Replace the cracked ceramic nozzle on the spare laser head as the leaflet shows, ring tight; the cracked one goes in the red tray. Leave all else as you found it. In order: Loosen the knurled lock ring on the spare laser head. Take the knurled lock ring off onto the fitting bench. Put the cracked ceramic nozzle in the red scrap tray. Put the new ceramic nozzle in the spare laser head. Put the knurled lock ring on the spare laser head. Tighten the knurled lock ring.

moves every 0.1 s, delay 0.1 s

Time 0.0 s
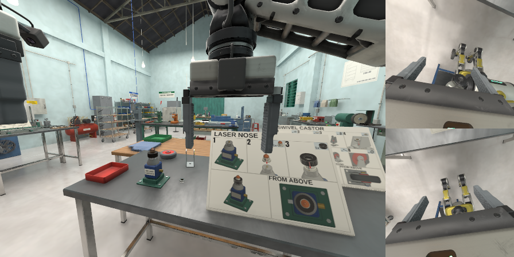C508 R512516301500600500598500482110e569494272 L429504292500600500598500482110e402484235 E511509

hold
B504500498
B513500494
B526500488
B540499481
B550499476
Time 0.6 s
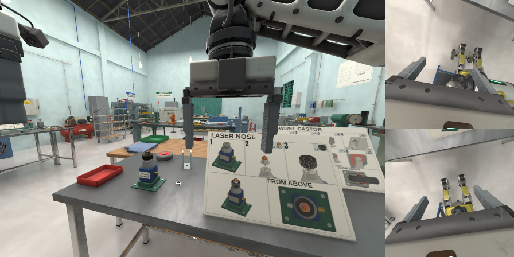C508 R512516301500600500598500482110e569494273 L429504292500600500598500482110e402484235 E511508

B557499473
B561499471
B563498470
L501500501 B562498471
B557498473
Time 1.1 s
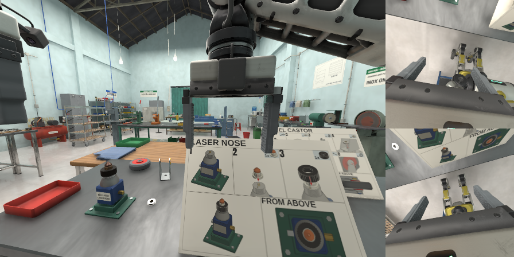C508 R512516301500600500598500482110e569494272 L429504292500600500598500482110e402484234 E511509

B549499477
B538499482
B526500487
B513500493
hold
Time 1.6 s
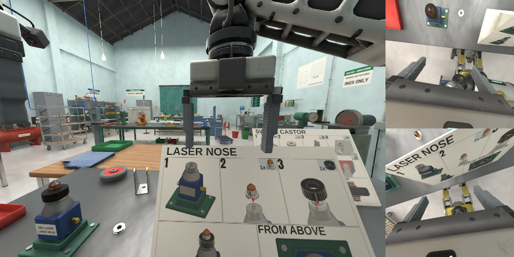C509 R512516301500600500598500482110e569494271 L429504292500600500598500482110e402484233 E511509

B500500500
B501500500
B503500499
L500500500 B505500498
B506500497
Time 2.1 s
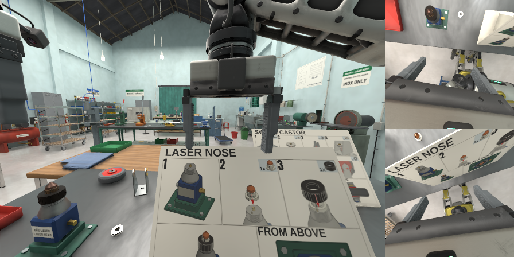C508 R512516301500600500598500482110e569494272 L429504292500600500598500482110e402484234 E511509

B506500497
B506500497
B507500497
B508500496
B509500496
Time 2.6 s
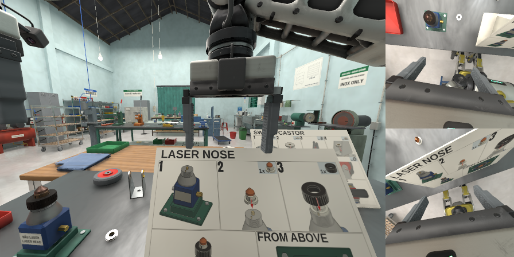C508 R512516301500600500598500482110e569494272 L429504292500600500598500482110e402484234 E511508

B509500496
B509500496
B510500495
B511500495
B511500495
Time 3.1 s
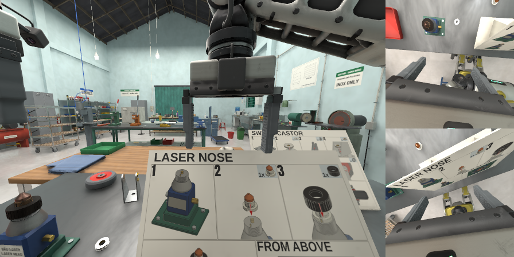C508 R512516301500600500598500482110e569494272 L429504292500600500598500482110e402484234 E511508

B510500495
B510500495
B511500495
B511500495
B511500495
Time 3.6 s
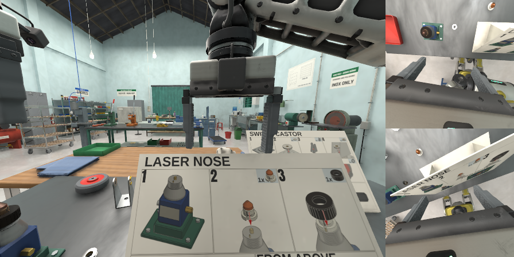C508 R512516301500600500598500482110e569494272 L429504292500600500598500482110e402484234 E511508

B510500495
B510500495
B510500495
B510500495
B509500496
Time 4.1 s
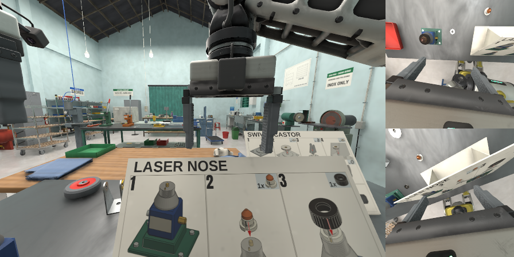C508 R512516301500600500598500482110e569494272 L429504292500600500598500482110e402484234 E511508

B508500496
B507500497
B507500497
B506500497
B505500497
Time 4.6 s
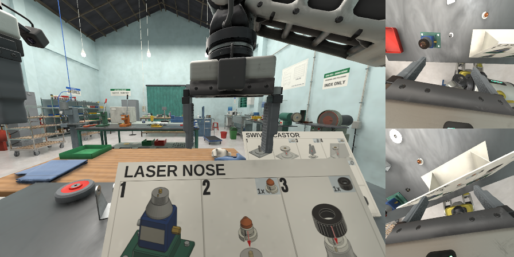C508 R512516301500600500598500482110e569494272 L429504292500600500598500482110e402484234 E511509

B504500498
B503500499
B503500499
hold
hold
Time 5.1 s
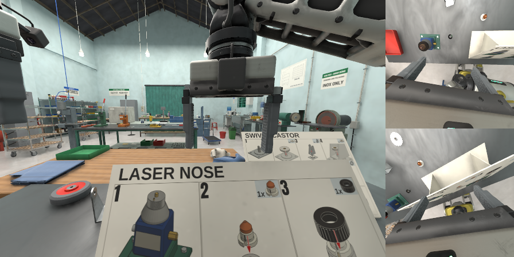C508 R512516301500600500598500482110e569494272 L429504292500600500598500482110e402484234 E511508

hold
hold
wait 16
B499500499
B492500489
B481500472
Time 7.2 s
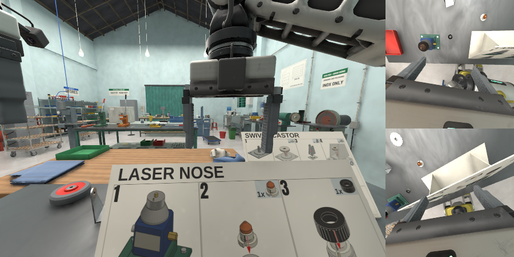C508 R512516301500600500598500482110e569494272 L429504292500600500598500482110e402484234 E511509

B470501457
R501499498 L501499498 B467502453
B472501460
B484500476
hold
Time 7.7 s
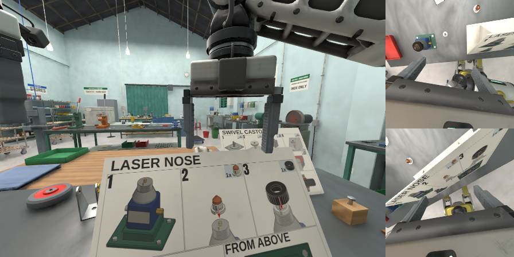C508 R512516301500600500598500482110e569495273 L429504292500600500598500482110e402484235 E511508

R499501502 L499501502
hold
hold
hold
hold
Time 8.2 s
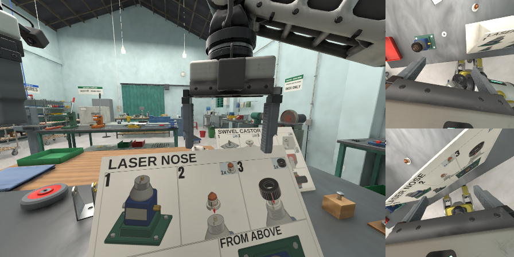C508 R512516301500600500598500482110e569494272 L429504292500600500598500482110e402484235 E511509

hold
E510503
E534509
E568518
E600527
E620532
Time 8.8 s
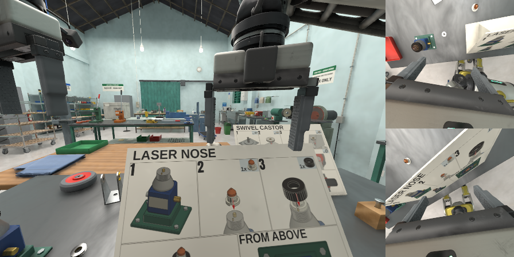C511 R524515298500600500594500465110e576493260 L441503303500600500594500465110e405483251 E521511

E625533
E612530
E583522
hold
hold
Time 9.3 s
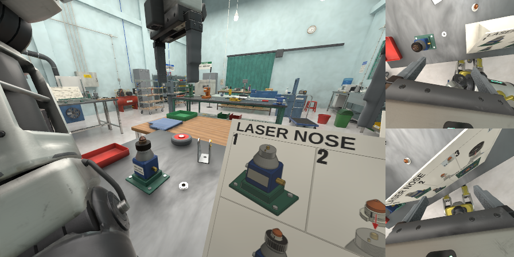C520 R559512272500600500559500420110e581490212 L492500322500600500559500420110e433479299 E554520

hold
hold
hold
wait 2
L495505504500498500497
L490511510500495500488e489511509
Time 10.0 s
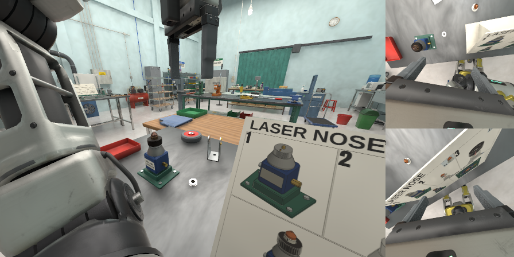C520 R561511270500600500556500417110e580490209 L496499322500600500556500417110e436479301 E556521

L482521517500491500500e482520517
L475529523500488500491
L470534527500486500500
L468536529500485500492
L468538530500486500500e475531507
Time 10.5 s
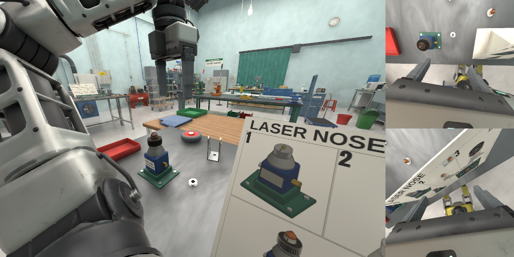C520 R561511270500600500556500417110e581490209 L485512332500600500570500428089e426490308 E556521

L468538531500486501494e478521495
L469535529500488501500e482517493
L472531526501490501500e485518496
L480525520501493500500e489515499
L488518512e493509498
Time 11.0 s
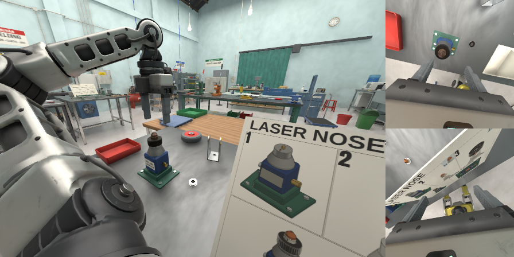C521 R561511270500600500556500417110e581489209 L468532348500600500585500448075e414505309 E556521

L494509505e497504499
L498502502500499501503
hold
L500500500500500500496
hold
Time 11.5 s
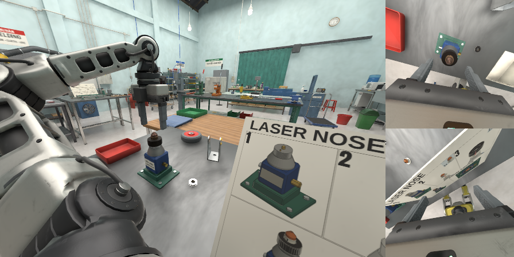C520 R561511270500600500556500417110e581490209 L466536351500600500586500450078e413506309 E556521

hold
hold
L499508499
L498517499500500500492
L499525498
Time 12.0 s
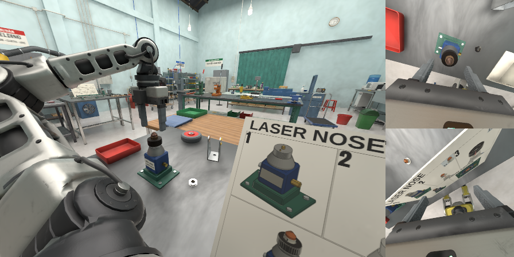C520 R561511270500600500556500417110e581490209 L465540350500600500586500449066e412508308 E556521

L501528498500500500492
L501525499
L500519499
L500511500
hold
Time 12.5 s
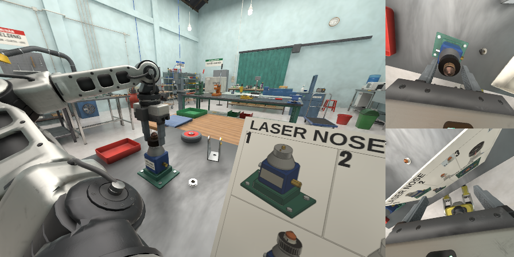C520 R561511270500600500556500417110e581490209 L466551350500600500586500449058e409511307 E556521

L500500500
L500499500500500500479
hold
L500500500
L501500499
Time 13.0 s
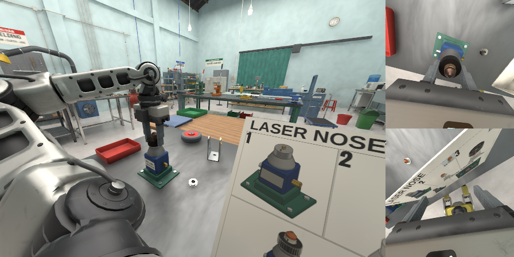C521 R561511270500600500556500417110e581490209 L465551350500600500586500450047e409511307 E556521

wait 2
L501500499500477500500
L502500499500454500500e504481489
L502500499500445500500
L502501500500444500500
L502501500500444500500e505486493
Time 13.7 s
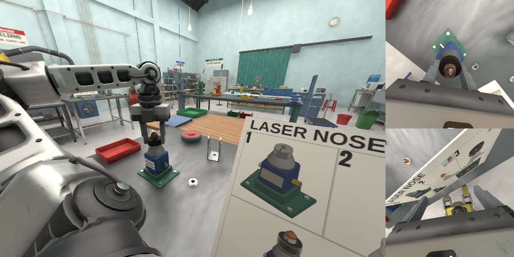C520 R561511270500600500556500417110e581490209 L466551350500600500598500521047e412503303 E556521

L502501501501444500500e502496499
L502501501501444500500e501499501
L502501502500444500500e500500501
L502501502500444499500e501499501
L502501502500444499500e501499500
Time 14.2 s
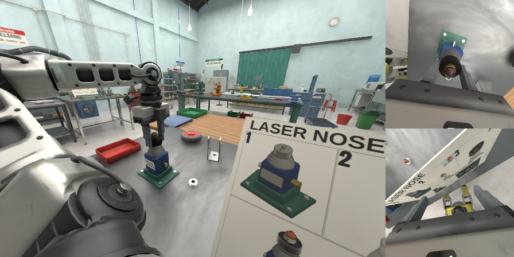C520 R561511270500600500556500417110e581490209 L466551350500600500542500591047e413502303 E556521

L502501502500444500500e501499501
L501500503501444500500e501500501
L501500503501444500500e501499500
L501500503501444500500e500500500
L500501503501444500500e499502502
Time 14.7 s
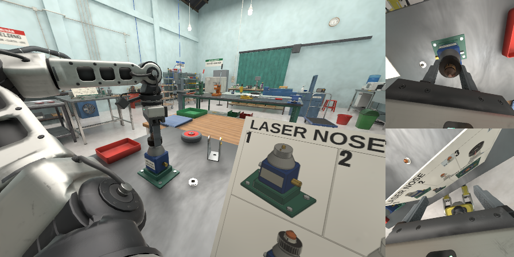C520 R561511270500600500556500417110e581490209 L466551351500600499435500576047e413501303 E556521

L500501503501444500500e500499500
L500501503501444500500e501497498
L500501503501444500500e500500500
L499500503501444500500e499503501
L499500503501444500500e499501500
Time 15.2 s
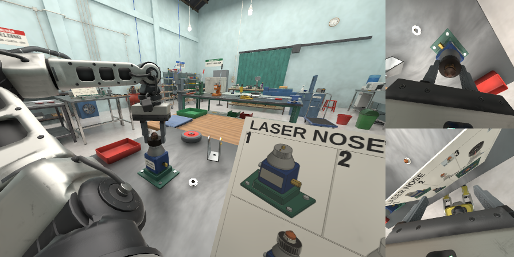C520 R561511270500600500556500417110e581490209 L465551351500600500401500483047e413501303 E556521

L499500503501444501500e500500500
L499500503501444501500e499502502
L499501502500444501500e501499500
L500501502500444500500e502497499
L500501501500443500500e500500500
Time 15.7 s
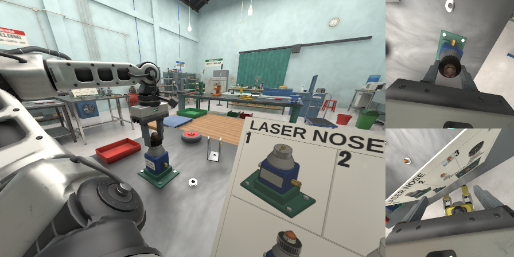C520 R561511270500600500556500417110e581490209 L465551351500600500455500411047e412501302 E556521

L500501501500447500500e502496498
L500501501500467500500
L500501502500488500500
hold
hold
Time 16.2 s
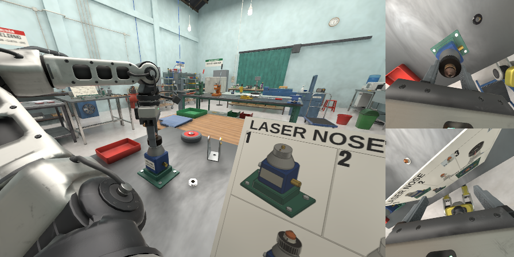C520 R561511270500600500556500417110e581490209 L465551351500600500514500401047e413499300 E556521

L500500501
hold
hold
hold
L500500500
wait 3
L500500501500522500515
L501500502500545501509
L501500501500554501500
L501500500500554500500
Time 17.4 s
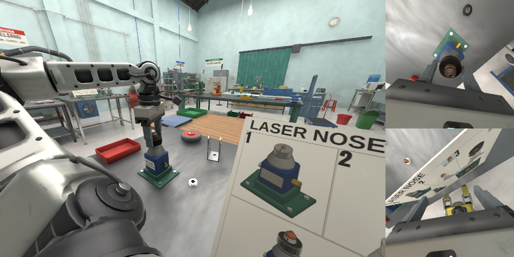C521 R561511270500600500556500417110e581490209 L465551351500600500472500404056e412503303 E556521

L501500500500554500500
L500501500500554500500e497512507
L500501500500555500500e498507503
L500500499500555500500e500502501
L500500500500554500500e500499499
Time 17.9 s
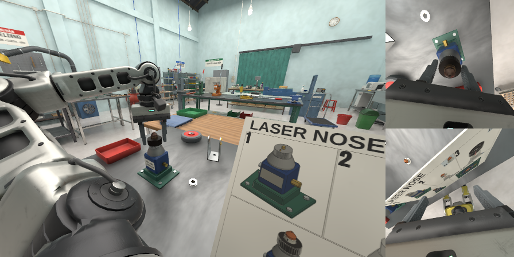C520 R561511270500600500556500417110e581490209 L465551351500600500401500483056e410511307 E556521

L500500500500554500500e500500500
L500500500500554500500e500500500
L500500501500554500500e500501501
L500500501500554500500e500500500
L500501500500555500500e500499499
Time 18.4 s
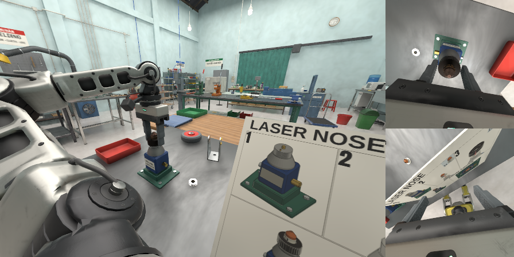C520 R561511270500600500556500417110e580490209 L465551351500600500426500567056e410511308 E556521

L500501500500555500500e499501500
L500501500500554500500e500499499
L500500500500554500500e500500500
L500500500500555500500e500500500
L500500500500555500500e500499499
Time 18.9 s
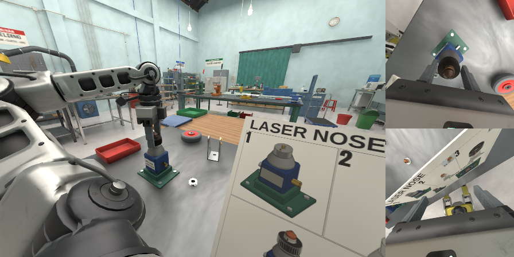C520 R561511270500600500556500417110e580490209 L465551351500600500517500598056e410511307 E556521

L499500500500554500500e499502500
L500499500500554500500e499500499
L500500500500554500500e500500500
L500500500500555500500e500500500
L500501500500555500500e500499500
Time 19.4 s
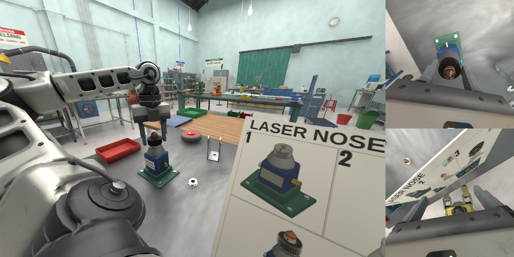C520 R561511270500600500556500417110e580490209 L465551351500600500593500537056e410511307 E556521

L500500500500554500500e500501501
L500500500500550500500
L500500500500532500500
L500500500500512500500
hold
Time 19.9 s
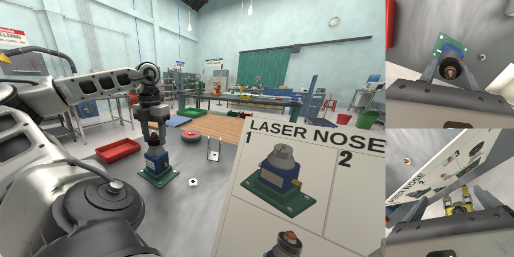C521 R561511270500600500556500417110e581490209 L465551351500600500592500460056e409514309 E556521

L500500500500500501481
hold
hold
hold
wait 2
L499499501500477500500
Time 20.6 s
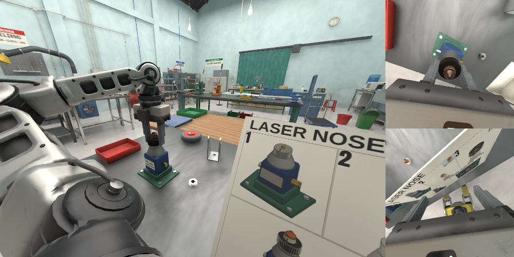C520 R561511270500600500556500417110e580490209 L466551351500600500591500460047e409514309 E556521

L499499501500454500500
L499499500500445500500e504478487
L499499500500445500500
L499499500500445500500
L499499500500444500500e505484490
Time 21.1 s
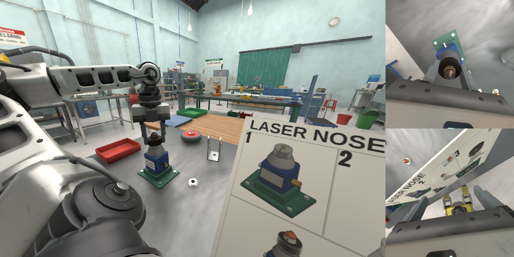C520 R561511270500600500556500417110e580490209 L465551351500600500587500549047e412504303 E556521

L499499500500444500500e503491494
L499499500500445500500e500498498
L499499500500446500500e499502500
L499499500500446500500e500499499
L499498500500445500500e501498499
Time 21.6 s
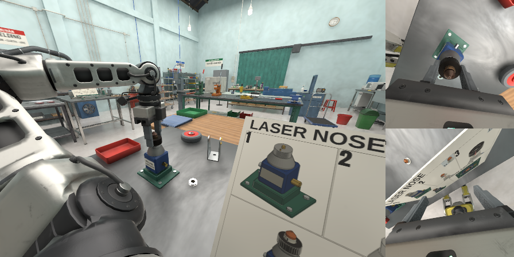C520 R561511270500600500556500417110e580489209 L465551351500600500514500599047e412502302 E556521

L500498500500445500500e500500501
L500498500500445500500e499503502
L500499500500445500500e500501501
L500498500500445500500e500500500
L500498500500445500500e501499500
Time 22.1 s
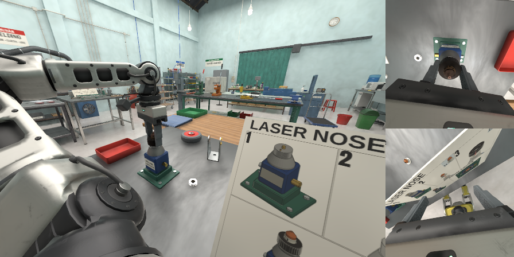C520 R561511270500600500556500417110e580490209 L465551350500600500417500556047e412502302 E556521

L500498501500445500500e501498500
L500498501500445500500e501498500
L500498501500445500500e501499501
L500498502500446500500e501499500
L500498502500446500500e501499501
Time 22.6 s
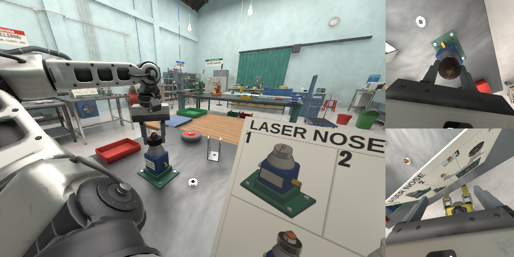C520 R561511270500600500556500417110e580490209 L466551350500600500409500459047e412501302 E556521

L500498502500445500500e500502502
L499499502500445500500e501499500
L499499502500445500500e501498499
L499499502500445500500e500500501
L499499501500449500500e501497499
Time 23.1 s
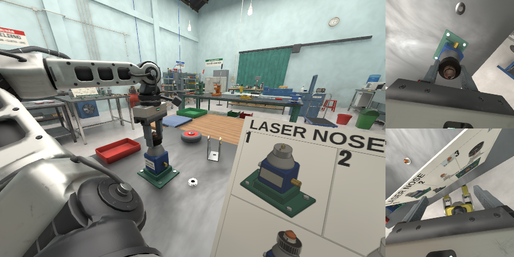C520 R561511270500600500556500417110e580490209 L466551351500600500477500403047e412501302 E556521

L499499501500468500500
L499499501500488500500
hold
hold
L500500500
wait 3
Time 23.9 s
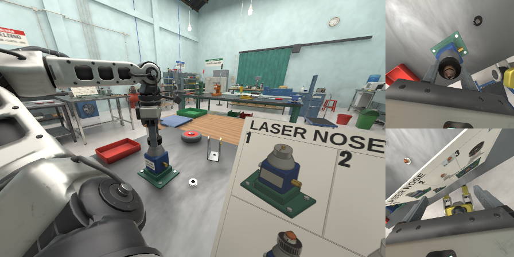C520 R561511270500600500556500417110e581490209 L466551351500600500516500401047e413500301 E556521

L499499500500523500514
L498498500500546500508
L499499499500554500500
L500500499500555500500
L500500499500555500500
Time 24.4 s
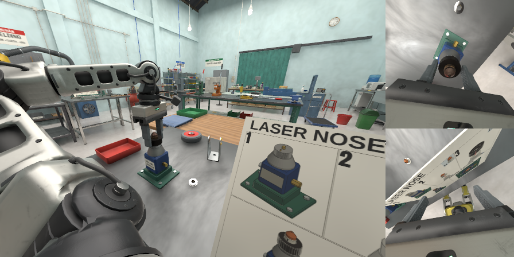C520 R561511270500600500556500417110e581490209 L465550350500600500445500416055e410508305 E556521

L500500500500555501500e498510507
L500500501500555501500e501499501
L500500501500555500500e501499500
L500500500500555500500e500501500
L500501500500555500500e500500500
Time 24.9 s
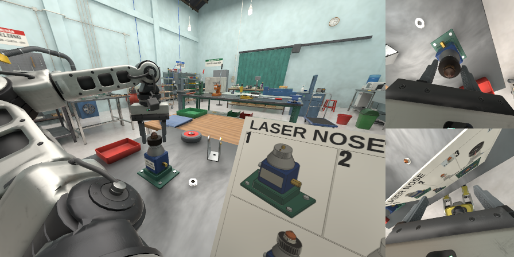C520 R561511270500600500556500417110e581490209 L465550351500600500400500493055e410510307 E556521

L500501500500555500500e500501501
L500500500500555500500e500499500
L500500500500555500500e500501501
L501500500500555500500e500501500
L501500500500555500500e500500500
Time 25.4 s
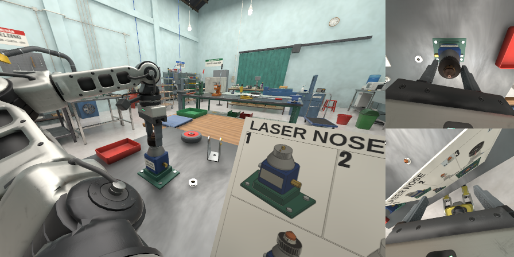C520 R561511270500600500556500417110e581490209 L466550351500600500451500587055e410511307 E556521

L500499500500555500500e500498499
L499499500500555500500e500498499
L500500500500555500500e501498499
L500500500500555500500e500502501
L500500500500555500500e500500500
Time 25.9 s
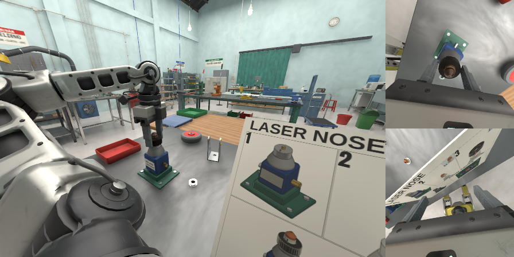C520 R561511270500600500556500417110e581490209 L466550350500600500549500587055e410510307 E556521

L500500500500555500500e500501501
L500501500500555500500e501500501
L500501500500555500500e501500500
L500500500500555501500e500501501
L500499500500555501500e501499501
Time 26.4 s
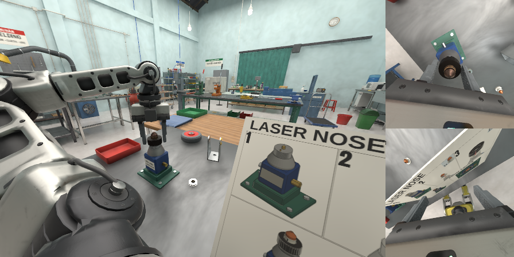C520 R561511270500600500556500417110e581490209 L465550350500600500600500504055e410511307 E556521

L500500500500551500500e500503502
L500500500500532500500
L500500500500512500500
hold
L500500500500500500482
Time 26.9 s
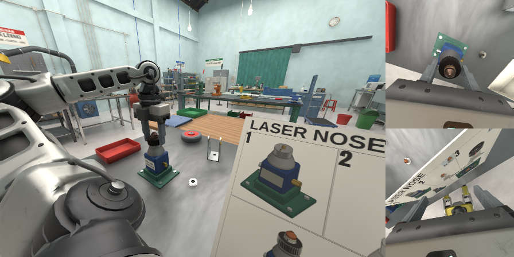C520 R561511270500600500556500417110e580490209 L465550350500600500590500456055e409512308 E556521

hold
hold
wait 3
L500500500500477500500
L500500500500454500500
L500500500500445500500e505477487
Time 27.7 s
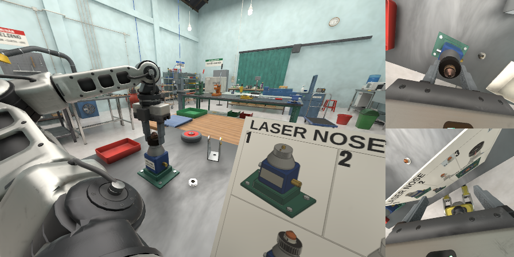C520 R561511270500600500556500417110e581490209 L466550350500600500595500468047e410511307 E556521

L500501500500445500500
L500500499500445500500e505484490
L500500499500445500500e503490493
L500501499500445500500e501497498
L500501500500444500500e499501500
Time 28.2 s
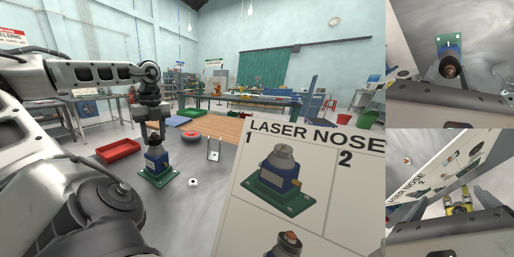C521 R561511270500600500556500417110e581490209 L466550350500600500577500564047e412501302 E556521

L500501500500444500500e499501500
L500500500500445500500e499501500
L500501500500445500500e498503501
L500501500500445500500e500499499
L500501500500445500500e500498498
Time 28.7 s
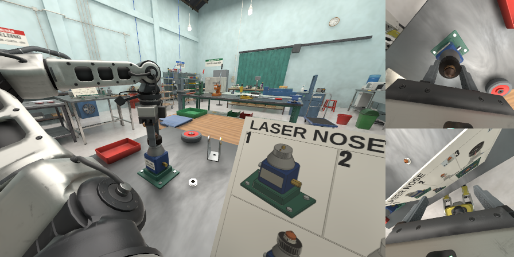C520 R561511270500600500556500417110e581490209 L466550351500600500475500597047e413501302 E556521

L500500499501444500500e499501499
L500500499501444500500e498503500
L500500499500445500500e499501500
L500501499500445500500e500500499
L500501500500445500500e500499499
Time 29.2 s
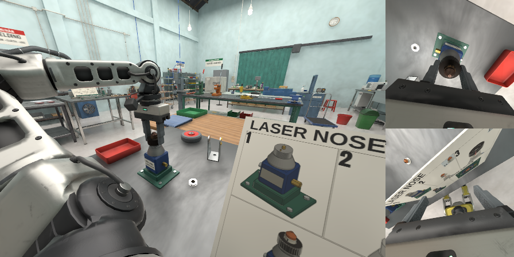C521 R561511270500600500556500417110e581490209 L466550350500600500407500538047e412502302 E556521

L500501500500445500500e501498499
L500501500500444500500e500499500
L500501500500444500500e499503502
L500501500500445500500e499504502
L500501500500445500500e501498499
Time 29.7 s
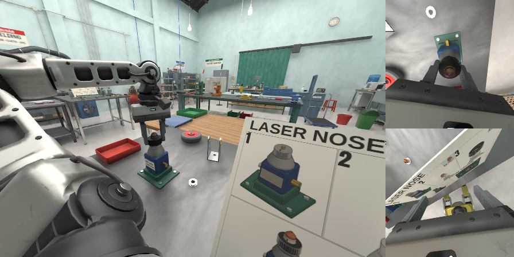C520 R561511270500600500556500417110e581490209 L465550351500600500420500440047e412501302 E556521

L500501500500444500500e500498499
L500500500500444500500e501496497
L499500500500448500500e501498498
L499500500500468500500
L499500500500488500500
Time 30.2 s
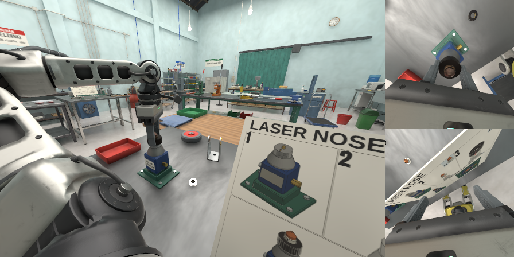C520 R561511270500600500556500417110e580490209 L465550350500600500514500401047e413500301 E556521

hold
hold
L500500500500523500514
L500500500500546500507e492521512
L500500500500556500500
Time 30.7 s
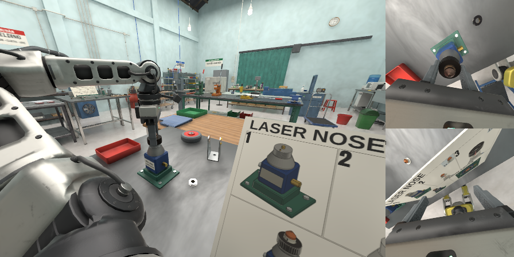C520 R561511270500600500556500417110e580490209 L465550350500600500506500400053e412501302 E556521

L500501500500556500500
L500501500500555500500e498511507
L500500500500555500500e499505503
L500500500500556500500e500502501
L501500500500556500500e500500500
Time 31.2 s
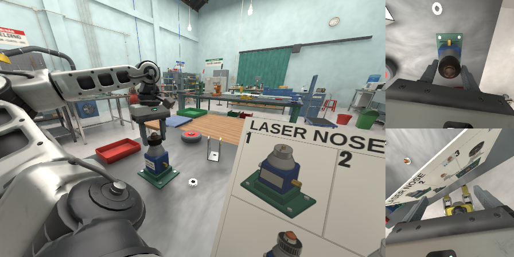C520 R561511270500600500556500417110e581490209 L465550350500600500412500452054e410510307 E556521

L501500500500555500500e500502502
L500499500500555500500e500500500
L500500500500556500500e500497498
L500500501500556500500e500499500
L500500501500555500500e500499499
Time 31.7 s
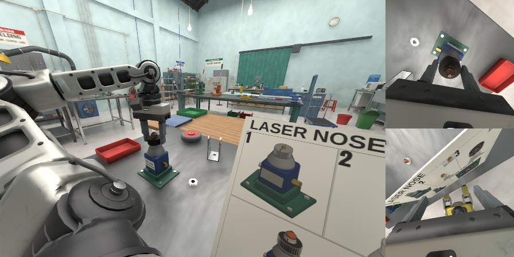C520 R561511270500600500556500417110e581490209 L466550350500600500414500551054e410510307 E556521

L499500500500555500500e499502500
L499500500500556500500e499502500
L500501500500556500500e500500500
L500501500500555500500e499502500
L500500499500555500500e499500499
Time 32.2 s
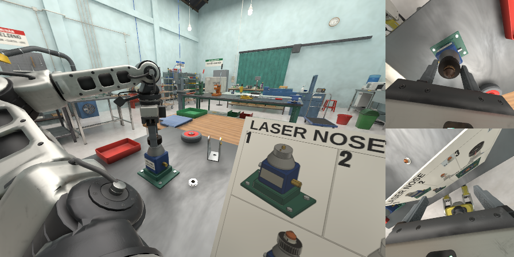C521 R561511270500600500556500417110e581490209 L465550351500600500500500600054e410511307 E556521

L500500499500556500500e500497498
L500499499500556500500e501499500
L500499500500555500500e501499500
L500500501500555500500e500501501
L500500500500556500500e500501501
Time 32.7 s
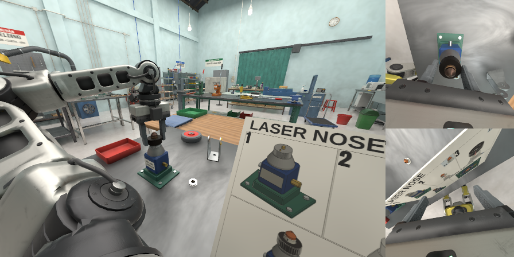C521 R561511270500600500556500417110e581490209 L465550350500600500586500552054e410510307 E556521

L500501500500556500500e501500501
L500500500500555501500e500502502
L500500500500552501500
L500500500500533500500
hold
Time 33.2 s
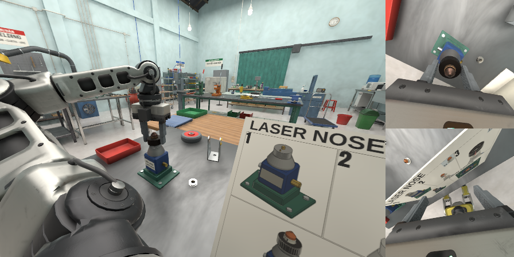C520 R561512270500600500556500417110e581490209 L465550350500600500593500464054e409512308 E556521

hold
L500500500500500500483
hold
hold
hold
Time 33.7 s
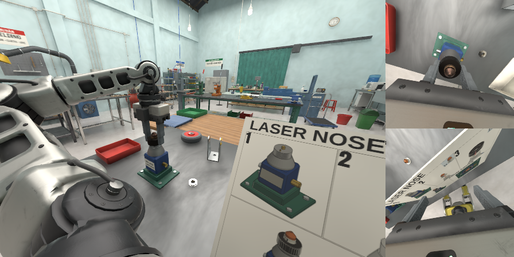C520 R561512270500600500556500417110e581490209 L465550350500600500589500454047e409514309 E556521

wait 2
L499500500500477500500
L499500500500454500500
L499500500500444500500e505477487
L500500500500443500500
L500500501500444500500
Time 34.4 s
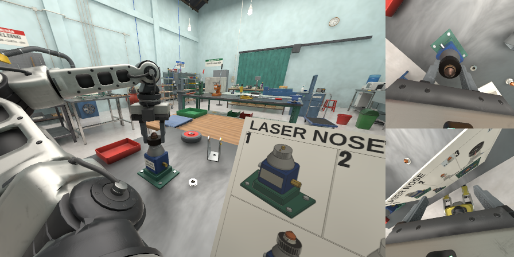C520 R561512270500600500556500417110e581490209 L465550350500600500599500516047e410508306 E556521

L499500501500444500500e505486492
L499500501500443500500e501496497
L499500500500443500500e501497497
L499500500500444500500e500498498
L499500500500444500500e499500499
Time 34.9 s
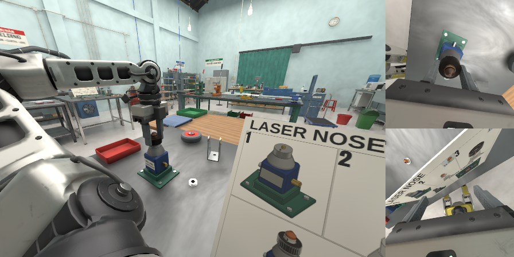C521 R561511270500600500556500417110e580490209 L466550350500600500536500593047e412501302 E556521

L499500500500444500500e499500499
L499500500500443500500e500500499
L499500500500443500500e499502501
L499500501500444500500e500499499
L499500501500444500500e501497498
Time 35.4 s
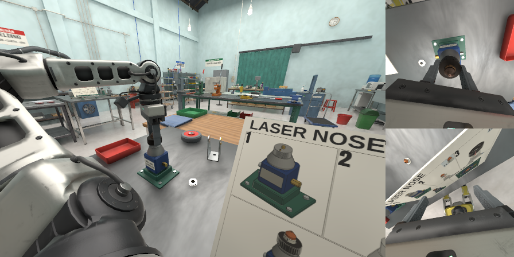C520 R561511270500600500556500417110e580490209 L466550351500600500438500578047e412502302 E556521

L499500501501444500500e500500500
L499500500500444500500e498503501
L499500500500444500500e499501500
L499500500500444500500e500500499
L499500500500444500500e500501501
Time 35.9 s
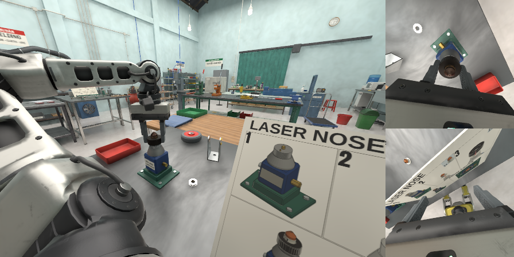C520 R561511270500600500556500417110e580490209 L465550351500600500403500476047e412501302 E556521

L499500500500444500500e501498499
L500500500500444500500e501497499
L500500500500444500500e500500500
L500500500500444500500e500502501
L500500500500444500500e502497499
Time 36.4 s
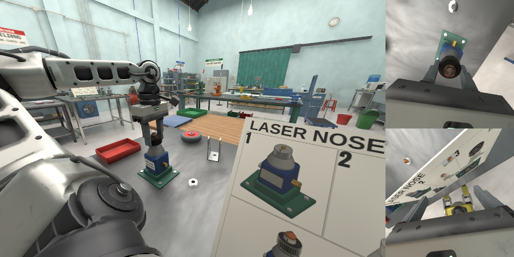C520 R561511270500600500556500417110e581490209 L465550351500600500461500408047e412501302 E556521

L500500500500448500500
L501500500500467500500
L501501500500487500500
hold
hold
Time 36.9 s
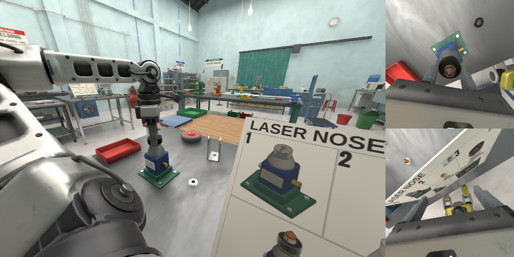C520 R561511270500600500556500417110e581490209 L465550350500600500522500402047e414497300 E556521

L501500500500522500514
L501500501500544500508e491521513
L501500501500553500500
L500500500500553500500
L500500500500553500500
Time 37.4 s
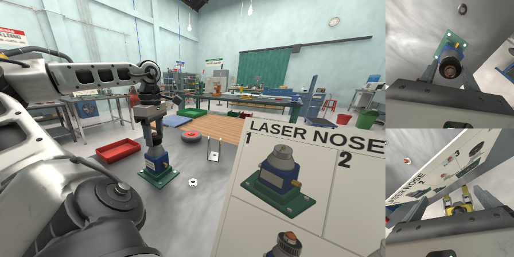C521 R561512270500600500556500417110e581490209 L466550351500600500453500412055e411506305 E556521

L500500500500553500500e497514508
L499501500500552500500e498509504
L499500500501552500500e500501499
L500500500501553500500e500500500
L500500500500553501500e500500501
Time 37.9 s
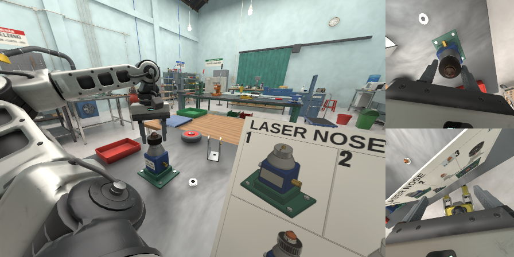C520 R561511270500600500556500417110e580490209 L465550351500600500401500490055e410510307 E556521

L500500500500552500500e501498500
L500500500500552500500e500500500
L500500500500552500500e500499499
L501500500500553500500e500501501
L501500500500553500500e500500500
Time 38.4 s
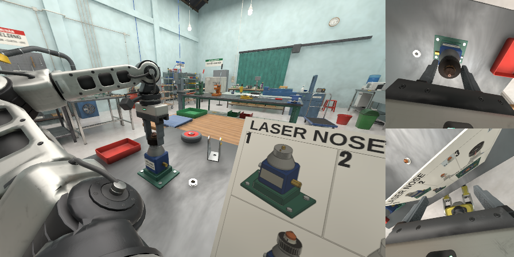C521 R561511270500600500556500417110e581490209 L466550351500600500436500577055e410510307 E556521

L500500500500549500500e501500501
L500500500500531500500
hold
hold
L500500500500500500482
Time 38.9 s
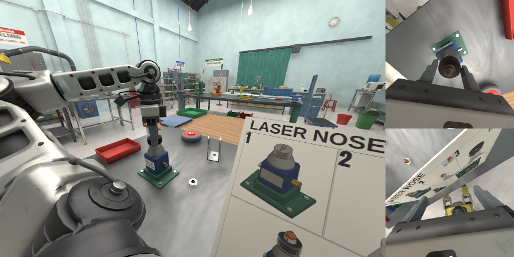C521 R561511270500600500556500417110e581490209 L466550351500600500478500598055e410510307 E556521

hold
hold
hold
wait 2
L499500500500479500500
L499500500500458500500
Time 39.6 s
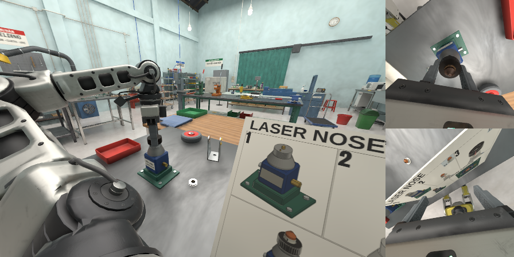C520 R561511270500600500556500417110e581490209 L466550351500600500475500597047e410510308 E556521

L499500500500449500500
L499500500500448500500
L499500500500449500500e505486492
L499500500500449500500e503493496
L499500500500449500500e501497498
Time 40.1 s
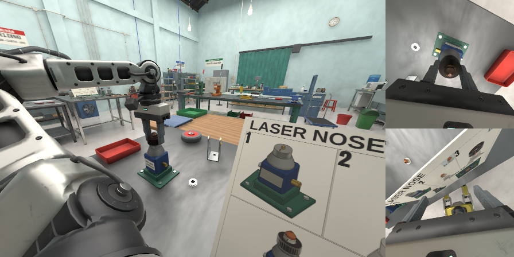C520 R561511270500600500556500417110e581490209 L466550351500600500404500529047e412501302 E556521

L499500500500449500500e499502501
L499500500500449500500e500500500
L499499500500449500500e500499499
L499500500500449500500e500499499
L499500500500449500500e500500499
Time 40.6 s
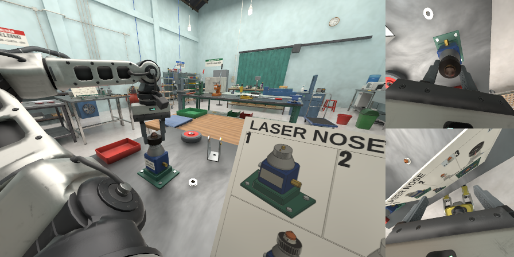C520 R561511270500600500556500417110e581490209 L465550351500600500421500439047e412501302 E556521

L499500500500449500500e500501500
L499500500500449500500e499501500
L499500500500449500500e500497497
L499500500500453500500e502494496
L499500500500470500500
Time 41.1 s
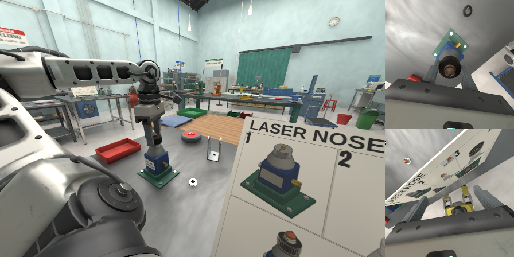C520 R561511270500600500556500417110e580490209 L465550351500600500501500400047e413500301 E556521

hold
L499500500500498500500
hold
hold
L499500501500523500514e495513507
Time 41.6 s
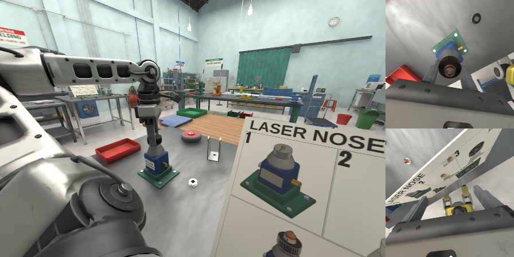C520 R561511270500600500556500417110e580490209 L465550350500600500511500401047e413499301 E556521

L500500501500545500508
L501500501500554500500
L501500500500555500500
L501500500500555500500e496515509
L500500500500554500500e498509506
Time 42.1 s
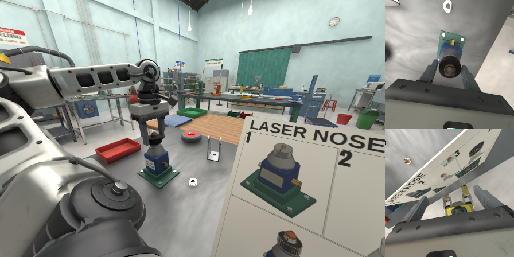C521 R561511270500600500556500417110e580490209 L465549351500600500427500432055e410509307 E556521

L500500500500554500500e500501501
L501500499500555500500e501496498
L500500499500555500500e500499499
L500500500500554500500e500499499
L500500500500554500500e500501500
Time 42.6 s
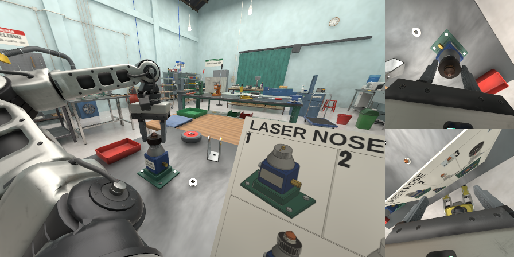C520 R561511270500600500556500417110e581490209 L465550351500600500403500526055e410509307 E556521

L500499500500551500500e500499499
L500499500500532500500
L500500500500512500500
L500500500
L500500500500499500482
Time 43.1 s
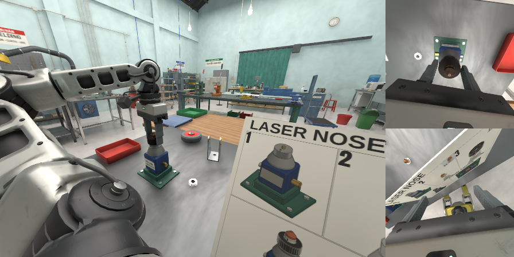C520 R561511270500600500556500417110e580490209 L465549351500600500428500569055e410510307 E556521

hold
hold
hold
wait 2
L499500500500480500500
L499500500500460500500
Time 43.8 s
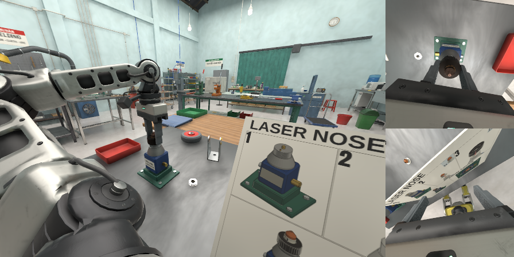C520 R561511270500600500556500417110e580490209 L465549350500600500420500560046e410508306 E556521

L499500500500452500500
L499500501500451500500
L499500500500451500500e504489494
L499500500500451500500e502495497
L499500500500451500500e500499499
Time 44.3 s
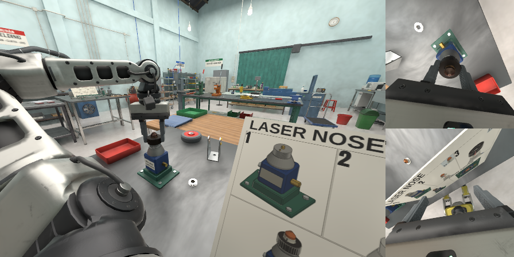C521 R561511270500600500556500417110e580490209 L465549350500600500403500475046e412501302 E556521

L499501500500451500500e498503501
L499501500500451500500e499501500
L499500500500451501500e501498499
L499499500500451501500e501500500
L499499500500451500500e501498499
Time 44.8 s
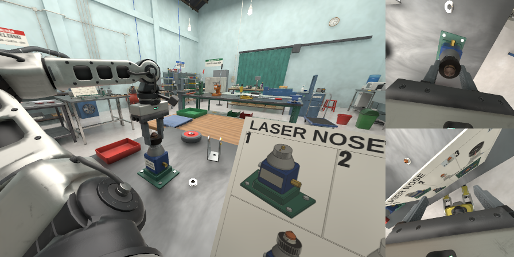C520 R561511270500600500556500417110e580490209 L465549350500600500461500408046e412501302 E556521

L499498500500451500500e501496498
L499498500500455500500e502495497
L499499500500472500500
L499499500500489500500
hold
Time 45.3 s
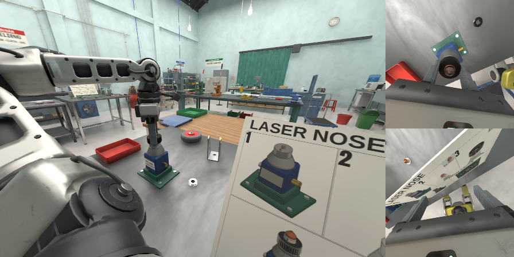C520 R561511270500600500556500417110e580490209 L465549350500600500521500402046e413499301 E556521

hold
L499492500500501500500
L499482502
L499472510500502500500
L499469521500503500500
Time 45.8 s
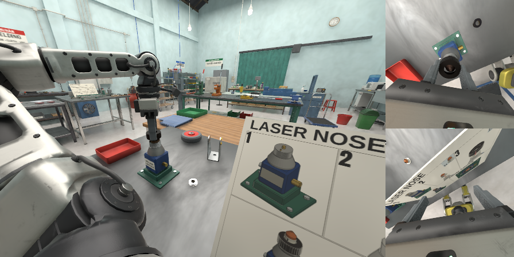C520 R561511270500600500556500417110e581490209 L465543351500600500521500402046e414498301 E556521

L501482535500504500500
L502499547500504500500e518505535
L503516551500504500500
L502527548500504500500
L502537540501503501500
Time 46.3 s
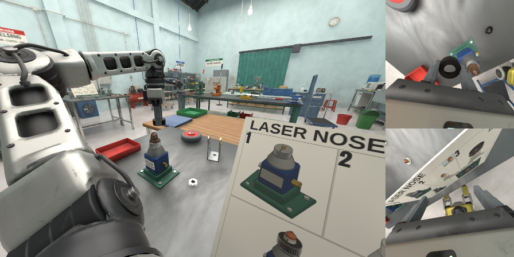C521 R561511270500600500556500417110e581490209 L466541373500600499514499401046e422499314 E556521

L502545533501503500500
L501552523
L500554514501502500500
L501554506
L501552502501502500500
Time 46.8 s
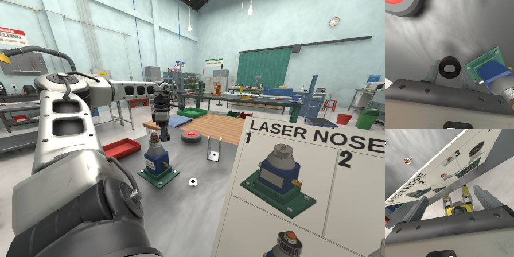C521 R561511270500600500556500417110e581490209 L466567386500600500510500401046e426509326 E556521

L500541500
L499527499
L499515499
L499510500
hold
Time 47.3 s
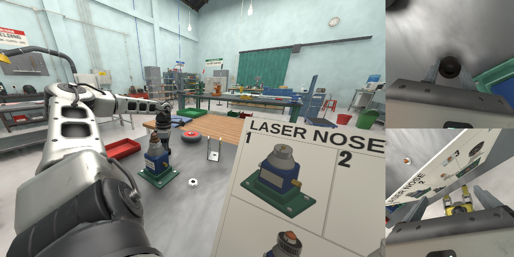C520 R561511270500600500556500417110e581490209 L466583386500600500509500400046e425514328 E556521

L500503500
hold
hold
L500500500
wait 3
L500500500500500500518
hold
hold
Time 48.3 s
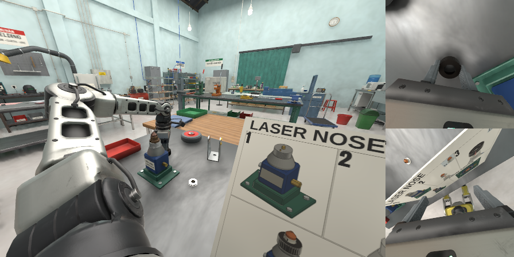C520 R561511270500600500556500417110e581490209 L466583386500600500509500400052e425514328 E556521

hold
L500497500
L500489500500498500500
L500476500500495500500
L498461499500492500500
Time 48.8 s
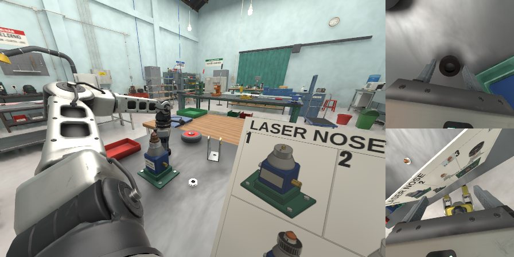C521 R561511270500600500556500417110e581490209 L466578386500600500512500401064e425512327 E556521

L497450497500489500503
L498445493500487500500
L500445486499486500494
L500447478499485500500e499478482
L499453470500484500495
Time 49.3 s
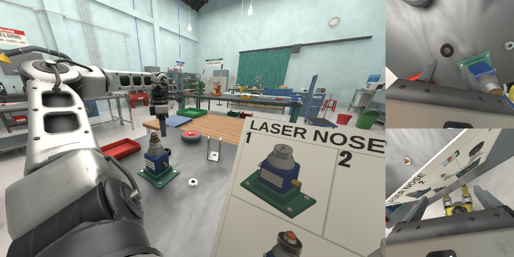C521 R561511270500600500556500417110e580490209 L465550380500600500536500407059e426501320 E556521

L499463461500483500500
L500474453500484500494
L500485448499486500500
L499493451499488500500
L499498463499491500500
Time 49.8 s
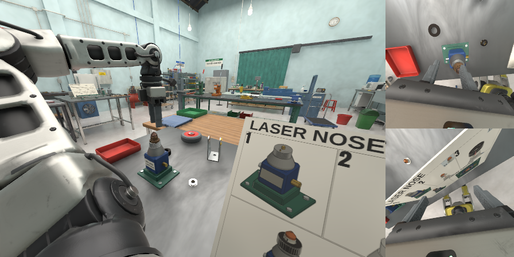C520 R561511270500600500556500417110e581490209 L465537356500600501560501420048e419492300 E556521

L500501478499495500500e497493480
L500501491e501495490
L500501497499500500503
hold
L500500500500500500495
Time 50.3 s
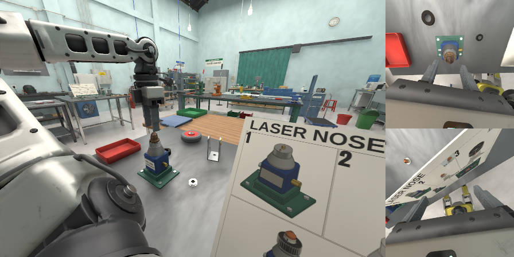C520 R561511270500600500556500417110e581490209 L465537350500600500564500423051e419490295 E556521

hold
hold
L501505502
L501510504500500500494
L502516504e501500502
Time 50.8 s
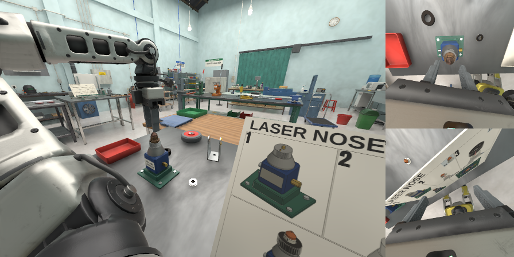C520 R561511270500600500556500417110e581490209 L465539350500600500564500423040e419490296 E556521

L502520502500500500496e502498501
L501518501e501499500
L500513501
L500507500
hold
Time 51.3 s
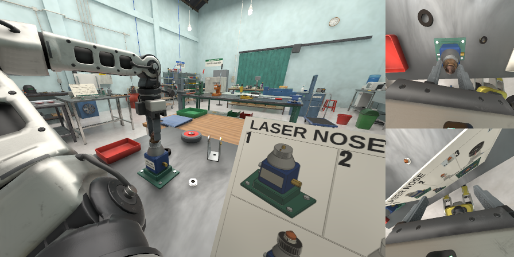C521 R561511270500600500556500417110e581490209 L466547351500600500564500423036e419490296 E556521

hold
L499500500500500500476
hold
L499500501
hold
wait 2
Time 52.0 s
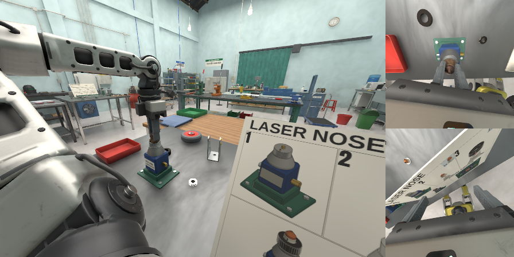C520 R561511270500600500556500417110e580490209 L466547351500600500564500423022e419490296 E556521

L499493501
L500483501
L498471502e500500501
L495463503e499501503
L486463511e501500504
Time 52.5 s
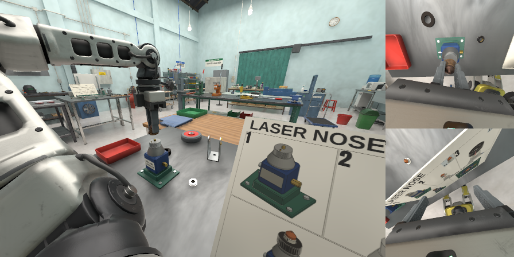C521 R561511270500600500556500417110e581490209 L465536352500600500564500423022e419490296 E556521

L477469518
L466480523500500500500
L458489525
L454495527
L454498529
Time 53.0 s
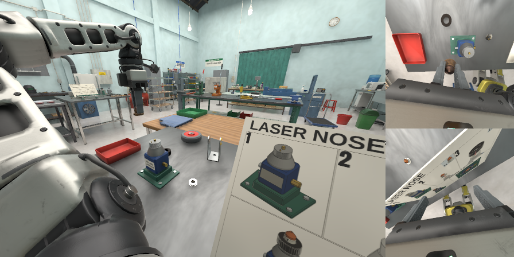C520 R561511270500600500556500417110e581490209 L446526364501600500564500423022e419492300 E556521

L454498528
L454498527
L455502527
L456509528
L459519526
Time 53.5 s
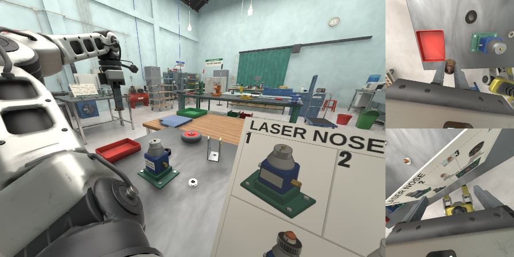C520 R561511270500600500556500417110e581490209 L424526377501600500564499423022e421495308 E556521

L463528523
L471540519
L480550515
L490553509
L498552503
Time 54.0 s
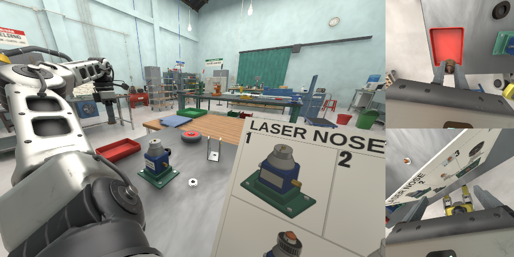C521 R561511270500600500556500417110e581490209 L408546387500600500564500423022e419505317 E556521

L501551500
L501549499
L501537500
L501523500
L500511499
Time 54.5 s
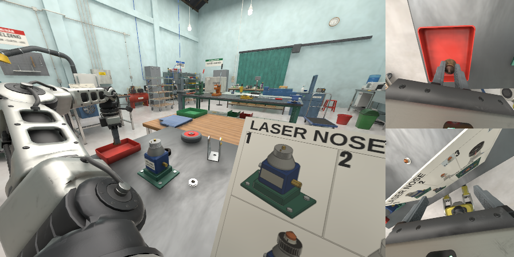C521 R561511270500600500556500417110e581490209 L409570387500600500564500423022e413513315 E556521

hold
hold
hold
L499506500
L498513500
L499518500
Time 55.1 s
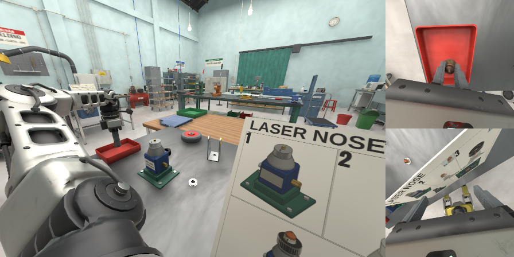C520 R561511270500600500556500417110e581490209 L408572387500600500564500423022e413514315 E556521

L499519500
L499515500
L499510500
hold
L501501500
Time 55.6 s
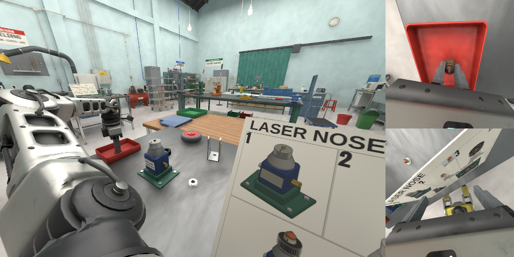C521 R561511270500600500556500417110e581490209 L408581387500600500564500423022e412516315 E556521

hold
hold
L500500500500500500520
hold
hold
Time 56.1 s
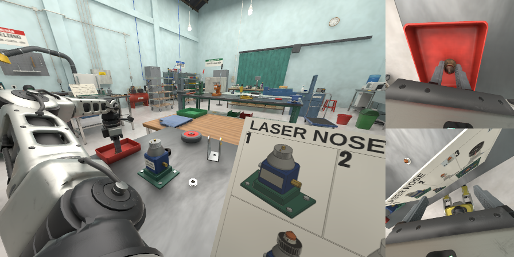C520 R561511270500600500556500417110e581490209 L408581387500600500564500423041e412517315 E556521

hold
L500498500
L500491499500502500500
L499482499500505500505
L500467499500509500500e501494499
L502454499500513500500e503491499
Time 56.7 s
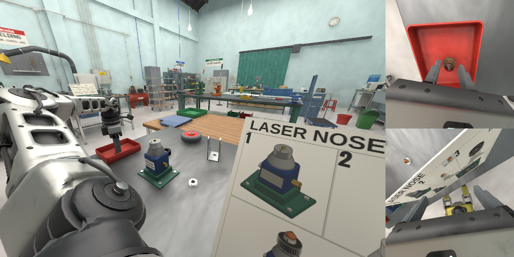C520 R561511270500600500556500417110e581490209 L408577386500600500561500421046e412515315 E556521

L507447498500516500500e506487500
L513446497500519500500e508484500
L521450492500523500500e506483497
L529457487500526500500
L539467482500528500500
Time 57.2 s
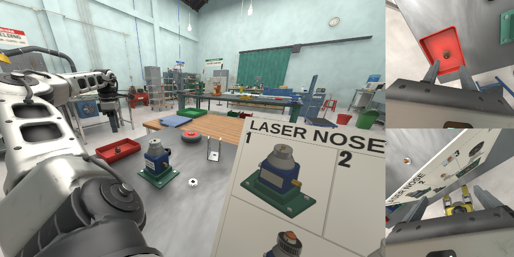C521 R561511270500600500556500417110e581490209 L413550385500600500533500406047e415508313 E556521

L546478479499528500500
L551491478499526500500
L553500479500525499500
L554503479500525499500
L553503480500525499500e501503505
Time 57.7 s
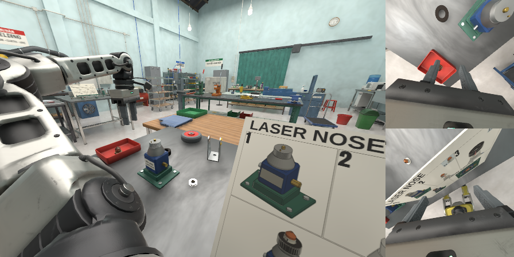C520 R561511270500600500556500417110e581490209 L441541373500600500479500402047e415503308 E556521

L553502479499524499500e504504510
L553502479499524499500e507501512
L553501480500525499500e514490510
L554501481500525499500e517488511
L554501481499525499500
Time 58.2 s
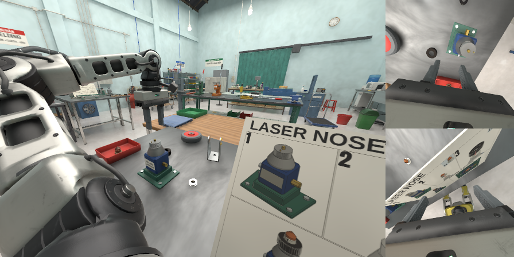C520 R561511270500600500556500417110e581490209 L469541362499600501437500422047e420500313 E556521

L554501482499525499500
L553501480500524499500
L553501478500524499500
L554501477499525499500
L554501477499525499500
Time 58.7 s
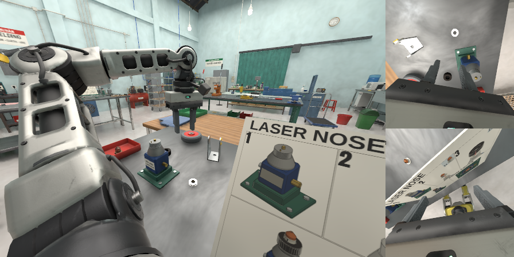C520 R561511270500600500556500417110e581490209 L497541351499600501409499458047e435495322 E556521

L554502477500524499500
L554503478500524499500
L554506480499526499500
L554510482499527499500e545500514
L554514482499528499500e545512521
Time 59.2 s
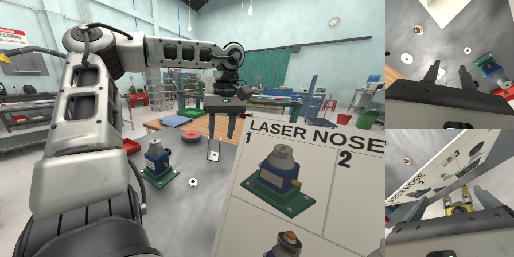C520 R561511270500600500556500417110e581490209 L526543340498600500400498505047e458488327 E556521

L552519483499529498500e545517520
L547529486500530498500e543521518
L541538490500530499500e539523516
L531544496499527499500e531522513
L521544500499523499500e521519510
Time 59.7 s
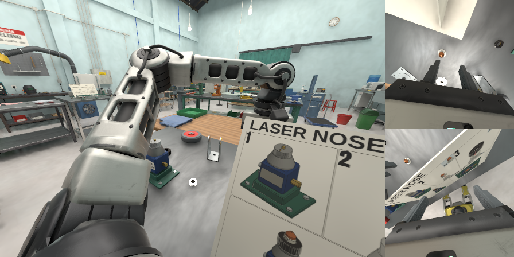C520 R561511270500600500556500417110e581490209 L550558332499600500417499556047e480498336 E556521

L511535502500517499500
L504523503500510499500
L501511502500504499500
hold
hold
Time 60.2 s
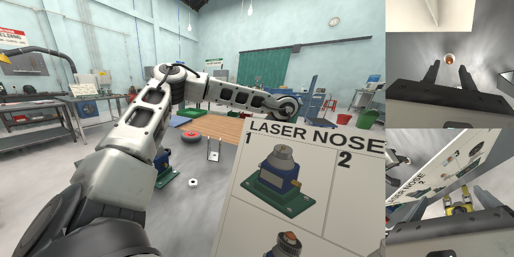C521 R561512270500600500556500417110e581490209 L554571333500600500432500573047e484503338 E556521

hold
L500506500
L500513499500500500495
L500520500
L500523501500500500494
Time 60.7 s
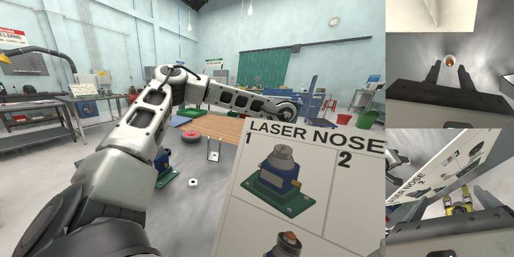C520 R561512270500600500556500417110e581490209 L554575333500600500432500573042e484503338 E556521

L500520500
L500514500
L499507500
hold
L500500500
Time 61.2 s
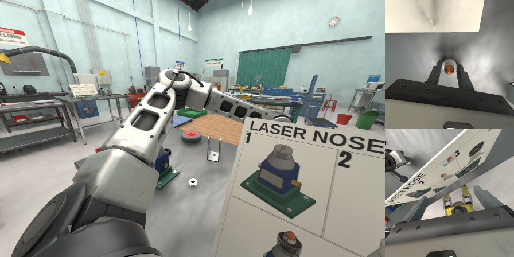C520 R561512270500600500556500417110e581490209 L554583333500600500432500573036e486506339 E556521

L501500500500500499476
hold
hold
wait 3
L500491501
L501480501e497496498
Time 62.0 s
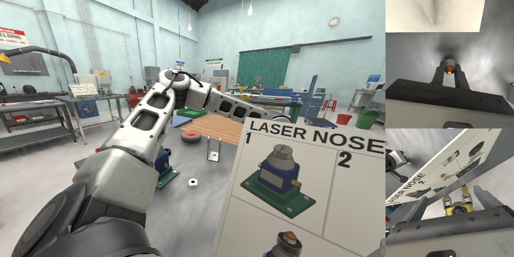C520 R561512270500600500556500417110e581490209 L554583333501600500432501573023e485506339 E556521

L502464499e496491495
L501452499e495485492
L499445498e494482491
L496445499500501501500e494483491
L493446500500503501500e493485491
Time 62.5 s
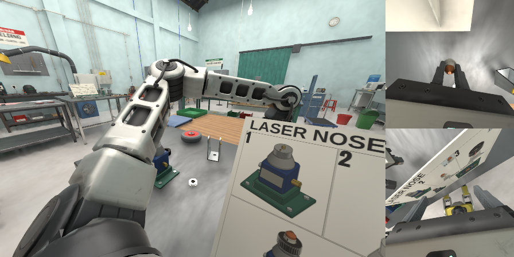C520 R561511270500600500556500417110e581490209 L555562333501600500432501573023e482500336 E556521

L489447500500508501500e491486491
L480449503500517500500e484490495
L470454506500527500500e477496499
L460465508500537500500e469504505
L454476509500545501500e464509507
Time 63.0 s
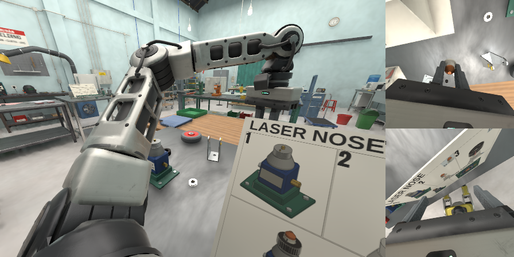C520 R561511270500600500556500417110e581490209 L545534334501600500452500588023e474494333 E556521

L451485511501549501500e459506502
L451492511500550501500e456502495
L449497510500550501500e454502491
L448499510500550501500e453507490
L447501511500550501500e455512491
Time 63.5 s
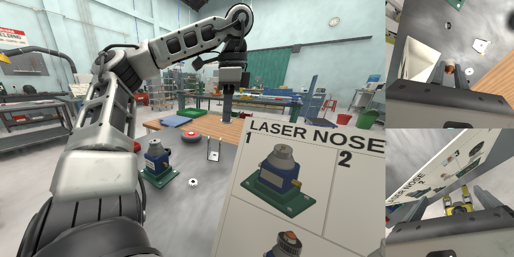C520 R561511270500600500556500417110e581490209 L520526339500600500537500593023e452497333 E556521

L447502512500550501500e458516491
L449502511500548501500e462518490
L451501510500547501500e465514485
L452503512500547501500e466508479
L451506514500547501500e467505474
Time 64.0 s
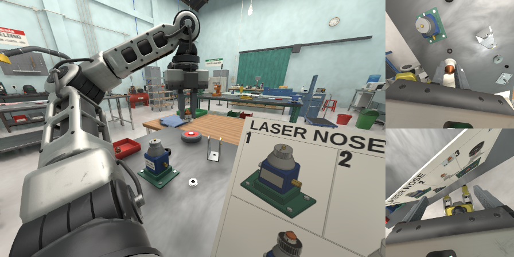C521 R561511270500600500556500417110e581490209 L492527344501600500596499528023e430505327 E556521

L452513513501547501500e468510475
L454521512501546501500e470513475
L465527508500535501500e476507475
L479530504500520501500e483499475
L490527502501509501500e491493480
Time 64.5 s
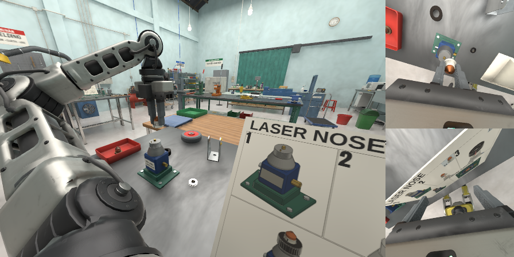C521 R561511270500600500556500417110e581490209 L469535350501600500586499449023e414511314 E556521

L496520502e496494488
L499512501
hold
hold
L500500500
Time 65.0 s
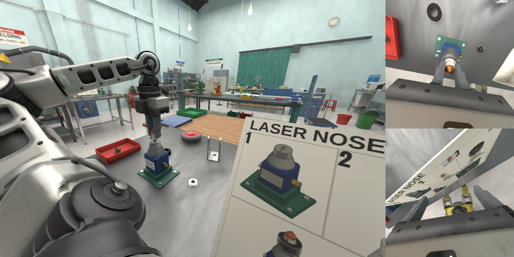C521 R561511270500600500556500417110e581490209 L466545351500600500582500443023e411509308 E556521

L499501499
hold
hold
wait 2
L500501500
L500503499
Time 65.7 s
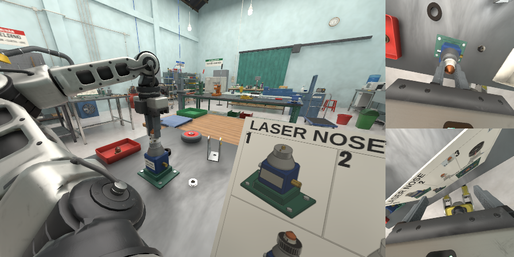C520 R561511270500600500556500417110e581490209 L466545351500600500582500443023e411509308 E556521

L500504499
L500504499
L500505500
L499505499
hold
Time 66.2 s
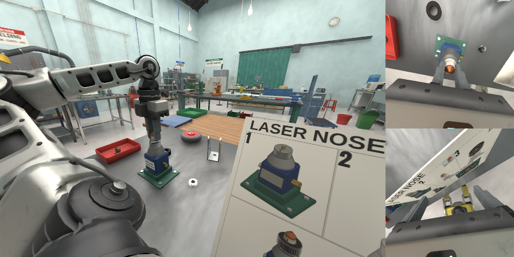C521 R561511270500600500556500417110e581490209 L466547350500600500582500443023e410510307 E556521

hold
L500501499499500501519
hold
hold
hold
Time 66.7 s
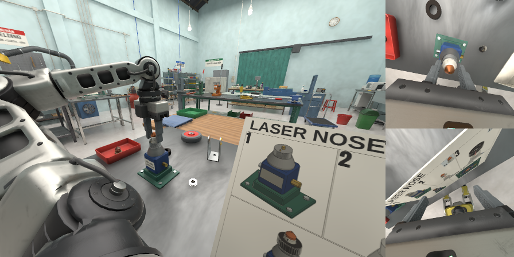C520 R561511270500600500556500417110e581490209 L466548350500600500582500443042e410510308 E556521

L500499501
L500495500500495500500
L500489500500488500507
L499481502500476500500
L499476506500465500504e509478493
L499478512500458500500e513474493
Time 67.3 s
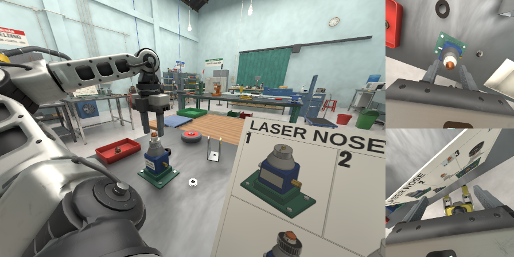C521 R561511270500600500556500417110e581490209 L465540351500600500596500473053e413504306 E556521

L500485518500455500503e515476497
L501494523500454500500e517479502
L501501527500454500503e518482505
L501505529501453500500e519485507
L501508529501453500503
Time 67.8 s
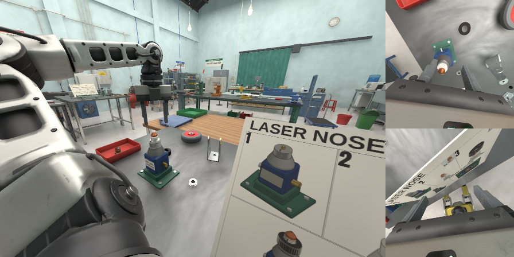C520 R561511270500600500556500417110e581490209 L465537362500600499588501548059e420495307 E556521

L500511528501454500500e513498515
L500514526500454500503e511501516
L500518524500454500500e514498513
L500521523501454500500
L500525521501453500500
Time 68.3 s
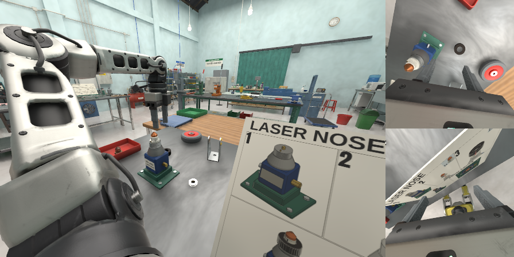C520 R561512270500600500556500417110e581490209 L466544377500600499520501598065e429492314 E556521

L500529518501453500503
L500535516500454500500
L501540513500455500500
L500542509501459500500
L500540506501464500500e512502510
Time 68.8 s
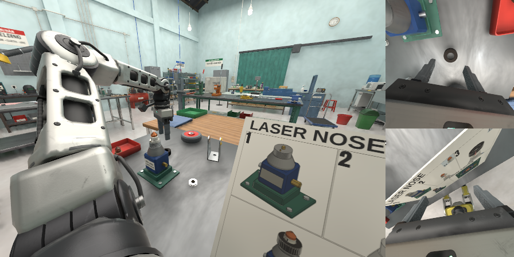C521 R561511270500600500556500417110e581490209 L466563385500600499439501579068e436492321 E556521

L500531503500474500500
L500520500500485500500
L500509499501493500500
hold
hold
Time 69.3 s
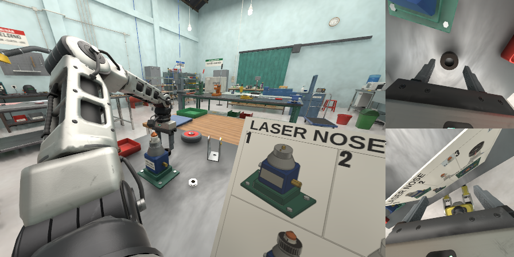C520 R561511270500600500556500417110e581490209 L466575386500600500416500554068e440493324 E556521

L500500500
L500501500
L500504499
L500508498499500500495
L500514498
L499519499500500500495
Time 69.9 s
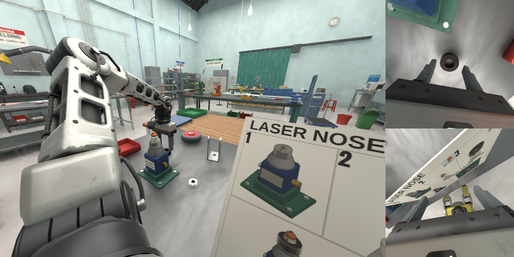C520 R561511270500600500556500417110e581490209 L466578386500600499416500554063e440494325 E556521

L500517500
L501511501
L501505501
hold
hold
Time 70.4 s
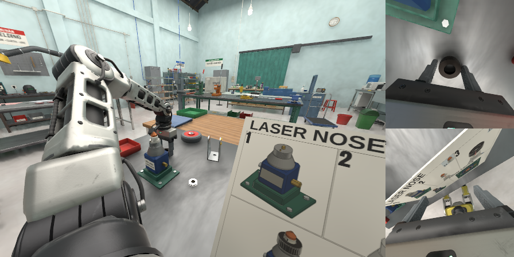C521 R561511270500600500556500417110e581490209 L466583386500600500416500554058e440496327 E556521

L500500500500500500479
hold
hold
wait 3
L500494499500495500500
L500486499500489500500
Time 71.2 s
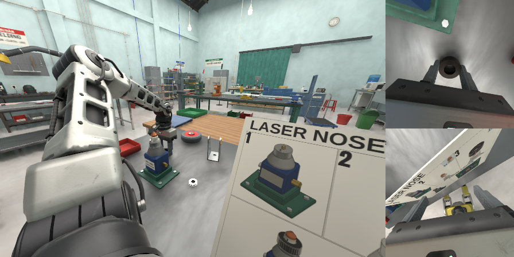C520 R561511270500600500556500417110e581490209 L466583386500600500416500554047e440496327 E556521

L500473500500479500500
L500462500500469500500
L500454498500461500500e503483485
L500451496500456500500e493490485
L499451493500454500500e487494485
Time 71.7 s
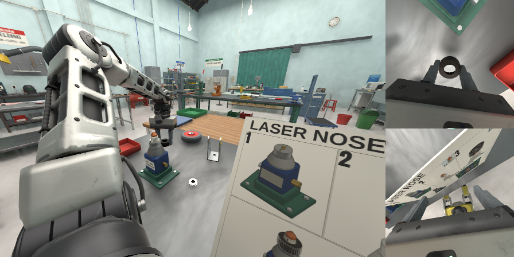C520 R561511270500600500556500417110e580490209 L465568385500600500401500512047e442489321 E556521

L499454489500454500500e487496485
L499457485499454500500e486497486
L499461482499454500500e486498487
L499467477500453500500e483499484
L499475470499453500500e480502481
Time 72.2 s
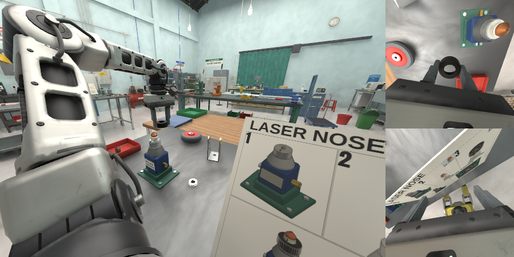C521 R561512270500600500556500417110e581490209 L465542378500600500432500426047e433486311 E556521

L499484462499453500500e475505478
L499492456499454500500e472508476
L500498454499457500500e471512477
L501503458499462500500e474517483
L501512471499474500500e479519493
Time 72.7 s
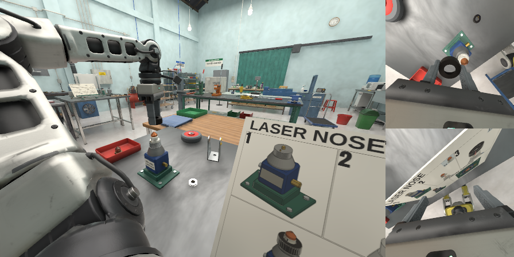C520 R561511270500600500556500417110e581490209 L465536358500600500502500400047e422490301 E556521

L501519485499486500500e485518502
L501521495499494500500e491512504
L500517500e496507503
L500510500
hold
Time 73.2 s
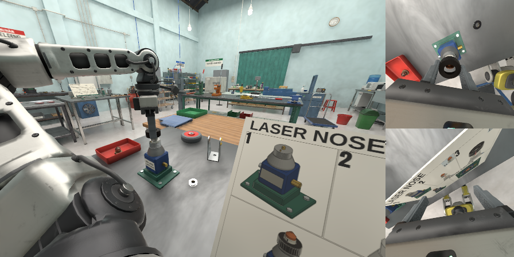C520 R561511270500600500556500417110e581490209 L465544350500600500528500404047e414497300 E556521

hold
hold
L501503501
L501506501
L501505500
L500502500
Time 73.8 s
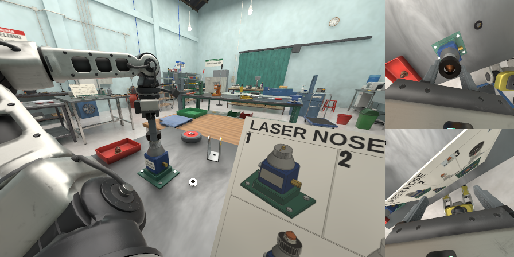C521 R561511270500600500556500417110e581490209 L465546350500600500528500404047e414498300 E556521

hold
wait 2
L501501500
L501503500
L501504499
L500505499
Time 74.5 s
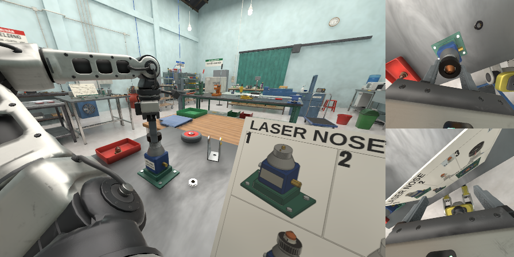C520 R561511270500600500556500417110e581490209 L465547350500600500528500404047e414498300 E556521

L500505499
L500505500
L500505500
L500499499
hold
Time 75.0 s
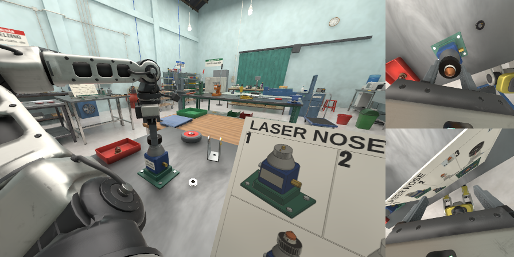C521 R561511270500600500556500417110e581490209 L465550350500600500528500404047e414498300 E556521

hold
L500497499
hold
hold
hold
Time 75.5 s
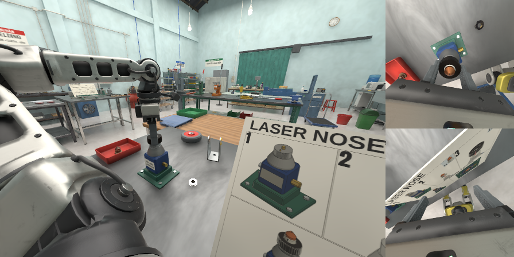C521 R561511270500600500556500417110e581490209 L465549350500600500528500404047e414498300 E556521

L500502499
L500503500
L500504500
L500504500
L500504500500500500500
hold
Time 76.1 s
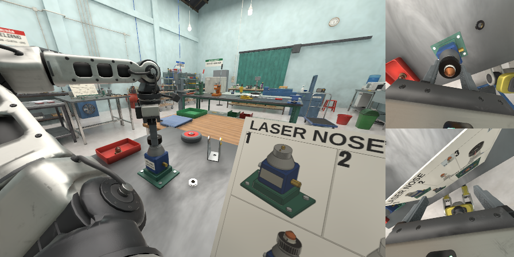C520 R561511270500600500556500417110e581490209 L465550351500600500528500404047e414498300 E556521

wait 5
L500502500500523500500
L500504500500546500500
L500505500500556500500
L500504499500557501500
L500504499500557501500e494524514
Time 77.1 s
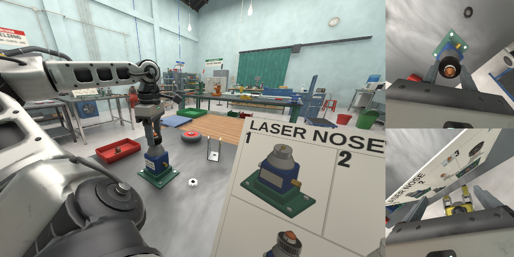C520 R561511270500600500556500417110e581490209 L465550351500600500466501406047e411506305 E556521

L500504499500557500500e496515508
L501504499500557500500e499507504
L501503499500557501500e500502501
L501503499500557500500e500501500
L500503499499557501500e499502501
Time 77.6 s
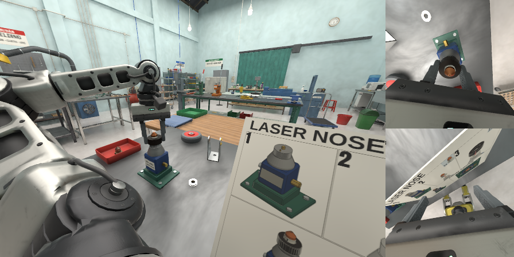C520 R561511270500600500556500417110e581490209 L466550351500600501402501482047e410510307 E556521

L500503499500557501500e500500500
L500504499500557501500e499502500
L500503499500556501500e500501500
L500503499500556501500e501496498
L500503499500557501500e501498500
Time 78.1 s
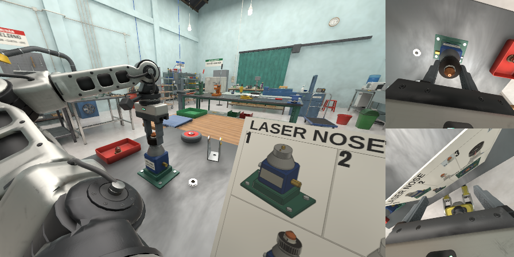C520 R561511270500600500556500417110e581490209 L466550351501600501427500569047e410511307 E556521

L501503499500557501500e500501501
L500503499500557501500e500500500
L500503499500557501500e499502501
L500503499500557501500e499501500
L500503499500557500500e500497497
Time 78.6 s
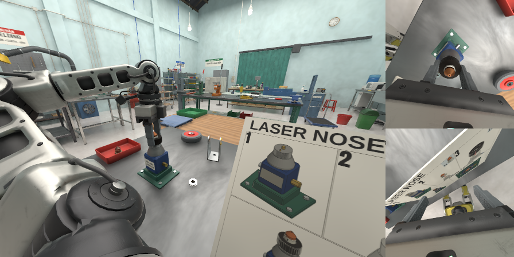C520 R561512270500600500556500417110e581490209 L466550351500600500532500595047e410511307 E556521

L500502499500557500500e499501499
L500502499500557500500e500500499
L500502499500557500500e499501500
L500502499500557500500e499501500
L500502499500557500500e500500500
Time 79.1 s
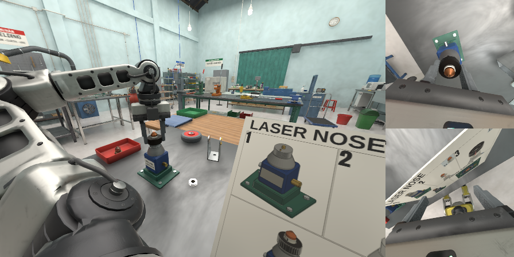C520 R561511270500600500556500417110e581490209 L465550350500600500598500520047e410511307 E556521

L501502499500553500500e500501500
L501502499500533500500
L501502499500513500500
hold
hold
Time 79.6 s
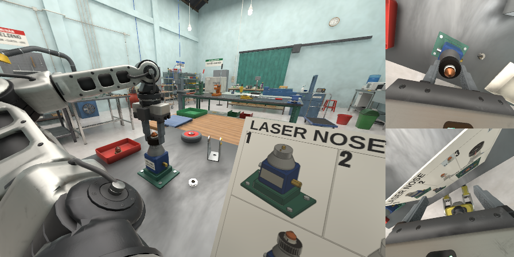C520 R561511270500600500556500417110e581490209 L466550350500600500592500460047e410511308 E556521

L500500500500500500500
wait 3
L500501500500478500514
L500502500500455500508
L500501500500446500500
L500500500500446500500e507477487
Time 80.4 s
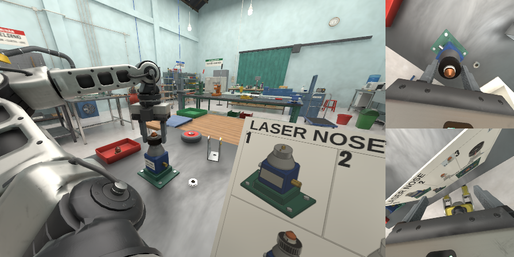C520 R561511270500600500556500417110e581490209 L466550350500600500600500501055e410508306 E556521

L500499500500446500500e506483490
L500499500500446500500e503493496
L500500500500445500500e500499499
L500500500500445499500e498503501
L501500500500446500500e499500499
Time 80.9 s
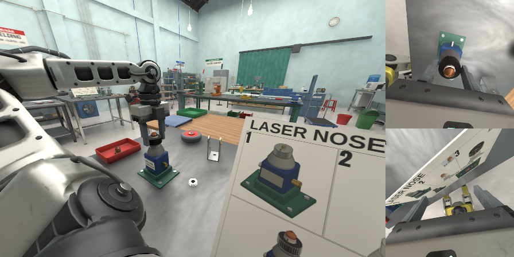C520 R561511270500600500556500417110e580490209 L466550350500600500543500590055e412502302 E556521

L500501500500446500500e501498499
L500501500500445500500e499501500
L500500500500445500500e500499499
L500500501500446500500e501498499
L500499501500446500500e499501500
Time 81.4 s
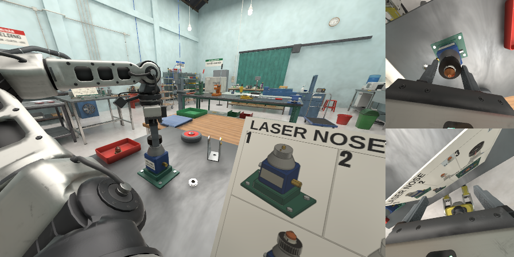C521 R561511270500600500556500417110e581490209 L466550350500600500455500589055e413501302 E556521

L500500500500446500500e498503501
L499500500500446500500e500499499
L500500500500445500500e500499499
L500500500500445500500e499501500
L500501500500446500500e499501500
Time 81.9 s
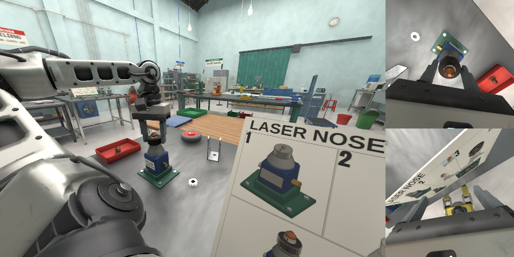C520 R561511270500600500556500417110e580490209 L466550351500600500400500509055e412501302 E556521

L500500500500446500500e500500500
L500500500500445500500e499502501
L500500500500445500500e500499499
L500501499500446500500e501498499
L500500499500446500500e499501500
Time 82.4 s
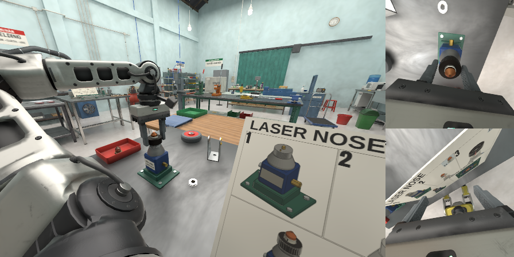C520 R561511270500600500556500417110e581490209 L465550351500600500448500415055e412501302 E556521

L500500500500446500500e501496497
L500500500500449500500e501497498
L500500499500468500500
L500500500500488500500
hold
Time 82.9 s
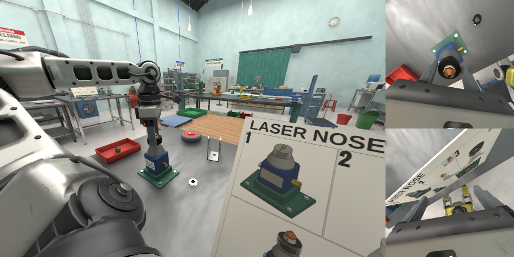C520 R561511270500600500556500417110e581490209 L465550350500600501514501401055e413500301 E556521

L500500500500500500482
hold
hold
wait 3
L500500500499523500500e495513508
L500499500499546500500
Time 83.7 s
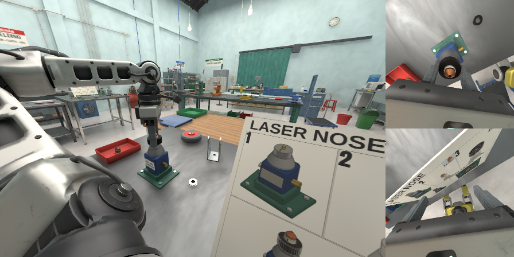C521 R561511270500600500556500417110e581490209 L465550350500600501511501401047e412502302 E556521

L500499500500555500500
L499499500500555500500
L499499499500555500500e497513507
L499499499500555500500e499506504
L500499499500555501500e500501501
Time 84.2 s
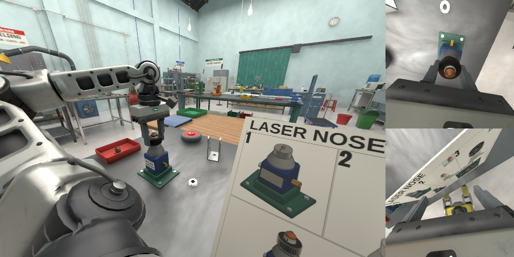C521 R561511270500600500556500417110e581490209 L465550350500600501422501438047e409511307 E556521

L500499499500555501500e501498500
L500499499500555501500e500500500
L500500499500555501500e500499499
L500500499500555501500e500501501
L500500499500555501500e500499500
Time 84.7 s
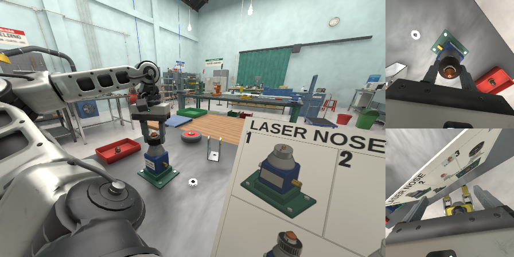C521 R561511270500600500556500417110e580490209 L466550350501600500406501534047e409511307 E556521

L500500499500555501500e500498499
L499500499500555501500e500500500
L499500499501555501500e500499499
L499500499501555501500e501496498
L500500499501555501500e500499499
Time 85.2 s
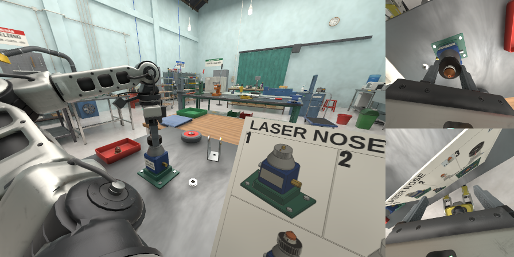C521 R561511270500600500556500417110e581490209 L466550350501600500470500595047e409511307 E556521

L500500499501555500500e500499499
L500500499501555500500e500500500
L500500499501555500500e500500499
L500500499500555500500e500500499
L500499499500555500500e499502500
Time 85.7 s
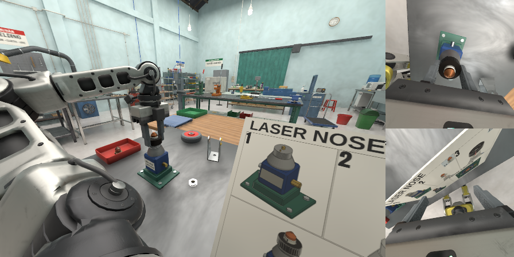C521 R561512270500600500556500417110e581490209 L466551350500600500566500575047e410511307 E556521

L499500499500555500500e499499498
L499500500500555500500e499500499
L499500500500555500500e499501499
L499500499500551500500
L499500499500532500500
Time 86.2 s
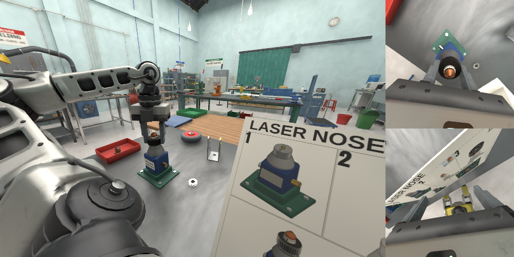C520 R561511270500600500556500417110e580490209 L465551350500600500599500483047e410511307 E556521

L499499499500512500500
hold
hold
L500500500500500500500
hold
hold
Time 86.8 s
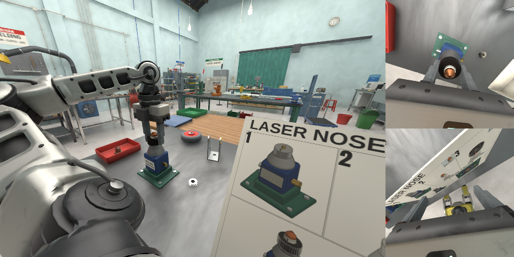C521 R561511270500600500556500417110e580490209 L465550350500600500590500456047e409513309 E556521

hold
L499499499500477500514
L499499499500454500508
L500499499500445500500
L501500500500445499500e505477486
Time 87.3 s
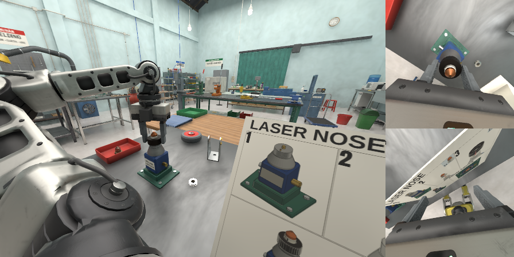C520 R561511270500600500556500417110e580490209 L465550350500600500600500497055e410510307 E556521

L500500500500445499500
L500500500500445500500e504488493
L500500500500445500500e501499499
L500501500500445500500e500498498
L500500500500445500500e500499499
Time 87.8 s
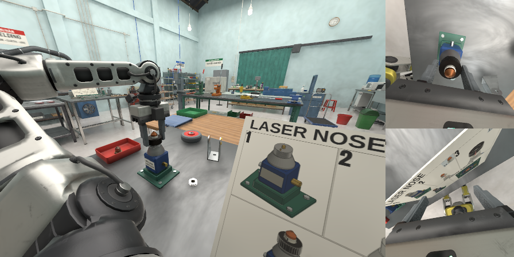C521 R561511270500600500556500417110e580489209 L465550350500600500554500584055e412502302 E556521

L500500500500446500500e499501501
L500500501500446499500e499501500
L500500500500445500500e500500500
L500500500500445500500e500500499
L500500500500445500500e501499499
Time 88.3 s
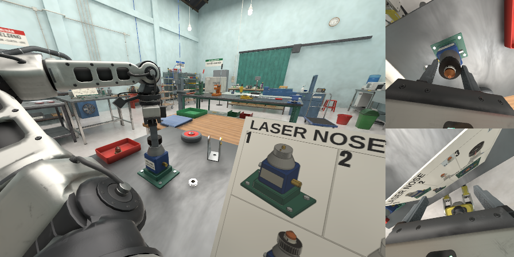C520 R561511270500600500556500417110e581490209 L465550350500600500457500590055e412502302 E556521

L500500500500445500500e500499499
L500499500500445500500e499502501
L500500500500445500500e500499499
L500500500500445500500e501498499
L501499500500445500500e500500501
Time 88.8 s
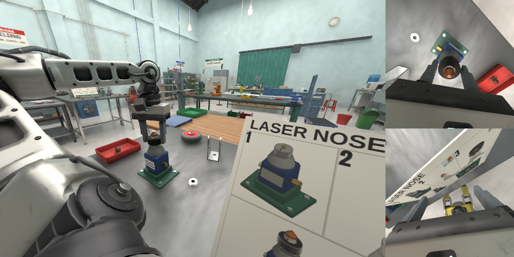C521 R561511270500600500556500417110e580490209 L465550350500600500401500510055e412501302 E556521

L501499501500445500500e499503502
L500500501500445500500e500501501
L500500500500445500500e500500500
L499500500500445500500e500499499
L499501500500445500500e500499499
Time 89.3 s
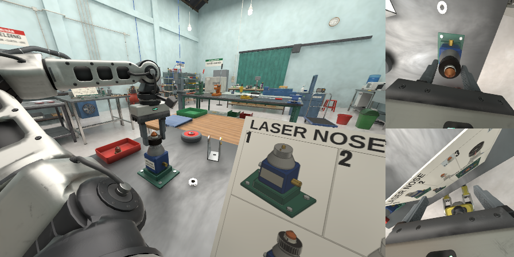C520 R561511270500600500556500417110e580490209 L465550351500600500439500421055e412502302 E556521

L500501500500445500500e500499500
L501501500500449500500
L500501500500468500500
L500500499
hold
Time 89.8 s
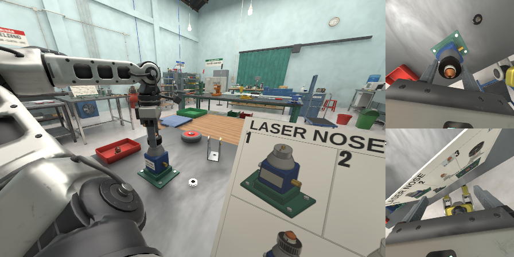C520 R561511270500600500556500417110e581490209 L465551350500600501515501401055e413499300 E556521

L500500500500500500482
hold
hold
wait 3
L500499500500523500500e495513507
L500499500500546500500
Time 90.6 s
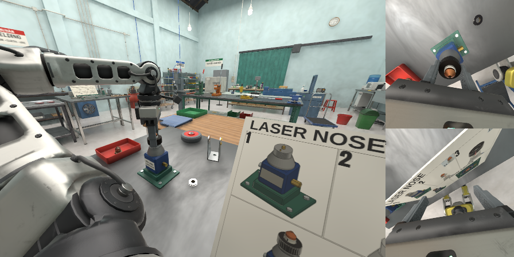C520 R561511270500600500556500417110e580490209 L465551350500600501511501401047e413501301 E556521

L500499500500555500500
L500499500500555500500
L500499500500555500500
L500499500500555500500e498510506
L500499500500555501500e500501501
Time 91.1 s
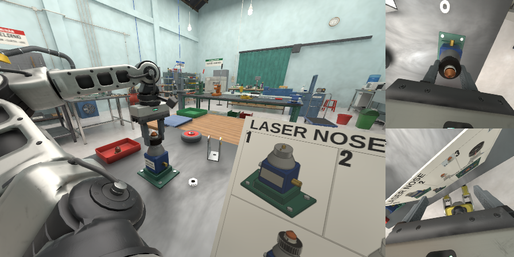C521 R561511270500600500556500417110e580490209 L465550351500600501428501430047e410510306 E556521

L500499500500555501500e500501501
L500499500500555501500e500499500
L500499500500555501500e500500501
L500499500500555501500e500500501
L500500500500555501500e500499500
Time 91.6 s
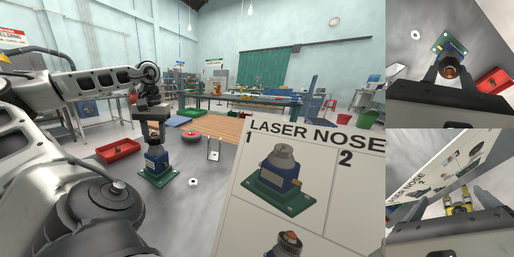C521 R561511270500600500556500417110e580489209 L466550351501600500406501534047e410511307 E556521

L500500500501555501500e500501501
L499500500501555501500e500499499
L500500500501555501500e500500500
L500499500501555500500e500500500
L500499500501555500500e500499499
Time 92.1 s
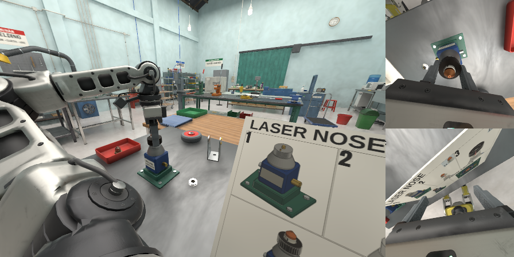C520 R561511270500600500556500417110e580490209 L466551351500600500470500595047e410511307 E556521

L500499500501555500500e500498498
L500499500501555500500e500498498
L499500500501555500500e500498498
L499499500501555500500e499502500
L499499500501555500500e499501499
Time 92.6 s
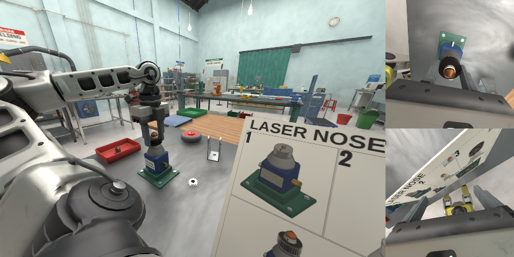C520 R561511270500600500556500417110e580490209 L465551350500600500573500568047e410511307 E556521

L499499500500555500500e499501499
L499499500500555500500e500500499
L499499500500555500500
L499499500500551500500
L499499500500533500500
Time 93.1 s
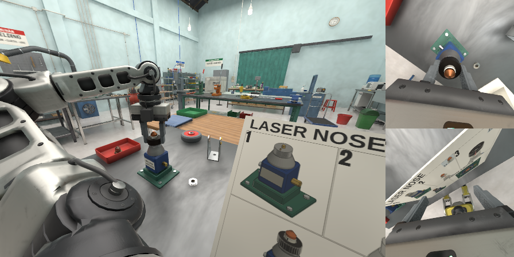C521 R561511270500600500556500417110e580489209 L465550350500600500596500474047e409514309 E556521

hold
hold
hold
L500498500500477500514e501489494
L500498500500454499508
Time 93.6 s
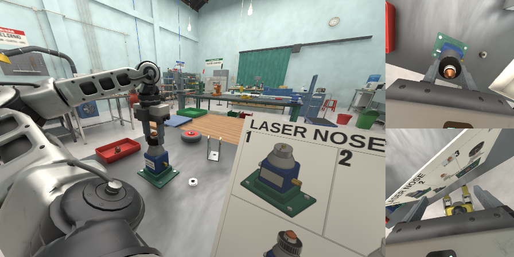C521 R561511270500600500556500417110e580489209 L465550350500600500589500455047e409515310 E556521

L501499500500445499500
L501501500500445500500
L500501500500445500500
L500501500500445499500
L500500500500445499500e504487492
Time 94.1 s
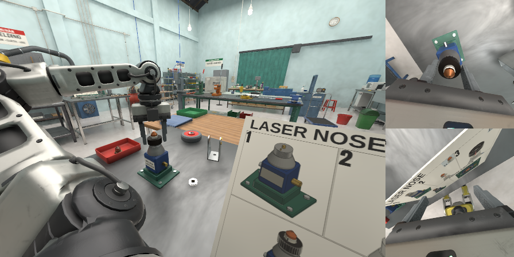C521 R561511270500600500556500417110e580489209 L466550350500600500589500546055e411505304 E556521

L500500500500445500500e501495497
L500501500500445500500e500498499
L500501499500445500500e500500499
L500500499500445500500e499503501
L500499500500445500500e498504502
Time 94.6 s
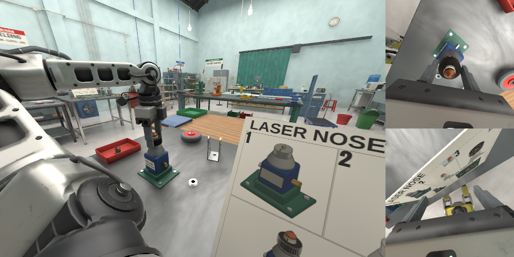C520 R561511270500600500556500417110e580490209 L466551350500600500496500600055e412502302 E556521

L500500501500445499500e500498499
L500500500500445499500e501498499
L501500500500445500500e500501501
L501500500500445500500e500501501
L500500500500445500500e500500500
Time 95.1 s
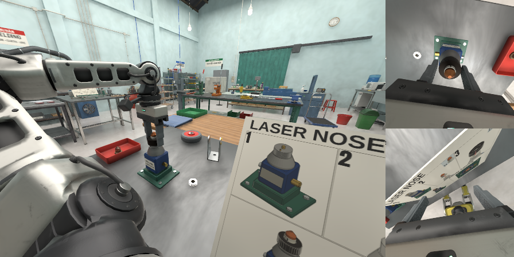C520 R561511270500600500556500417110e580490209 L466551350500600500418500558055e412502302 E556521

L500500500500445500500e500499500
L500500500500445500500e500499499
L500500500500445500500e500499499
L500500500500445500500e499502501
L499500500500445500500e500499499
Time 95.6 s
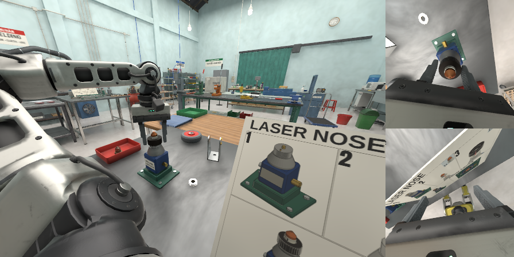C521 R561511270500600500556500417110e580490209 L466551350500600501408500460055e412501302 E556521

L499500500500445500500e501498498
L500500500500445500500e500501500
L500500500500445499500e500499499
L500500500500448499500e500498499
L500500499500467500500
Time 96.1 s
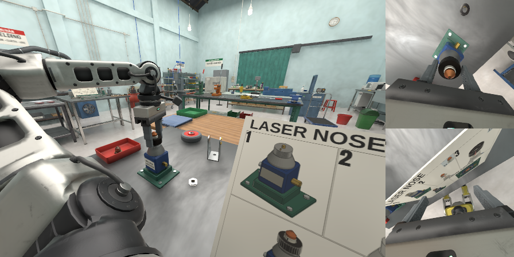C521 R561511270500600500556500417110e580489209 L465551350500600501486501401055e412501301 E556521

L500500500
hold
L500500500500500500482
L500500500
hold
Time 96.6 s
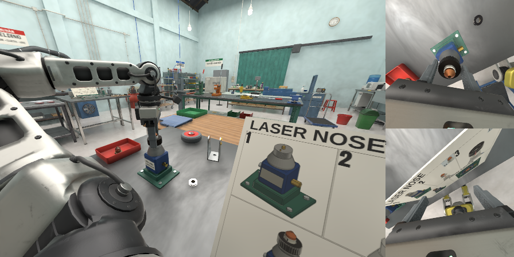C520 R561511270500600500556500417110e581490209 L465551350500600501516501401047e413500301 E556521

hold
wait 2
L500500499499523500500
L500500499499546500500e493522513
L500500499499556500500
L500500499500556500500
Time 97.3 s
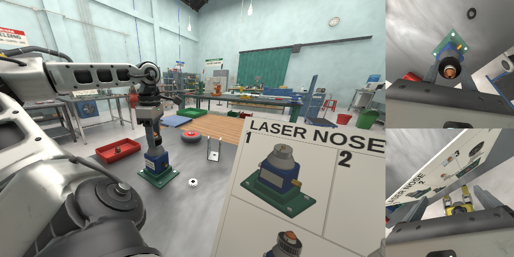C521 R561511270500600500556500417110e581490209 L465551350500600501473501404047e410507305 E556521

L500500500500556501500e498511507
L500499500500556501500e500505504
L500500499500556501500e500502502
L500500499500556501500e500499500
L500500499500556501500e500500501
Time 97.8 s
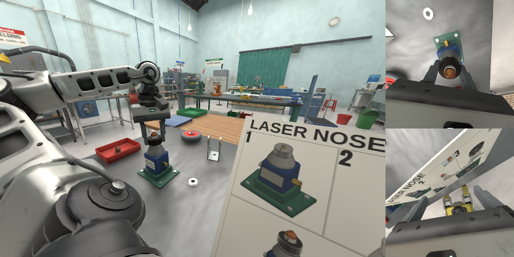C521 R561511270500600500556500417110e580489209 L466551350500600501403501475047e409511307 E556521

L500500499500555501500e501499500
L500500499500556501500e501500501
L500501499500556501500e500501501
L500500499500556501500e500499500
L500500499500556501500e500501501
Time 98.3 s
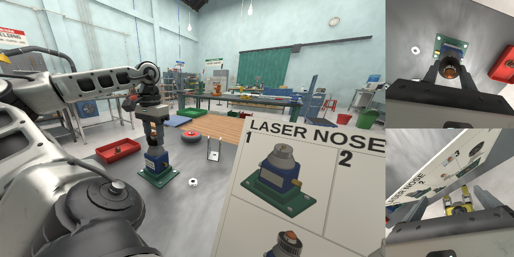C521 R561511270500600500556500417110e581490209 L466551351501600500429500570046e409511307 E556521

L500500499500556500500e500499499
L500500499500556500500e500499499
L500500499501556500500e500500499
L500500499501556500500e500498498
L500500499501556500500e500499499
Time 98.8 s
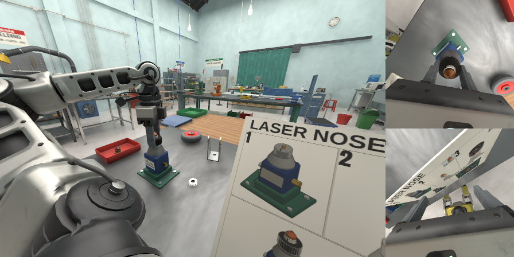C521 R561511270500600500556500417110e580490209 L466551350500600500514500599046e410511307 E556521

L500500500500555500500e500499500
L500500500500555500500e500500500
L500500500500556500500e500502501
L500500500500556500500e500499499
L500501500500556500500
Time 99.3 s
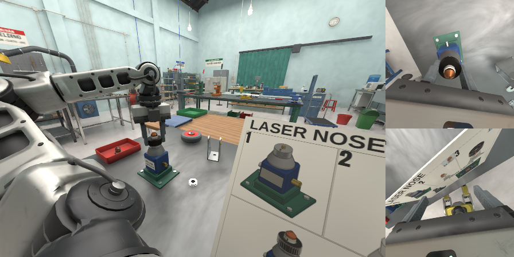C521 R561511270500600500556500417110e580490209 L466551350500600500596500529046e410511307 E556521

L500501500500556500500e499502501
L501501500500552500500
L501501500500533500500
hold
hold
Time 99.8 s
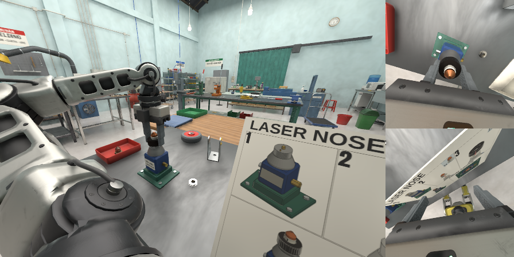C520 R561511270500600500556500417110e581490209 L466551350500600500587500450046e409514309 E556521

hold
L500500500
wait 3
L501499500500479500515
L501499500500457500508
L500499500500448500500
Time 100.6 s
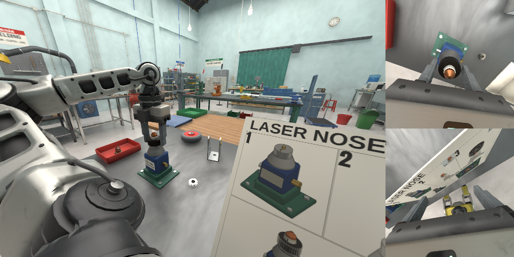C521 R561511270500600500556500417110e581490209 L466551350500600500595500469060e409513308 E556521

L499499500500448500500
L499500500500448500500e505478486
L500500500500448500500
L500500500500448500500e503490493
L500500500500448499500e499500499
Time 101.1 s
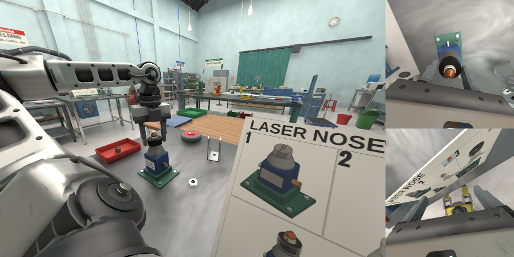C520 R561511270500600500556500417110e580490209 L465551350500600500573500569054e412501302 E556521

L500500500500448499500e498502500
L500500500500448500500e500500500
L500500500500448500500e500501500
L500500500500448500500e500500500
L500500500500448500500e500500500
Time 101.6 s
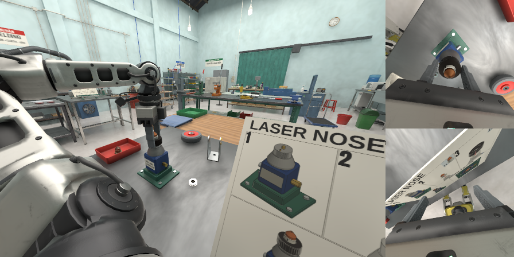C521 R561511270500600500556500417110e581490209 L466551350500600500484500599054e412502302 E556521

L500500499500447500500e500500500
L500500499500447500500e500500500
L500500500500448500500e499501500
L500500501500448500500e500501501
L500500501500448500500e500500500
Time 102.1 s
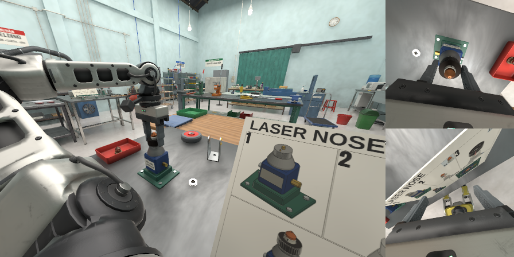C520 R561511270500600500556500417110e581490209 L466551350500600500409500543054e412502302 E556521

L500500500500448500500e500500500
L500500499500448500500e500500500
L500500500500448500500e501497499
L500500500500448500500e500499499
L500500500500448500500e500502501
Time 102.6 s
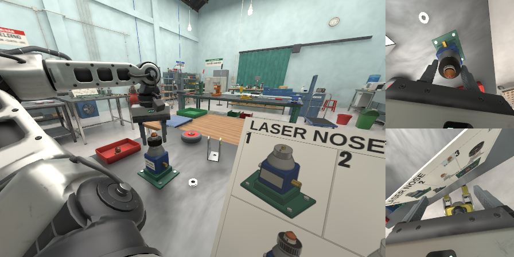C520 R561512270500600500556500417110e581490209 L465551350500600500414500449054e412501302 E556521

L501500500500448500500e501499500
L500500500500448500500e500499500
L500500500500448500500e499502501
L500500500500448499500e500499499
L500500500500451499500
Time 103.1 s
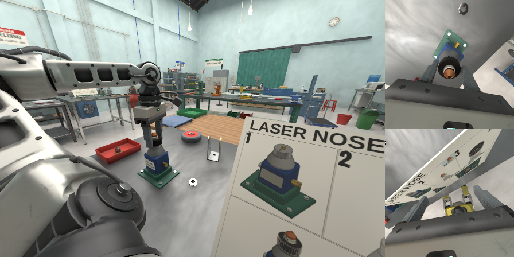C520 R561511270500600500556500417110e581490209 L466551350500600500483500401054e412502302 E556521

L500500500500469500500
L500500500500489500500
hold
L500500500500500500483
hold
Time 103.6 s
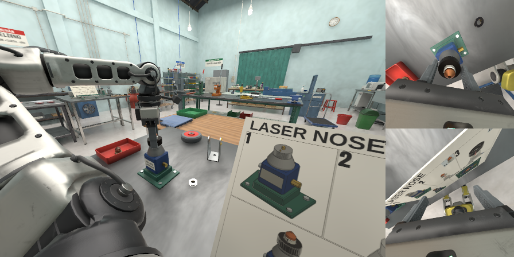C521 R561512270500600500556500417110e581490209 L465551350500600501520501402049e414498300 E556521

hold
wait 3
L501500500500522500500e495512507
L501500500500545500500
L501500500500554500500
L501500500500554500500
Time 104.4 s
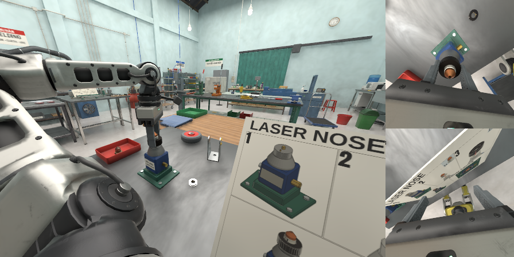C521 R561511270500600500556500417110e581490209 L466551350500600500479500402046e411505304 E556521

L501500500500555500500e495523513
L501500500500555500500e497516509
L501500500500555500500e498508505
L500500500500555500500e500500500
L500500500500554500500e500500500
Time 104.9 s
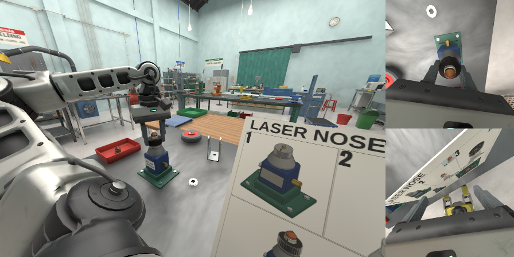C520 R561511270500600500556500417110e581490209 L466551351500600500406500465046e410511307 E556521

L500500500500554500500e500500500
L500500500500554500500e500499500
L500501500500554500500e500501501
L500501500500554500500e500499499
L500501499500554500500e500501500
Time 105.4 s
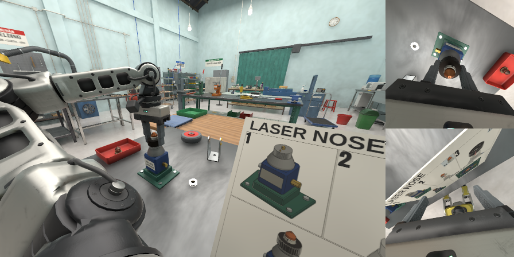C520 R561512270500600500556500417110e581490209 L466551351500600500420500560046e410511307 E556521

L501501499501554500500e500500499
L501501499500554500500e500499499
L501500499500554501500e500501501
L501500500500553501500e500499500
L501500500500545500500
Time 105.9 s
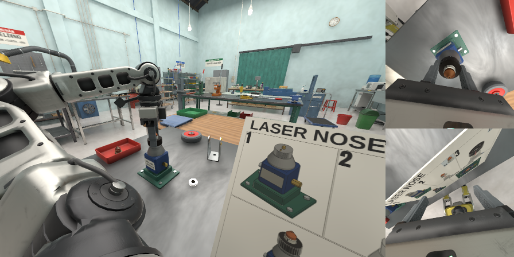C521 R561511270500600500556500417110e581490209 L466551350500600500507500600046e410511307 E556521

L501500500500536500500e499503501
L500500500500531500500e500496497
L500500500500530500500
L500500500500530500500e499503501
L500500500500531500500e500498498
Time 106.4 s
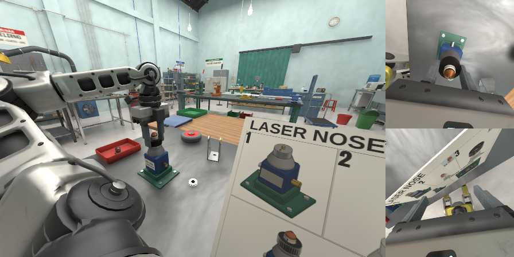C520 R561511270500600500556500417110e580490209 L466551351500600500562500579046e409511307 E556521

L500500500500531500500
L500500499500530500500e499503501
L500500499500531500500e500497498
L500500499500532500500
L499499500500532500500e499504501
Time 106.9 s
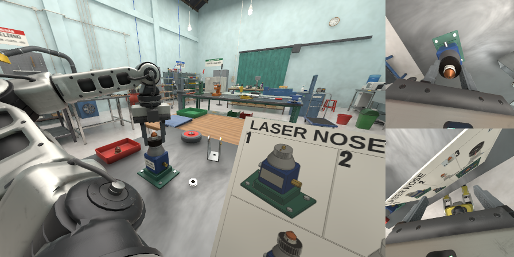C521 R561511270500600500556500417110e581490209 L466551350500600500594500534046e410511307 E556521

L499499500500532500500e500498498
L500500499500494500500e500500500
hold
hold
hold
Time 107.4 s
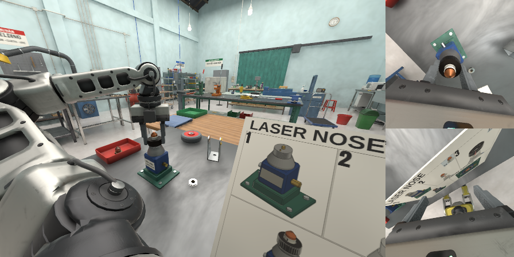C520 R561511270500600500556500417110e581490209 L466551350500600500598500518047e409512307 E556521

hold
L499500501500499500516
hold
hold
hold
L501499500500500500503
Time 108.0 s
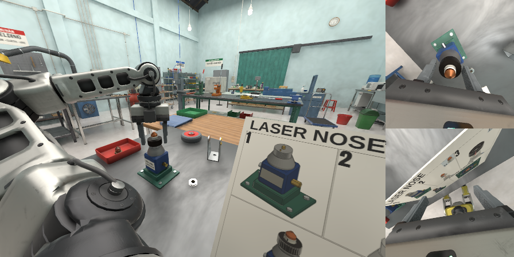C521 R561511270500600500556500417110e581490209 L465551350500600500598500519062e409511307 E556521

L500493500
L500484500500500500510e504490498
L500470500e508477493
L502460498500500500508e511471491
L505459488e510476490
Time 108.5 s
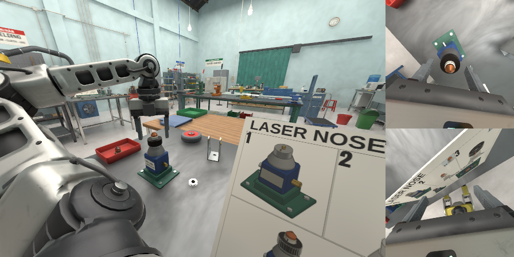C521 R561511270500600500556500417110e581490209 L466542350500600500598500519083e412504305 E556521

L506463478500500500505e506483488
L506470469e502487485
L506478466e500489483
L504485473
L502490483
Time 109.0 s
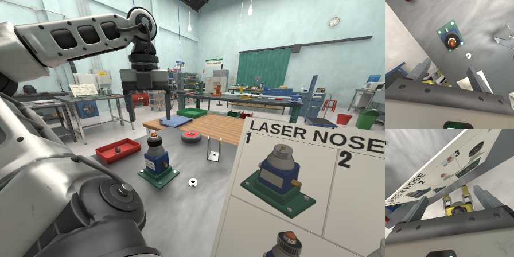C520 R561511270500600500556500417110e581490209 L469526338500600501598500519088e414497299 E556521

L501495492
L500499497499500500505
hold
hold
L500500501500500500497
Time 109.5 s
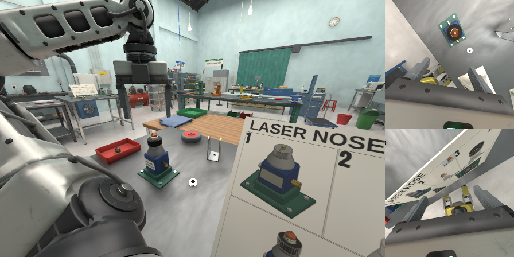C520 R561511270500600500556500417110e581490209 L469523333500600500598500519093e414496296 E556521

hold
hold
hold
hold
hold
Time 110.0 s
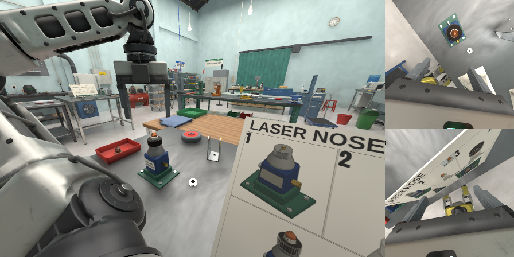C520 R561511270500600500556500417110e581490209 L469523334500600500598500519090e414496297 E556521

hold
hold
hold
hold
hold
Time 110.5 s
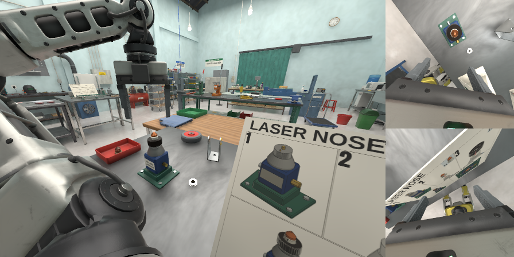C520 R561511270500600500556500417110e581490209 L469523334500600500598500519090e414496297 E556521

done
